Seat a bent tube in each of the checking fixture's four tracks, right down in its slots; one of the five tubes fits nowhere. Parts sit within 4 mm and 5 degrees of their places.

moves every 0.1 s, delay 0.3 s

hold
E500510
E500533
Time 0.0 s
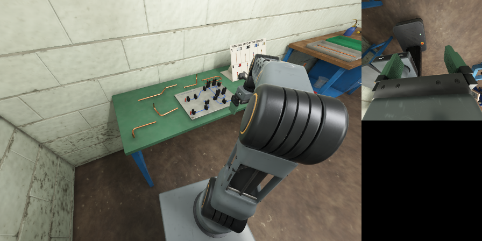C548 R569603359500600500596500528094e538536282 E484549

E500558
E500569
E500557
hold
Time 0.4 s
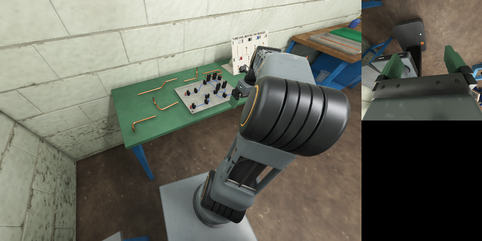C552 R569602360500600500596500528094e538535283 E484553

hold
hold
hold
hold
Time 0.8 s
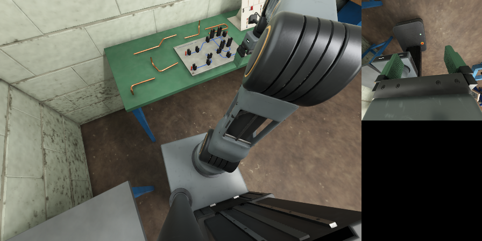C565 R569598364500600500596500528094e538531287 E484565

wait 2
B500500497
B501500490
B503500480
B505500470
R501500500 B506500460
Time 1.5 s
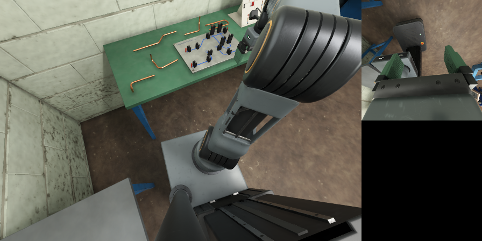C565 R569598364500600500596500528094e538531288 E484566

B506500451
B507500443
B509499437
B510499430
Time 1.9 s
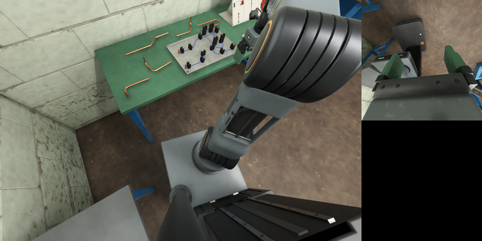C565 R569598364500600500596500528094e538531287 E484566

B511499425
B511499421
R501500500 B512499419
B512499417
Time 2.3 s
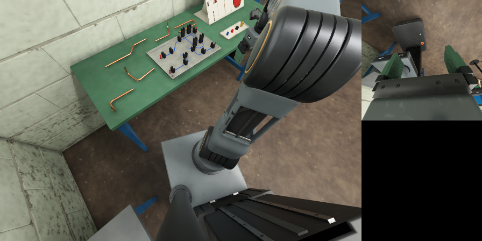C565 R569598364500600500596500528094e538531288 E484566

B512499417
B511499416
B511499418
B511499422
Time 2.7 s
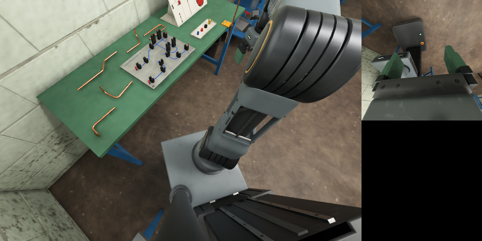C565 R570598364500600500596500528094e538531287 E484566

B511499428
B510499432
B508499440
R499500500 B507499447
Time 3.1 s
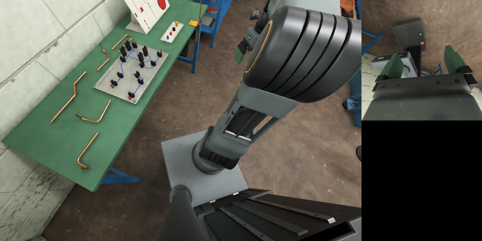C565 R570598364500600500596500528094e538531287 E484566

B506499455
B505500464
B504500474
B503500484
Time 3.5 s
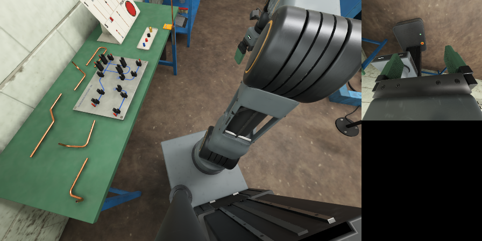C565 R569598364500600500596500528094e538531288 E484566

R499500500
B507500498
B519500500
B533500501
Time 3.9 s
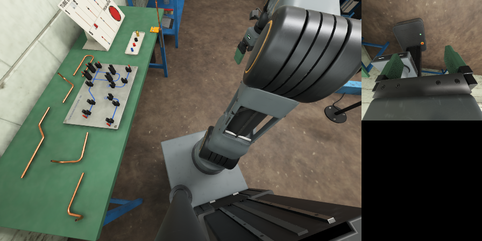C565 R569598364500600500596500528094e538531287 E484566

B544500502
B553500501
B560500501
B565500501
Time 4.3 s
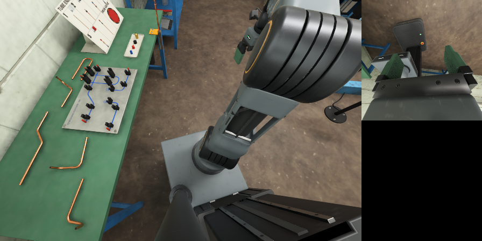C565 R569598364500600500596500528094e537531290 E484566

B565500501
B560500500
B554500500
B544500500
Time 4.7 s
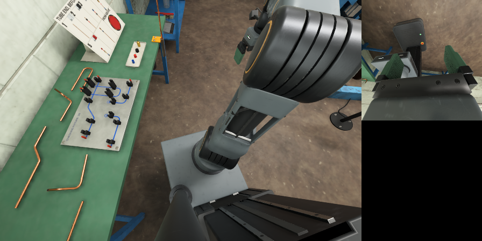C565 R569598364500600500596500528094e537531290 E484566

B532500500
B518500499
B507500501
B501500506
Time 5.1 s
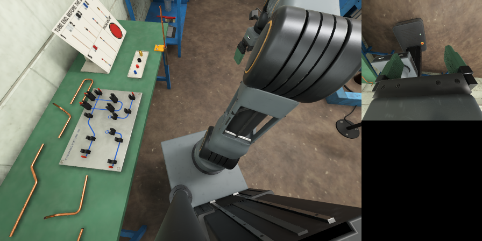C566 R569598364500600500596500528094e538531287 E484566

B501500514
B503500524
R499500501 B505500533
B506500541
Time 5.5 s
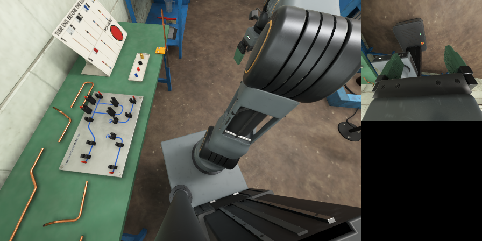C565 R569598364500600500596500528094e537531288 E484566

B507500548
B508500555
B508500562
R499500500 B509501569
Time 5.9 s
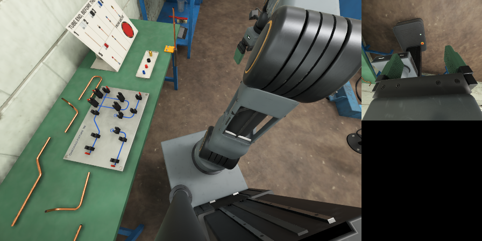C565 R569598364500600500596500528094e537531287 E484566

B510501573
B511501577
B512501581
B512501583
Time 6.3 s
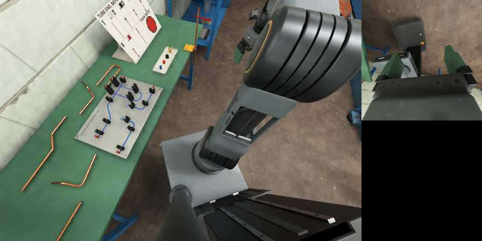C565 R569598364500600500596500528094e537531288 E484566

B513501586
B512501587
B512501587
B512501586
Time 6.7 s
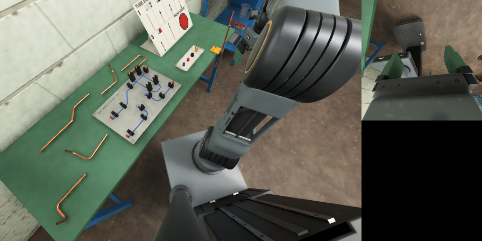C565 R569598364500600500596500528094e537531287 E484566

B512501584
B512501581
B511501576
B510501572
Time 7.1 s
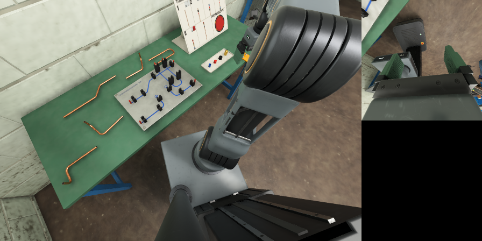C565 R569598364500600500596500528094e537531287 E484566

B509501565
B509501560
B508501554
B507500546
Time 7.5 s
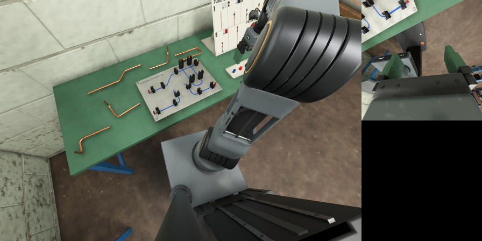C565 R569598364500600500596500528094e538531287 E484566

B506500537
R501500500 B504500531
B503500523
B502500514
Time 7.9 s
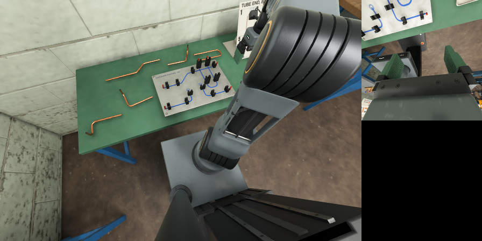C565 R569598364500600500596500528094e538531287 E484566

R501500500
hold
hold
hold
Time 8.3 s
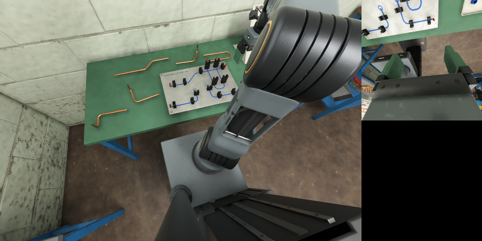C565 R569598364500600500596500528094e538531287 E484566

hold
E509492
E529473
E548455
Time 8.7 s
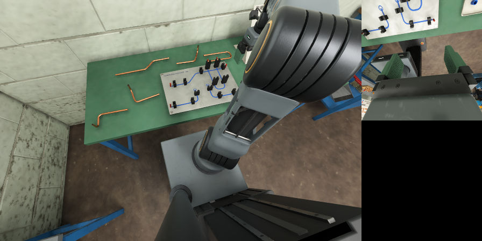C565 R569598364500600500596500528094e538531287 E484566

E553450
E539464
hold
hold
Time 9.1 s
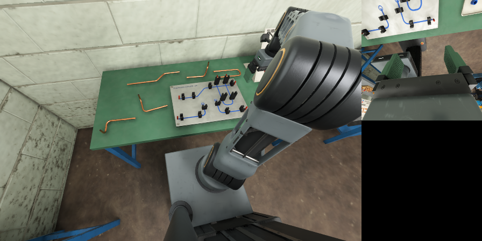C557 R588600350500600500599500513094e545533279 E493558

hold
hold
hold
hold
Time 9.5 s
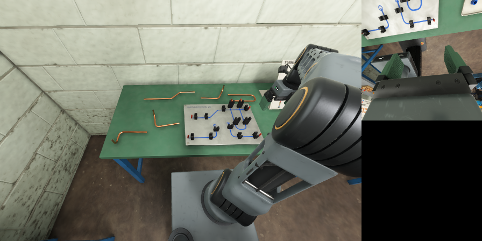C554 R596601342500600500600500506094e548534274 E497554

R495501501500498500500
R489503503500495500496
R479507505500491500500
R470510506500488500492
R464511507500485500500
R459513507500483500496
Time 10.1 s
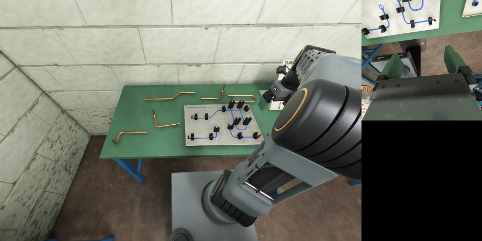C553 R594602343500600500600500509094e548534274 E497554

R458514509500482500500
R457514510500481501496
R457514510500481501500
R457515510500482501496
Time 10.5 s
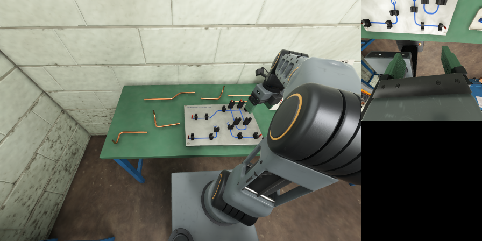C554 R580607345501600500596500529082e545533272 E497554

R456515510500482500500
R456514510500482500496
R457514509500481501500
R458515508500481501496
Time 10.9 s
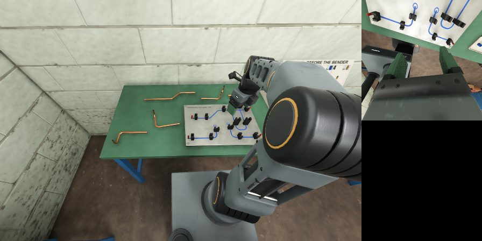C553 R559614350500600500582500557074e543534273 E497554

R458514509500482501500
R458513509501482501496
R457513510500481501500
R456514510500481500496
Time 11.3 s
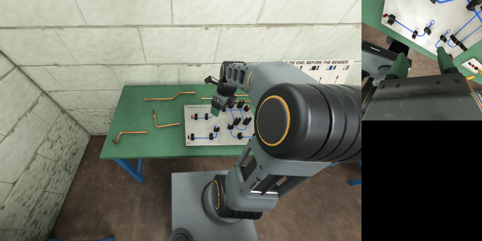C554 R543619353501600499566500575066e541534276 E497554

R455514510500482500500
R456514510500482501496
R456514510500482501500
R456514510500482501496
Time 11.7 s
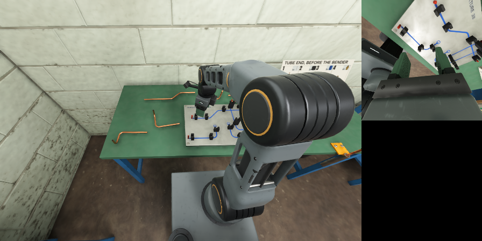C554 R525625357501600499544500590058e538535283 E497554

R455514510501481501500
R456515511501481501496
R458519510500482500500
R462524508500482500495
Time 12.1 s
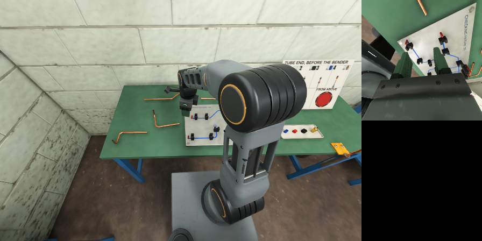C554 R506631360501600499519501598050e531539292 E497554

R471532505500484501500
R481539503500488501500
R491540502500494501500
R497536502500498500496
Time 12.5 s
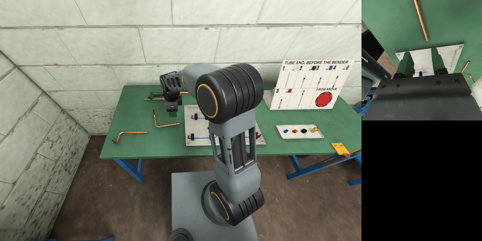C554 R488638364501600500492500600041e522545300 E497554

R501526501
R501517501
R501508500
hold
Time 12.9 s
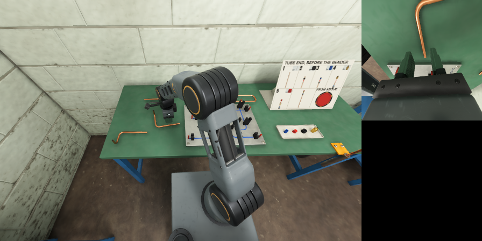C554 R483654365500600499480501598037e516551308 E497554

hold
hold
R500502500
R500505501
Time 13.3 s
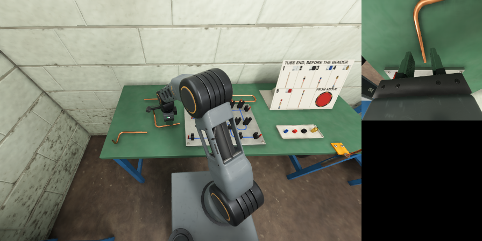C554 R483659365500600499480501598037e515553310 E497554

R499509501
R499513501501499501500
R499515500
R500515500
R500511500
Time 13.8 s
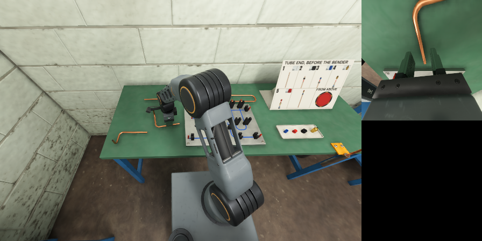C554 R483661365500600499480501598037e514554311 E497554

R500507500
R500503500
hold
hold
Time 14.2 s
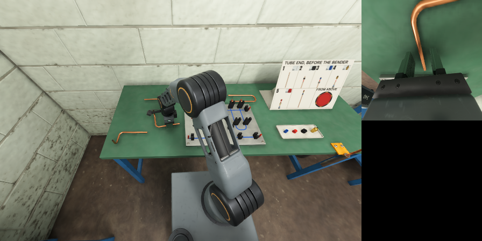C554 R483667365500600500480500598037e513557313 E497554

hold
R500501500
R500503500
R500505499
R500506499
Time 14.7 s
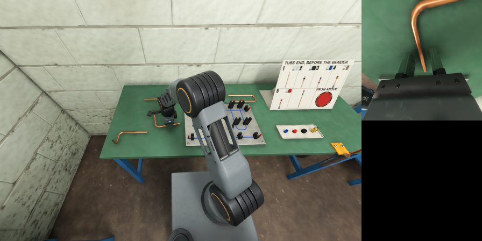C554 R483668366500600500480500598037e513558314 E497554

R501505499
R500503500
R500501500
hold
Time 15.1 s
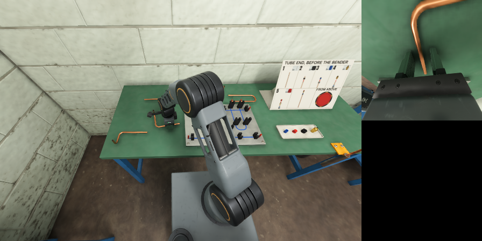C554 R483670365500600500480500598037e512558314 E497554

hold
R500500500500500499463
hold
hold
hold
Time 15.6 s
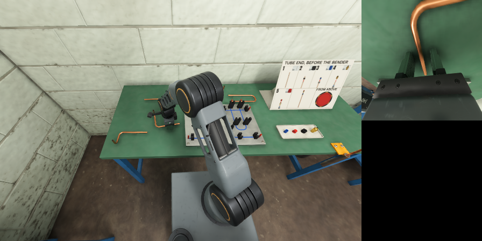C554 R483670365500600500480500598037e512559315 E497554

hold
hold
hold
hold
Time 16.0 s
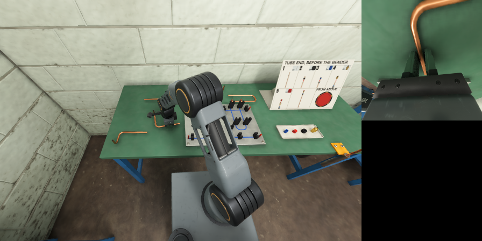C554 R483670365500600500480500598013e512559315 E497554

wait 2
R501496500
R501491500
R501483500
R500476500
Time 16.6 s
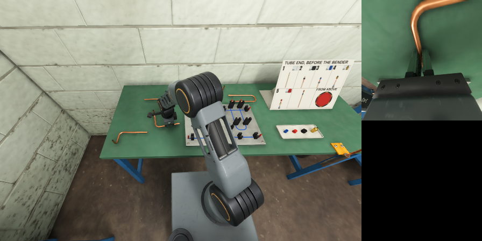C554 R483670365500600500480500598008e512559315 E497554

R502467501
R507464500
R519472497500501500500
R531483494500502500500
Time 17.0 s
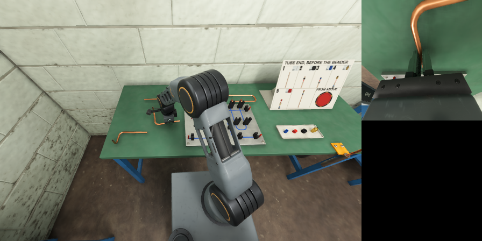C554 R483662365500600500480500598008e514555312 E497554

R540492492499502500500
R542496491499502500500
R543499492500502500500
R544499492500502500500
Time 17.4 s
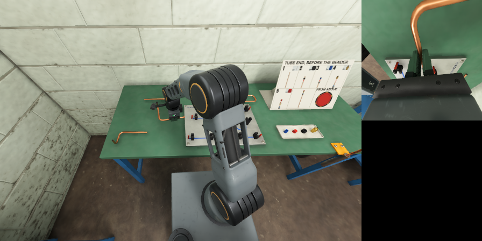C553 R495651363500600500481500598008e522547305 E497554

R543500492500502500500
R543501491500503499500
R543501491
R543500492500502500500
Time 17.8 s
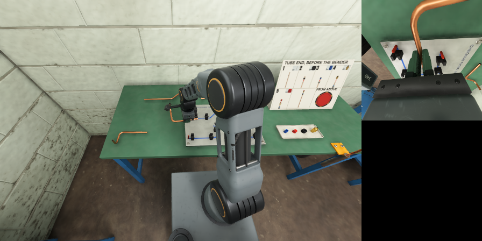C554 R511651360500600500484500599008e529544302 E497554

R543500492500502500500
R543500491500502499500
R542500491500502499500
R542499492500502500500
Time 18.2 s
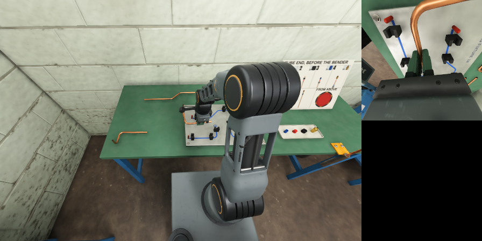C554 R529651357500600500488500599008e536541298 E497554

R542499492500502500500
R542500491500502499500
R542500491500502499500
R543500491500503499500
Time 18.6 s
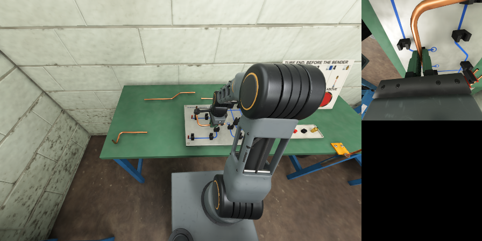C554 R547651353500600500490500600008e542540295 E497554

R543500492
R543500494500502500500
R542499494500502500500
R542499493500502499500
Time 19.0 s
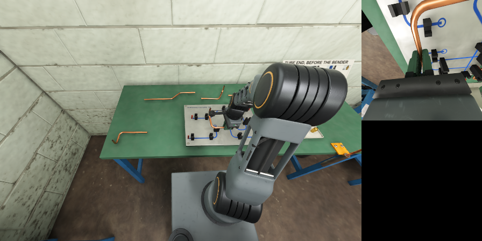C554 R565651349500600500494500600008e549539294 E497554

R542500492
R540503492500501500500
R530510495500501500500
R517516497
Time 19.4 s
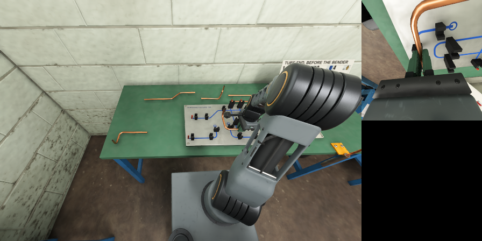C553 R583651346500600500497500600008e555540294 E497554

R507515499
R501511500
hold
hold
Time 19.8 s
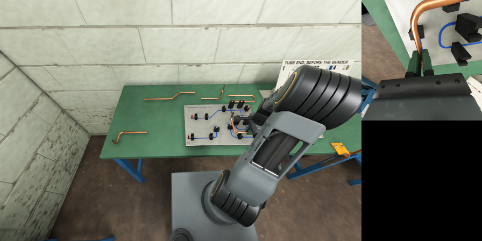C554 R594656344500600500497500600008e562543296 E497554

hold
R501501500
R501503500
R501504500
R501505499
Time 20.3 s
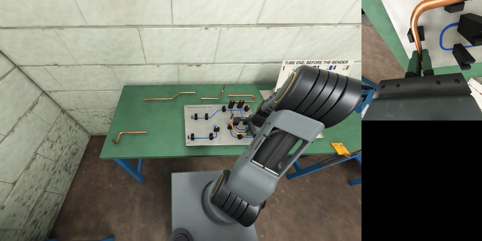C553 R594658344500600500497500600008e563544297 E497554

R501505499
R500504500
hold
hold
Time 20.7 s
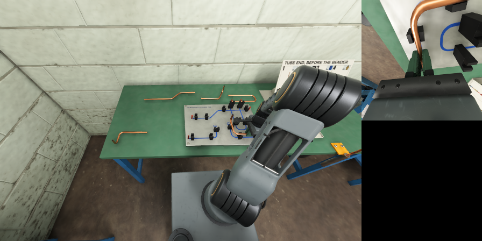C554 R594660344500600500497500600008e564545299 E497554

hold
R501501501
R501502501
R501503501
R501504501
R501505501
R501504501
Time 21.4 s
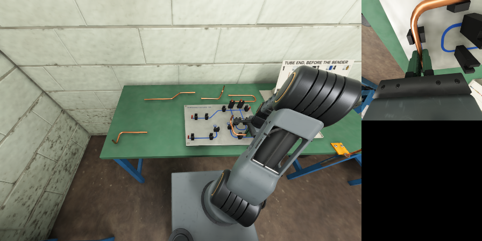C553 R594660344500600500497500600008e564545299 E497554

R501503501
hold
hold
R500502500
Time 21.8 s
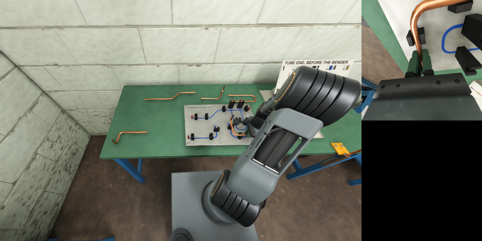C553 R594661344500600500497500600008e565546300 E497554

hold
hold
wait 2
R499502500499500500523
hold
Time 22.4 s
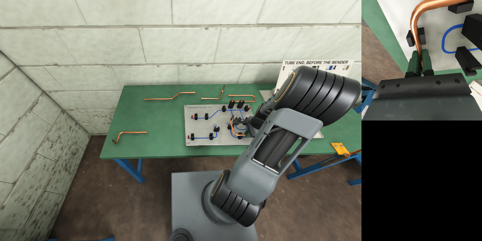C553 R594662344500600501497499600008e565546300 E497554

hold
hold
hold
hold
hold
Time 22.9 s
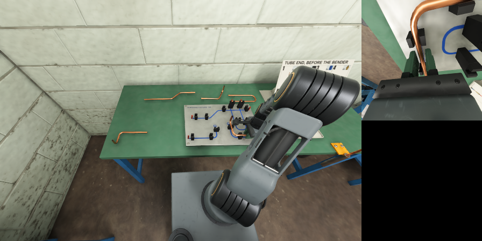C554 R594662344501600500497500600023e565546300 E497554

hold
R501496500
R501490500
R500480500
R497473499
R484471500
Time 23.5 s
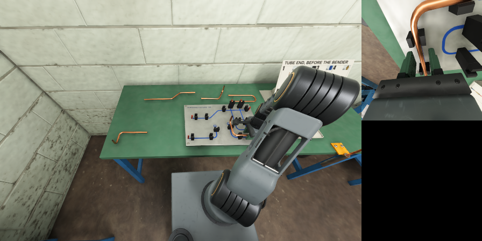C554 R594662344500600500497500600031e564546300 E497554

R468474501
R457486503
R452497503
R450501503
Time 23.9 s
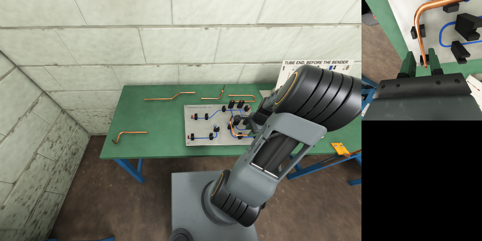C553 R591652344501600500497500600031e559541293 E497554

R448500503500501500503
R447500503
R446501504
R447502504
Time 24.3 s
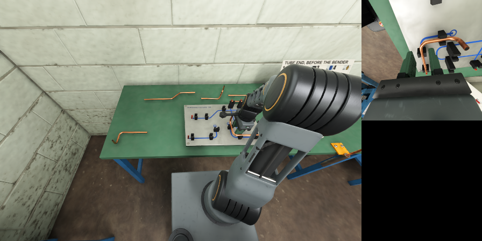C554 R572648345501600500497500600031e550538289 E497554

R447502505
R446502505
R445502504
R446501504500501501500
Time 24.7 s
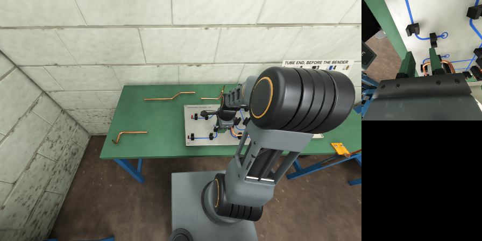C554 R550648346502600500498500600034e543537288 E497554

R447500504
R446500504
R447501503
R447501503
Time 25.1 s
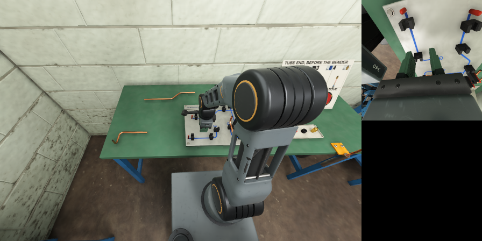C554 R527649348502600500499500600034e537538290 E497554

R446501503
R446501503
R447501503500501502500
R448501504
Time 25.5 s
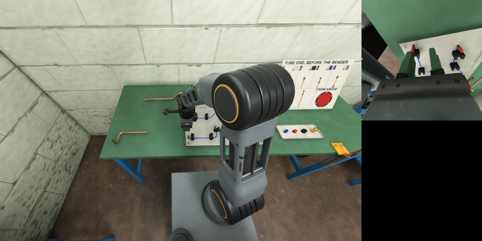C554 R505649349502600500499500600034e528540293 E497554

R448501505
R446501504
R447502502
R446502503
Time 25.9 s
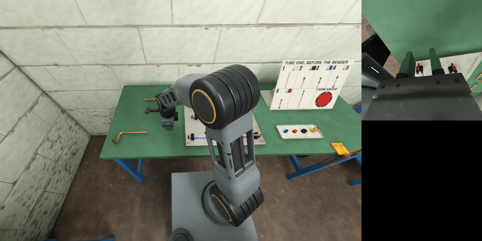C553 R483649350500600500500500600034e519544297 E497554

R445502504
R446502503
R448505502
R455516502
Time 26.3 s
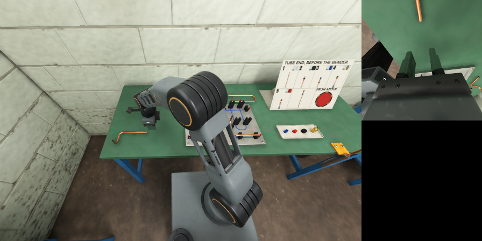C553 R460649351500600500500500600034e507550300 E497554

R464528502
R480534502
R493532501
R500524501
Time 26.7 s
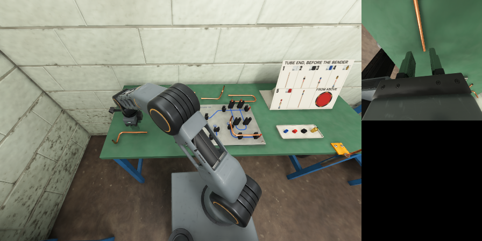C553 R439652352500600500500500600034e495561304 E497554

R501515501
R501507501500501500500
hold
hold
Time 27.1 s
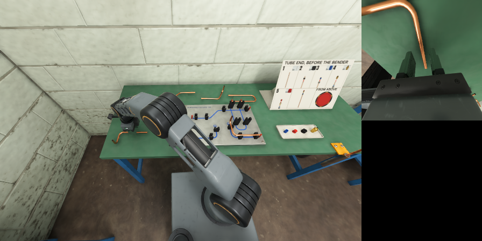C554 R434664352500600500500500600034e489570306 E497554

hold
R500501500
R500503500
R500506500
R500508500
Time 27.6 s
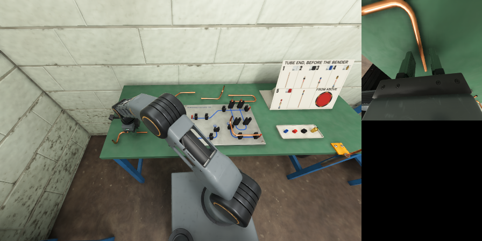C554 R434666352500600500501500600034e489571307 E497554

R500508500
R500506501
R500503501
hold
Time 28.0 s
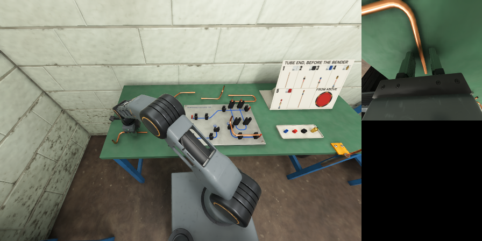C554 R434669352500600500501500600034e489572307 E497554

hold
R500500500501500500466
hold
hold
hold
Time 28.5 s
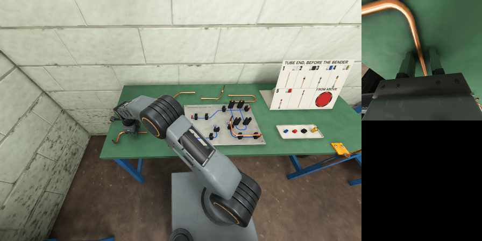C554 R434670353500600500501500600034e488573308 E497554

hold
hold
hold
hold
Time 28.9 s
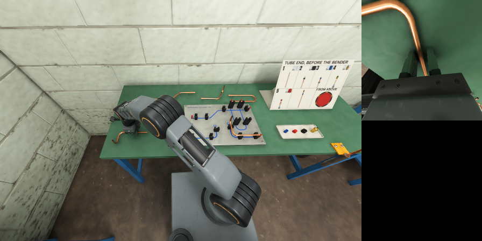C554 R434670353500600501501499600021e488573308 E497554

hold
hold
R500497500
R500493500
R500487500
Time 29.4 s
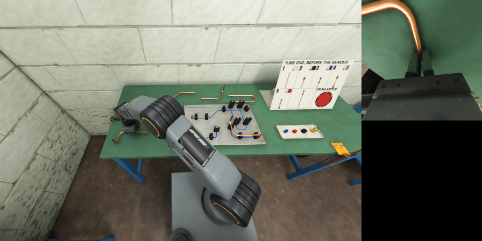C554 R434670353500600501501499600008e488573308 E497554

R500482500500501500500
R500479500499507500500
R500478500499514500500
R501478500500518500500
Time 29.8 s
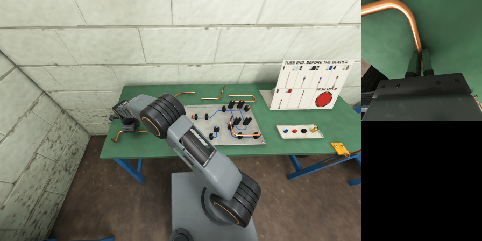C554 R434666353500600501501499600008e489572307 E497554

R503478500500519500500
R508481500500519500500
R513484499500519500500
R517489498500518500500
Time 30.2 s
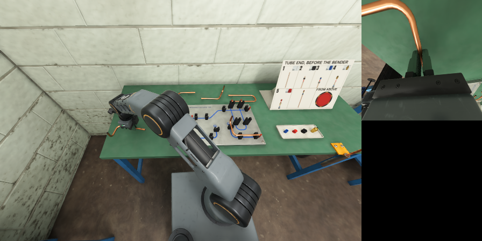C554 R434657353500600500521500598008e491567305 E497554

R520493498500518500500
R522497497500519500500
R522499497500519500500
R522500497500518500500
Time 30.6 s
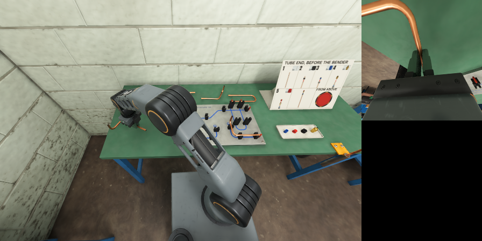C553 R440651352500600500547500588008e495562304 E497554

R522500497500518500500
R522500497500519500500
R521500498500518500500
R522500498500518500500
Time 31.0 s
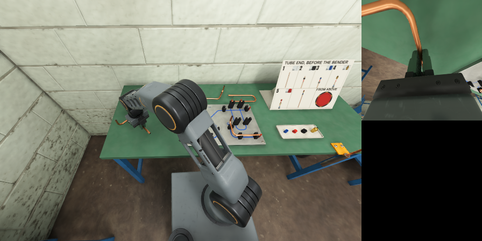C554 R449651351500600500569500572008e500556302 E497554

R522499498500519500500
R522499497500519500500
R522500498500519500500
R522499498500518500500
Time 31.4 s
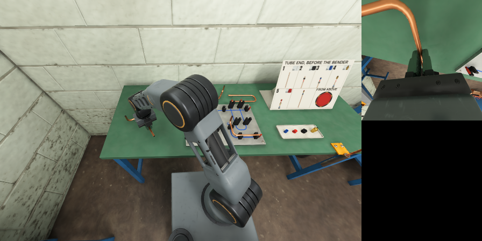C554 R458651350500600500586500551008e505552301 E497554

R521499497499518500500
R521498497500518500500
R522498498500518500500
R522498498500518500500
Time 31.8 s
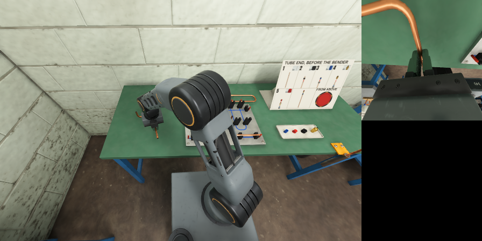C554 R467651349500600500597500525008e510548299 E497554

R522499498500519500500
R522500497500519499500
R522500497500518499500
R522499497500518500500
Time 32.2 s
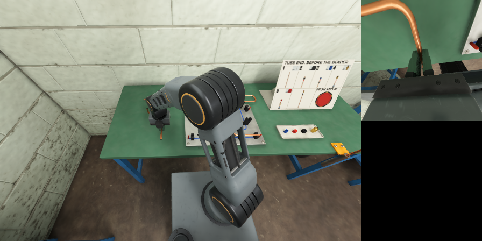C554 R477650348500600500600500498008e515545297 E497554

R521499497500519500500
R521499497500519500500
R521500497500518500500
R521500497500518500500
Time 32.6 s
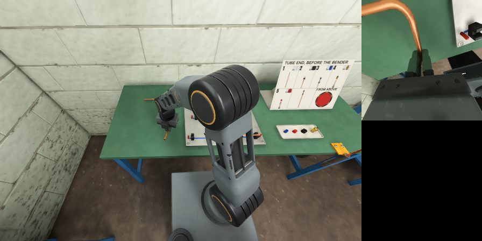C554 R486650347500600500596500471008e520543296 E497554

R521499498500518500500
R521499498500519499500
R521499498500519499500
R521499498500518500500
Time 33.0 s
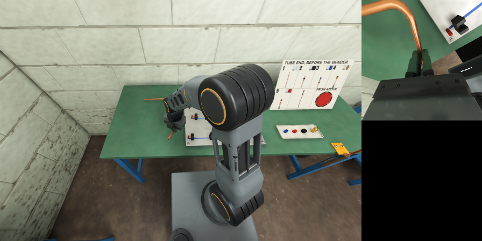C554 R495650346500600500584500446008e524541294 E497554

R522500498500518500500
R521499498500519500500
R521499497500519500500
R522500497500518500500
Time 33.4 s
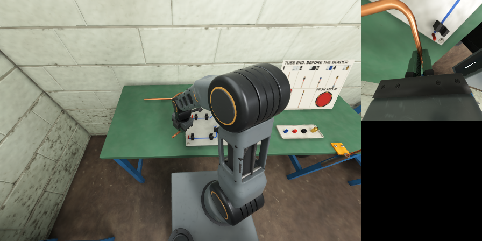C554 R504650345500600499567500426008e528539292 E497554

R523500498500518499500
R522500498500519499500
R522501497500518500500
R522501497500518500500
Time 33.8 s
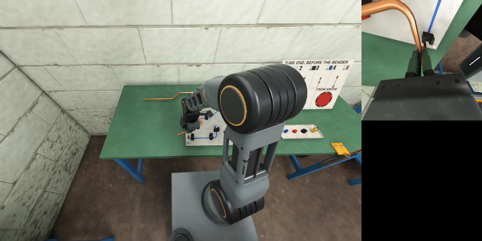C554 R513650344500600499544500410008e532538290 E497554

R522500497500518499500
R522503497500516499500
R522507498500513500500
R516513499500507500500
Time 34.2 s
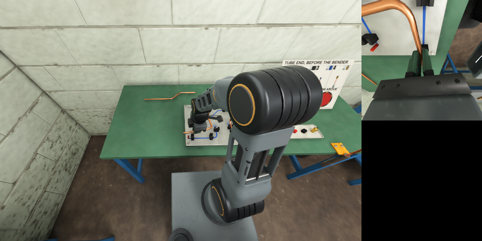C554 R522650343500600499518499402008e535537288 E497554

R507517500
R501515500
R500509500
R500503500500500500500
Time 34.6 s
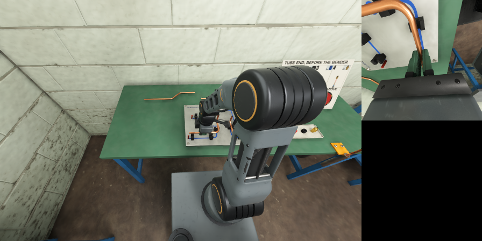C553 R530654342500600499503499400008e537537290 E497554

hold
R499500500
hold
R500500500
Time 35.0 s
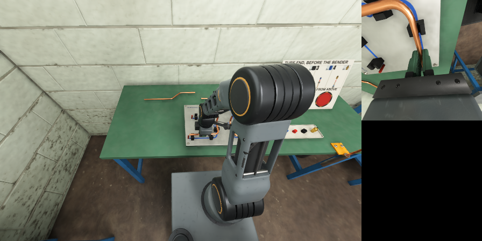C554 R530658342500600499503499400008e537539294 E497554

R500501500
R500502499
R500503499
R500503499
R501503499
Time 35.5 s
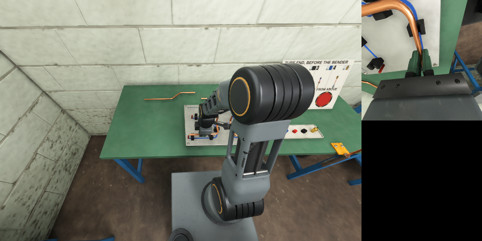C554 R530658342500600499503499400008e537539294 E497554

R501502499
R501501500
hold
hold
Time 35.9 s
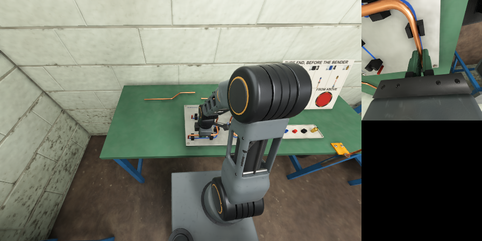C554 R530659342500600499503499400008e537539295 E497554

hold
R500501500500501499500
hold
R500502500
R500503500
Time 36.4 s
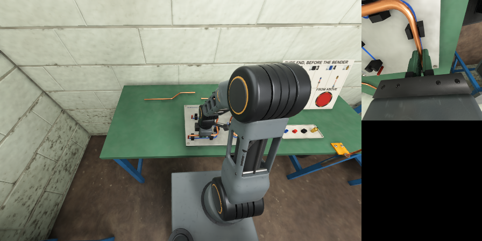C554 R530660342500600499503499400008e537539295 E497554

R500504500
R500504500
R500503500
R500502500
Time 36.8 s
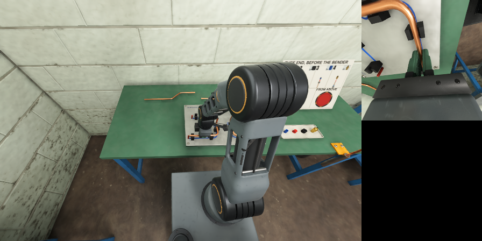C554 R530661342501600499502499400008e536540296 E497554

hold
hold
R501502500
hold
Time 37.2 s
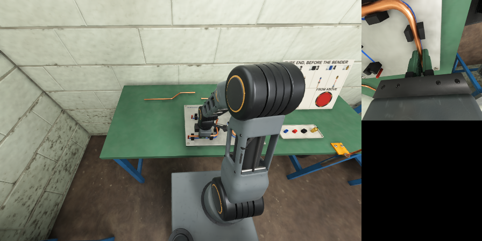C553 R530662342500600499502499400008e536540297 E497554

R501503500
hold
hold
R501504500500500499523
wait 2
R501503500
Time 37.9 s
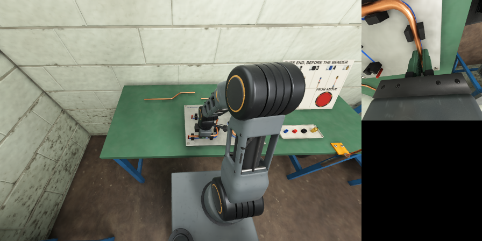C553 R530662342500600499502499400008e536540297 E497554

hold
R500499500500500500500
hold
R500500500
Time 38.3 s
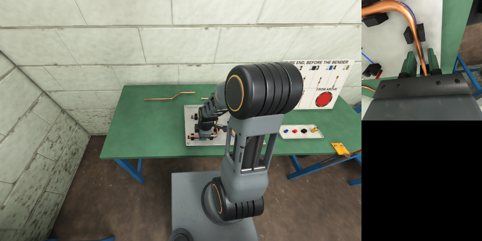C554 R530663342501600499502499400031e536541298 E497554

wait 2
R500498500
R500492500e500492500
R500484500e500484501
R500477500e500478499
R500473500e501476495
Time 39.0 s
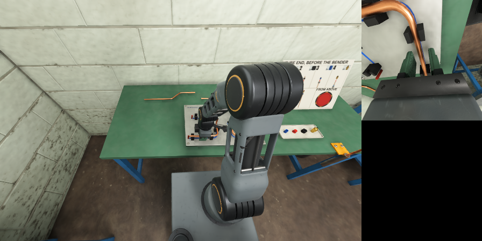C554 R530662342500600499502499400031e536541297 E497554

R500475500e500478497
R500478500e500479500
R500479500e500479501
R500479500e500479501
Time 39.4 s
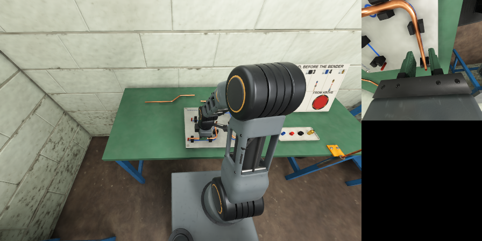C554 R530661342501600499502499400031e536540296 E497554

R500481500e500480502
R500485500e499482506
Re499489506
hold
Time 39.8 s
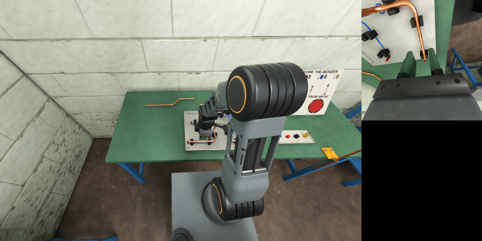C553 R530661342500600499502499400031e537540296 E497554

hold
hold
hold
hold
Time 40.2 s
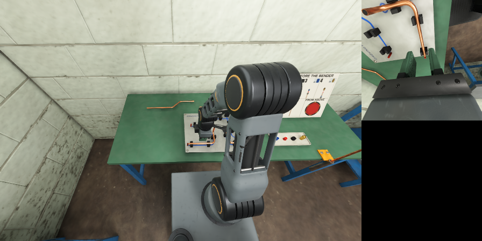C553 R530663342501600499502499400031e536541298 E497554

B508500501
B523500501
B539500501
R501501503 B549500501
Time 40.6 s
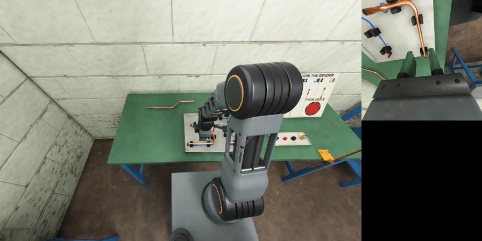C554 R530663342501600499502499400031e536541298 E497554

B551500502
B549500502
B538500501
B523500501
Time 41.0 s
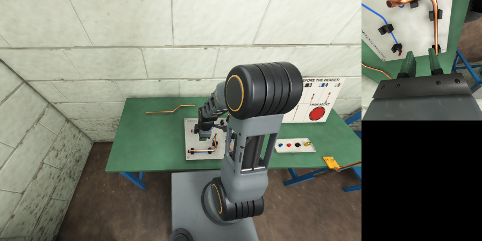C554 R530663342501600499502499400031e536541297 E497554

R500499498
hold
hold
hold
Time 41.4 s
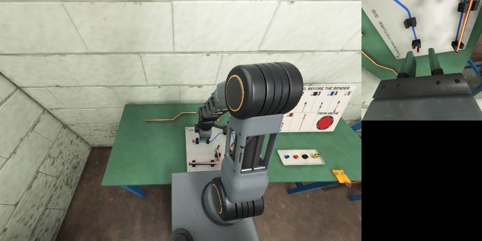C554 R531663341501600499502499400031e536541297 E497554

R498501504500499500500 B500500500
R495502507500497500500
R490503514500494500500
R486503521500491500500
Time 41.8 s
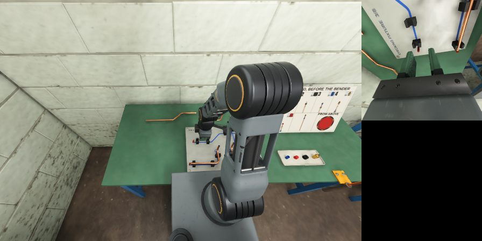C554 R530663342501600499502499400031e536541298 E497554

R481505530500487500500
R476507538500485500500
R474508541500484500500
R474507540500483501503
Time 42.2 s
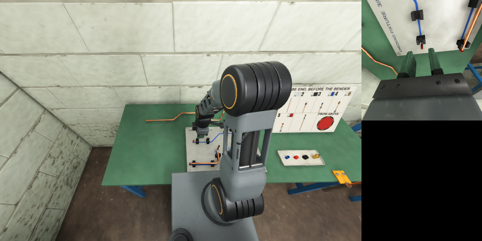C553 R526664349501600499513499401031e533545304 E497554

R475507539501483501500
R475507539501484501500
R475507540501483500500
R474508541500483500500
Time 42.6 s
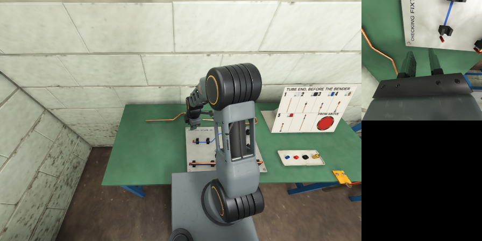C554 R516667364501600499533499406031e529551313 E497554

R475510541500483501500
R476514539501484501500
R479523534501486500500
R482532528501489500500
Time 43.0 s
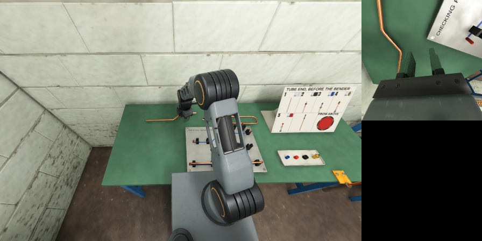C554 R505670381501600499555499417034e523562322 E497554

R487533518500494501500
R492528510
R496520505501500500500
R497512503501500500500
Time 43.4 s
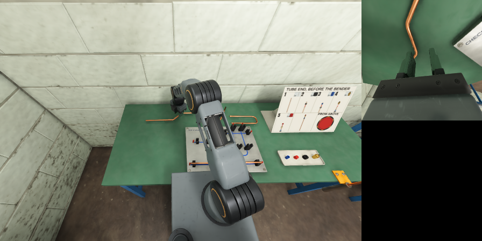C554 R496679395501600500571499430034e518578331 E497554

R499505501
hold
hold
R500500500
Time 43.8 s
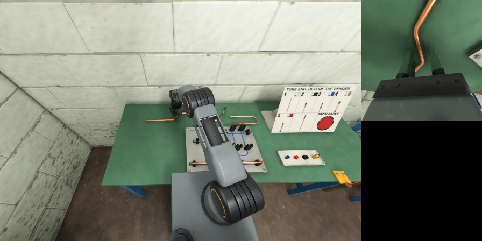C554 R494688398500600500573499431034e516587334 E497554

hold
R500502501
R500505501
R499508501
R498508501
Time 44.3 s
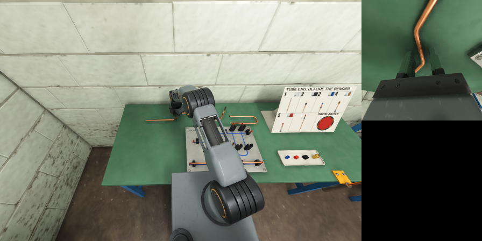C554 R493689398500600500573500431034e516587335 E497554

R499507500
R500505500
R500503500
R500501500
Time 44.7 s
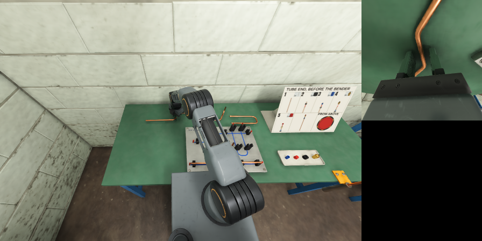C554 R493692399500600500573500431034e516590335 E497554

hold
R500500500500500500466
hold
hold
hold
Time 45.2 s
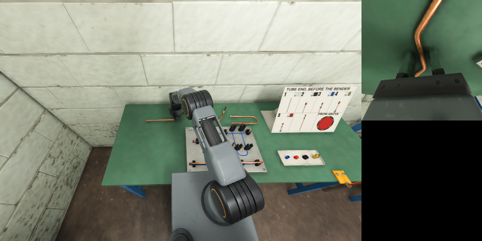C554 R493693398500600500573500431034e516591335 E497554

hold
hold
hold
hold
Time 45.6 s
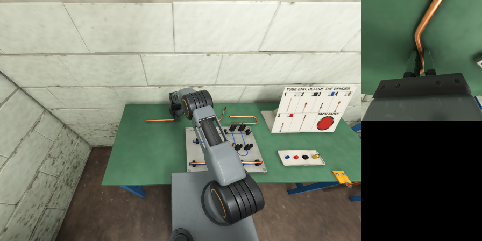C554 R493693398500600500573500431009e515591336 E497554

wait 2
R501495500
R501490500
R500480500
R499472499
R499462500
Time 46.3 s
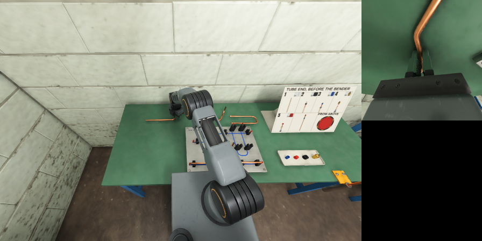C554 R493693398500600500573500431008e516591335 E497554

R500457500500499500500
R502459498500496500500
R504466494500492500500
R505476491499486500500
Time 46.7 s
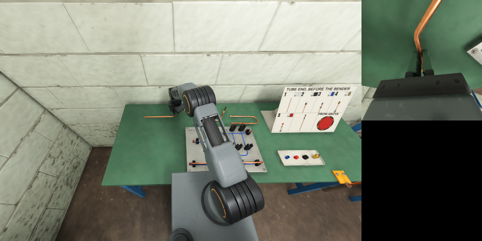C554 R493681398500600500573500431008e516583333 E497554

R506485489499482500500
R507492488500481500500
R508494487500481500500
R508496487500481500500
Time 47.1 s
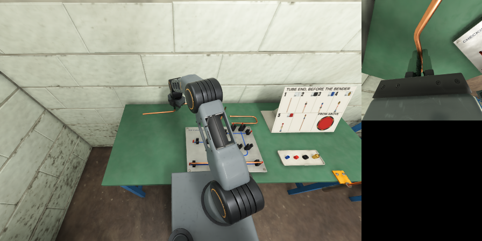C553 R494667396500600500580500440008e518572328 E497554

R508498486500481500500
R508499485500480500500
R508500485499481500500
R509500486500481500500
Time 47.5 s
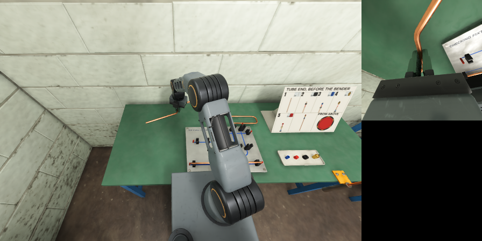C554 R497664391500600500594500465008e520566325 E497554

R509500486500481500500
R509500486500480500500
R509500486500480500500
R510500486500481499500
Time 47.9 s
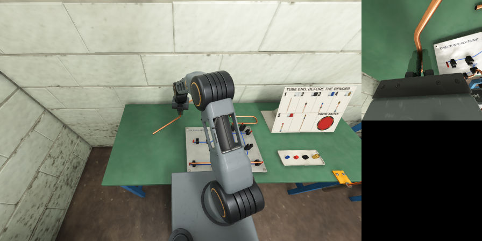C554 R501664385500600500600500493008e522562321 E497554

R511499487499481499500
R511499488499481500500
R512499488500481500500
R513500489500481500500
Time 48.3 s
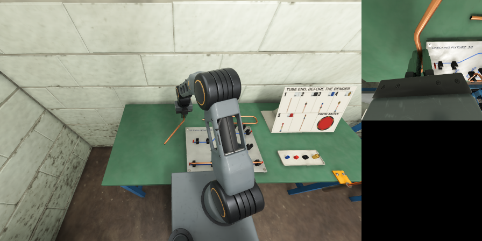C554 R505664379500600501597500522008e524558318 E497554

R514500490500481500500
R515500491500481500500
R515499491500480500500
R516499492499480500500
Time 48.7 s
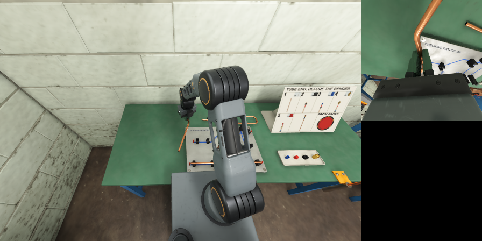C553 R510664374500600500587500549008e526554316 E497554

R516500493499481500500
R516500494500481500500
R515500494500481500500
R515499494500481500500
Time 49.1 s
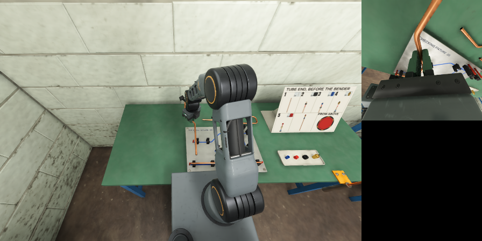C554 R517664370500600500567500574008e530552314 E497554

R516499495500481499500
R517499495500480499500
R516500495500481500500
R516500494500481500500
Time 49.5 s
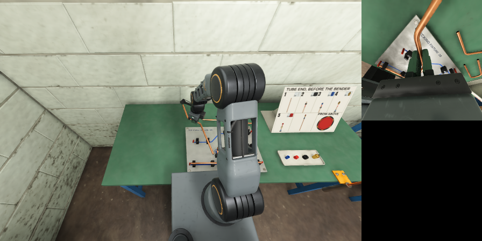C554 R523664368500600500547500588008e533550313 E497554

R516500494500481500500
R516500494500480500500
R516500495500481500500
R515500495500481500500
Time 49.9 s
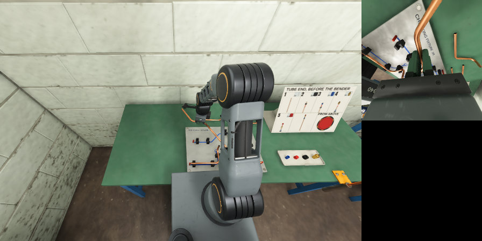C554 R530664366500600500520500598008e536549311 E497554

R515500494500481500500
R516499494500481499500
R517498494500480499500
R516499494500480500500
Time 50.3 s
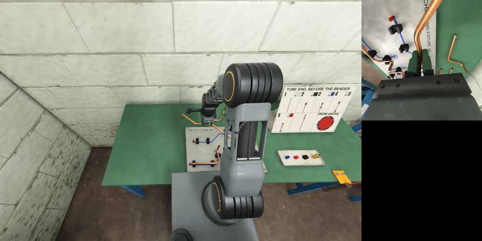C554 R537664363499600500488500599008e540548310 E497554

R516499494500481500500
R516500494500481500500
R516500494500481500500
R515502495500481500500
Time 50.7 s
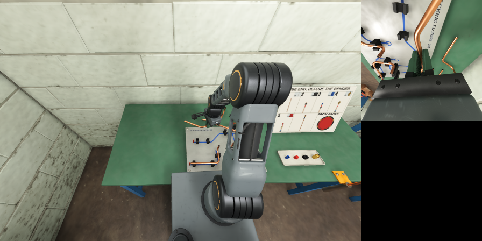C554 R544664360500600500459499591008e543547308 E497554

R515504495500482499500
R519512494500487499500
R521521493500492500500
R515529495
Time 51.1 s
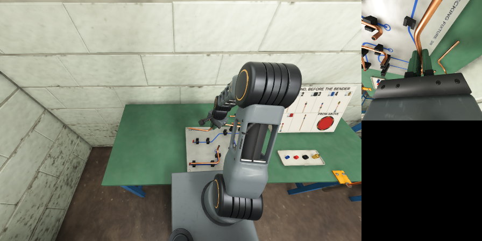C553 R550664358499600500438499579008e545546308 E497554

R506530499
R501524500
R500514500
R500506500
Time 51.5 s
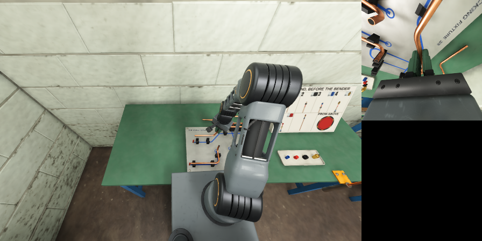C554 R557672356499600500428499569008e549550312 E497554

hold
hold
hold
R500501500
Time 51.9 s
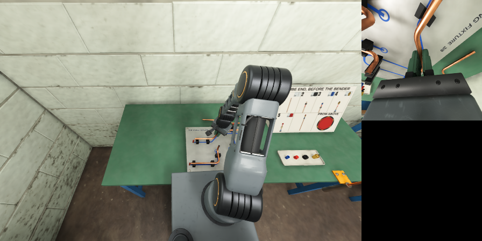C554 R558679356500600500428499570008e551554317 E497554

R500503499
R500504499
R500505500499499500500
R500505501
R500504500
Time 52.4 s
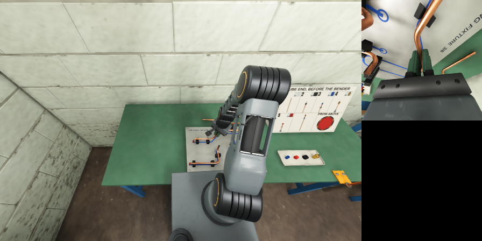C554 R558680356500600500428500570008e551555317 E497554

hold
hold
hold
R500500500
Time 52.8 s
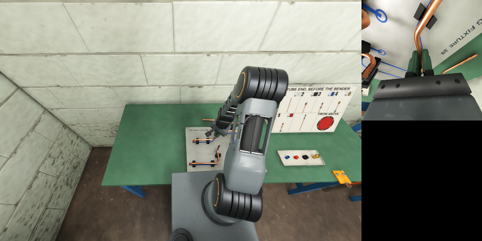C554 R558682356500600500428500569008e551556319 E497554

R499501500501500500500
R499502501
R500503500
R500503500
R500504500
R500504500
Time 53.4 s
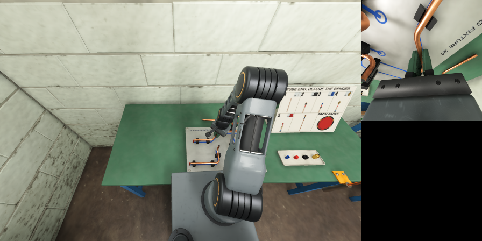C554 R557683356500600500428499569008e551557319 E497554

R500503499
R500502499
hold
hold
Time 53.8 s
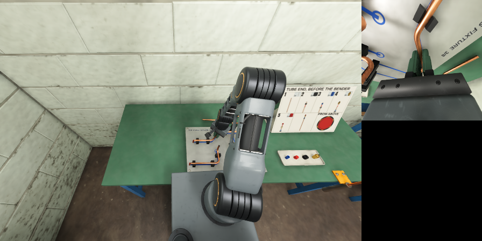C554 R557684356500600500428499569008e551558320 E497554

R500501499500500500523
hold
hold
R500501500
hold
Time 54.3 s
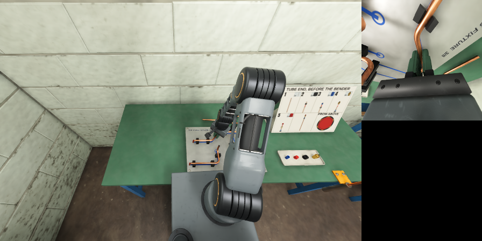C554 R557684356500600500428500569008e551558320 E497554

hold
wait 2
R500497500
R500492501
R499484501
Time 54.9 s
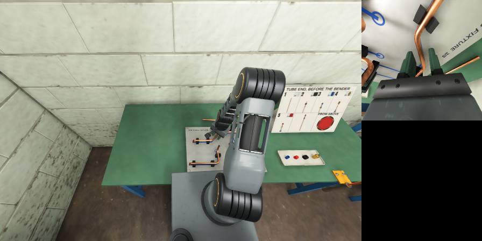C554 R557685356500600500428500569031e551558321 E497554

R500476500
R502467502
R506463505499502500500
R516469513499507500500
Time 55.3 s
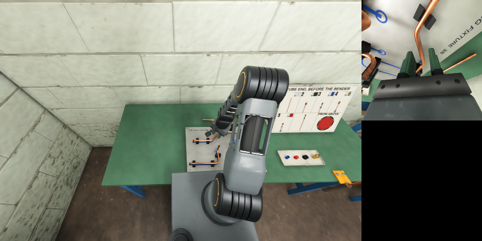C554 R557680356500600500428500569031e551556318 E497554

R525481521500513500503
R532491526500516500500
R534497526500516500500
R535500526500516500500
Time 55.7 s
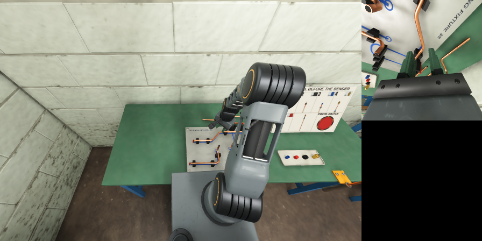C553 R562667360500600500433500574031e551549311 E497554

R535501527500516500500
R534501527500516500500
R534500527500516499500
R534499527500516499500
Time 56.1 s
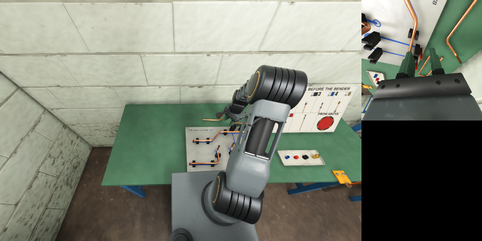C554 R576665371499600500452500588034e557553314 E497554

R533499526501516500500
R534500526501516500500
R534500526500516500500
R533501527500515499500
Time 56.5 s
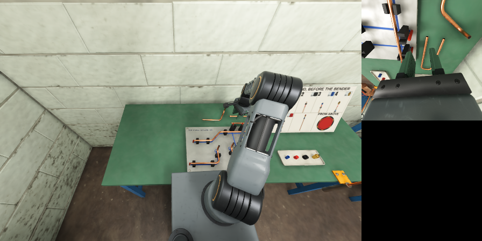C554 R590665382500600500474500597034e564562320 E497554

R532504526500513499500
R528513524500508500500
R523524521501503500500
R514534512
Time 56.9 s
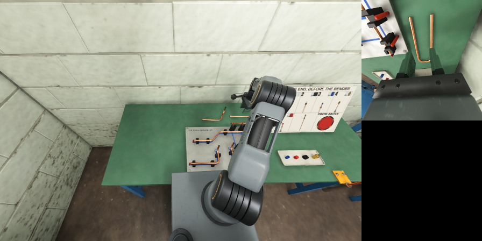C554 R604665394500600500496500600034e571573326 E497554

R506539505
R501536501
R500529501
R500519500
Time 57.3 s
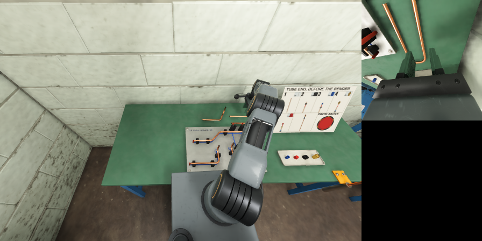C554 R613676400500600500501500600034e576591331 E497554

R500512499
R500506500
hold
hold
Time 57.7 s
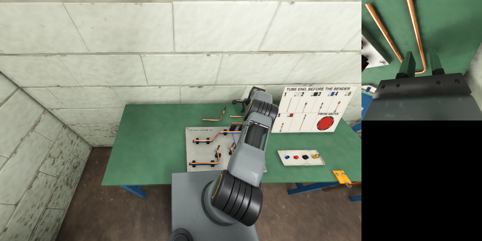C554 R613687400500600500501500600034e577600333 E497554

hold
R501501500
R502503499
R503505499
R504506499
R504507499
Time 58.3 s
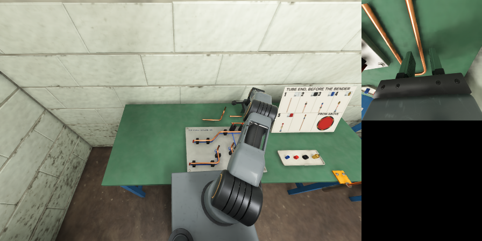C554 R613689401500600500501500600034e578602333 E497554

R504507500
R503506500
R502505499499501500500
hold
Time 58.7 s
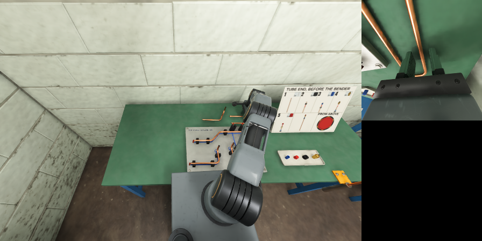C554 R614691400500600500501500600034e578604333 E497554

R500501500500500500500
hold
R500500500500500500466
hold
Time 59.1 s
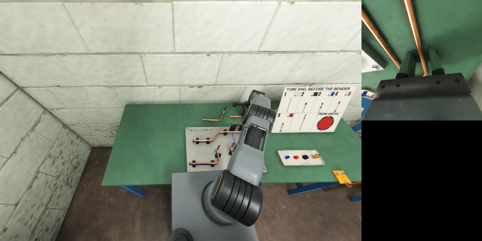C554 R615693400500600500502500600034e579607333 E497554

hold
hold
hold
hold
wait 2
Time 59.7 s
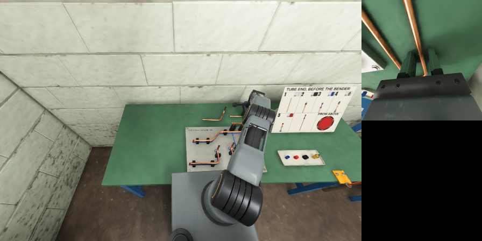C554 R615693400500600500502500600026e579607333 E497554

hold
hold
hold
hold
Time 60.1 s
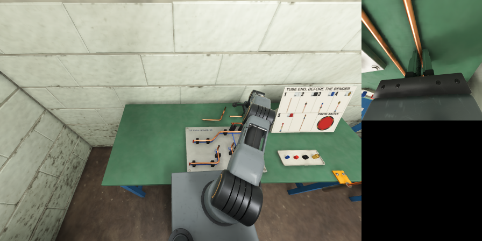C554 R615693400500600500502500600008e579607333 E497554

R500497500
R500492500
R500485500
R500478500
R500471499
R500465499
R499463499
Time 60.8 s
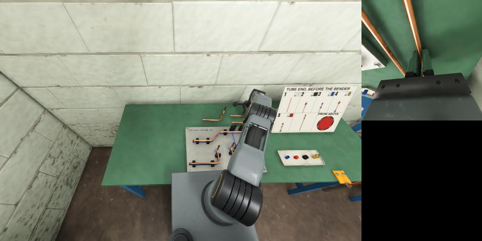C554 R615690400500600500502500600008e578604333 E497554

R499465499500501500500
R497470495500505500500
R496476490500509500500
R495484484499514500500
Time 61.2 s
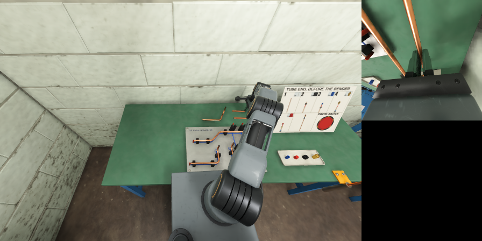C554 R615676400500600500502500600008e578594331 E497554

R496491480499517500500
R495497479500518500500
R494499478500518500500
R493500478500519501500
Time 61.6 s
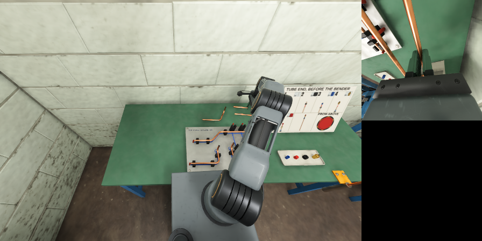C554 R614666396500600500514500599008e576582328 E497554

R494500478500519501500
R494499478499518500500
R494499478499518500500
R494499478500518500500
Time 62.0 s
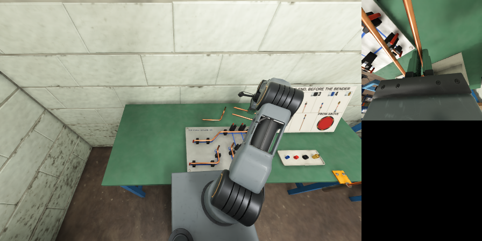C554 R611665387500600501541499591008e575573323 E497554

R494500477500518500500
R494499477499518500500
R493499478499518500500
R494499479500518500500
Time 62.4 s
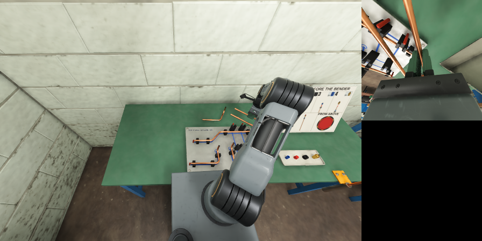C554 R609665378500600500563500577008e574565319 E497554

R494500478500518501500
R494500478500519501500
R495499479500518500500
R494499480499518500500
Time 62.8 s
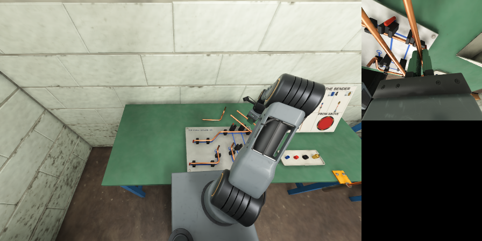C554 R606665368500600500582499558008e572559314 E497554

R494500479499518500500
R494501479500518500500
R494501478500518500500
R493504477500516500500
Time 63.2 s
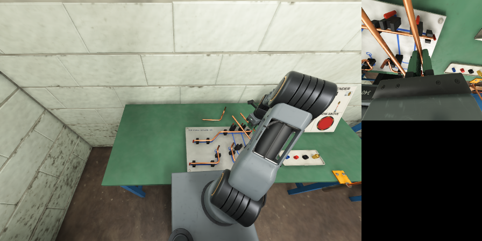C553 R604665359500600500594500534008e571555309 E497554

R493508477500513501500
R495514485499507501500
R498517494
R500516499500500500500
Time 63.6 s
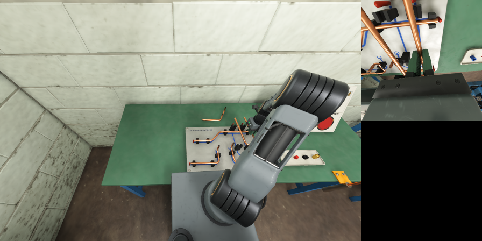C554 R601666350500600500600500508008e570551305 E497554

R500510500
R500504499
hold
hold
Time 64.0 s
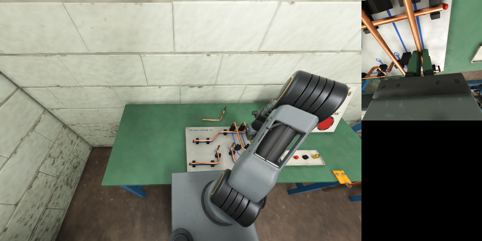C554 R600672346499600500600501502008e572553306 E497554

hold
R501501500
R501503500
R500504499
R500504499
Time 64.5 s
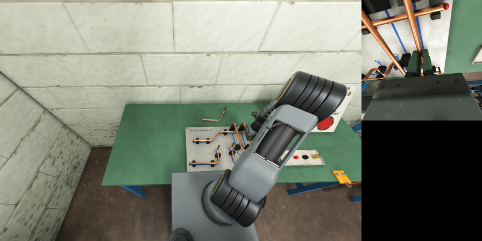C554 R600673346500600500600500502008e572554307 E497554

hold
hold
hold
R499500500
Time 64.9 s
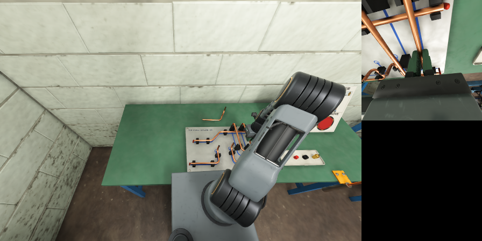C554 R600675345500600500600500502008e573554308 E497554

R499501500
R499502500
R499503500
R499504500
R499505500
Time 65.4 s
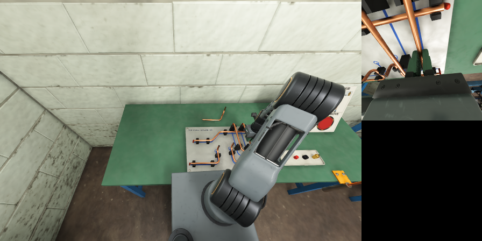C554 R600675345500600500600500502008e573555308 E497554

R500504500
R500503500
hold
hold
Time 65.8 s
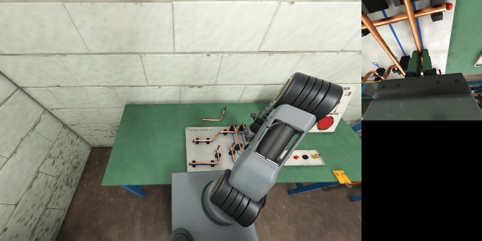C554 R600677345500600500600500502008e573556309 E497554

R500502499500500500523
hold
hold
hold
hold
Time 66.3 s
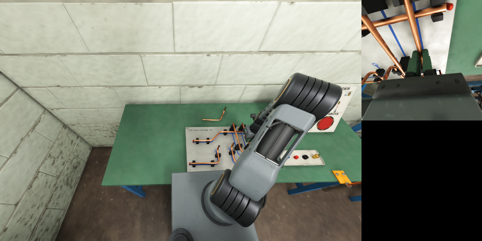C553 R600678346500600500600500502008e574556309 E497554

hold
hold
hold
R500496500
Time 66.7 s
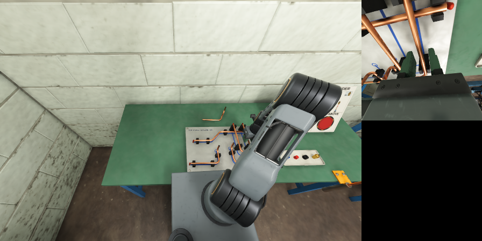C554 R600678345500600500600500502031e574556309 E497554

R500492500
R499484500
R499476500500500500503
R500467500
R501462498500500500517
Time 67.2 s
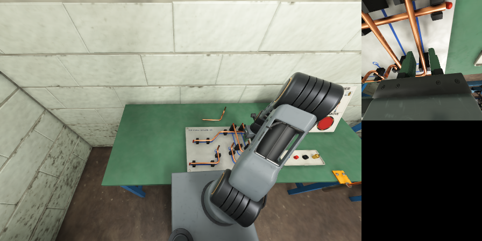C554 R600676345500600500600500502031e573555308 E497554

R503460492
R504461485499500500524
R507466477
R509471472500500500521
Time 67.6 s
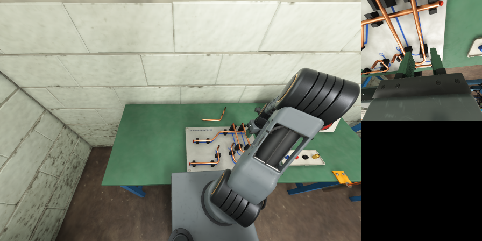C554 R600661345500600501600500502043e568548301 E497554

R510475468
R510476466500500500521
R511476466
R512477468499500500508
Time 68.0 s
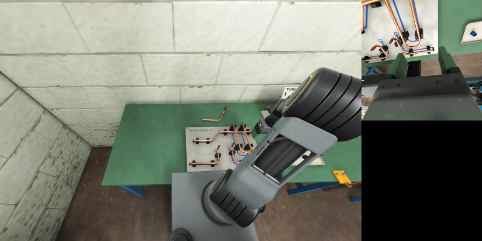C554 R603647334500600501600500502075e563540289 E497554

R510482473
R508486478
R506490485
R504494491
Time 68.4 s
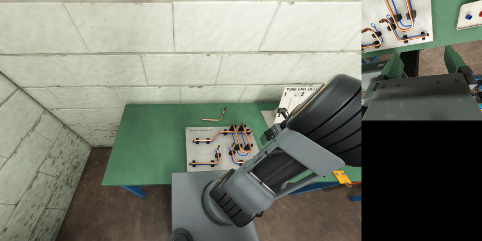C553 R608638321500600500600500502094e557536278 E497554

hold
R500500499
hold
hold
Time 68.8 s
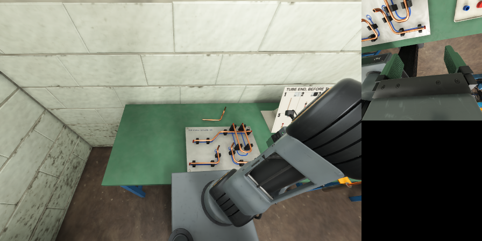C553 R610634315500600500600500502094e555535274 E497554

hold
hold
hold
hold
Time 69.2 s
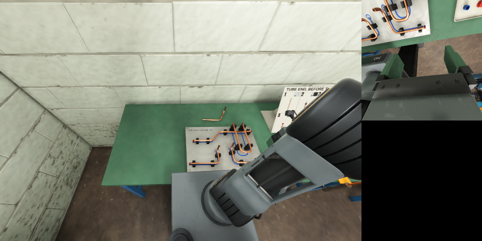C554 R610634315500600500600500502094e554535274 E497554

hold
hold
hold
hold
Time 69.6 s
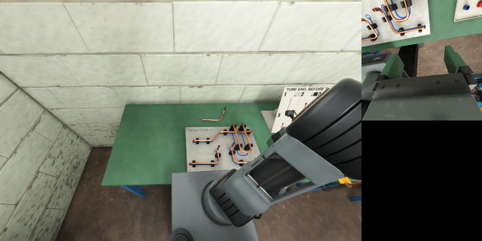C554 R610634315500600500600500502094e554535274 E497554

done
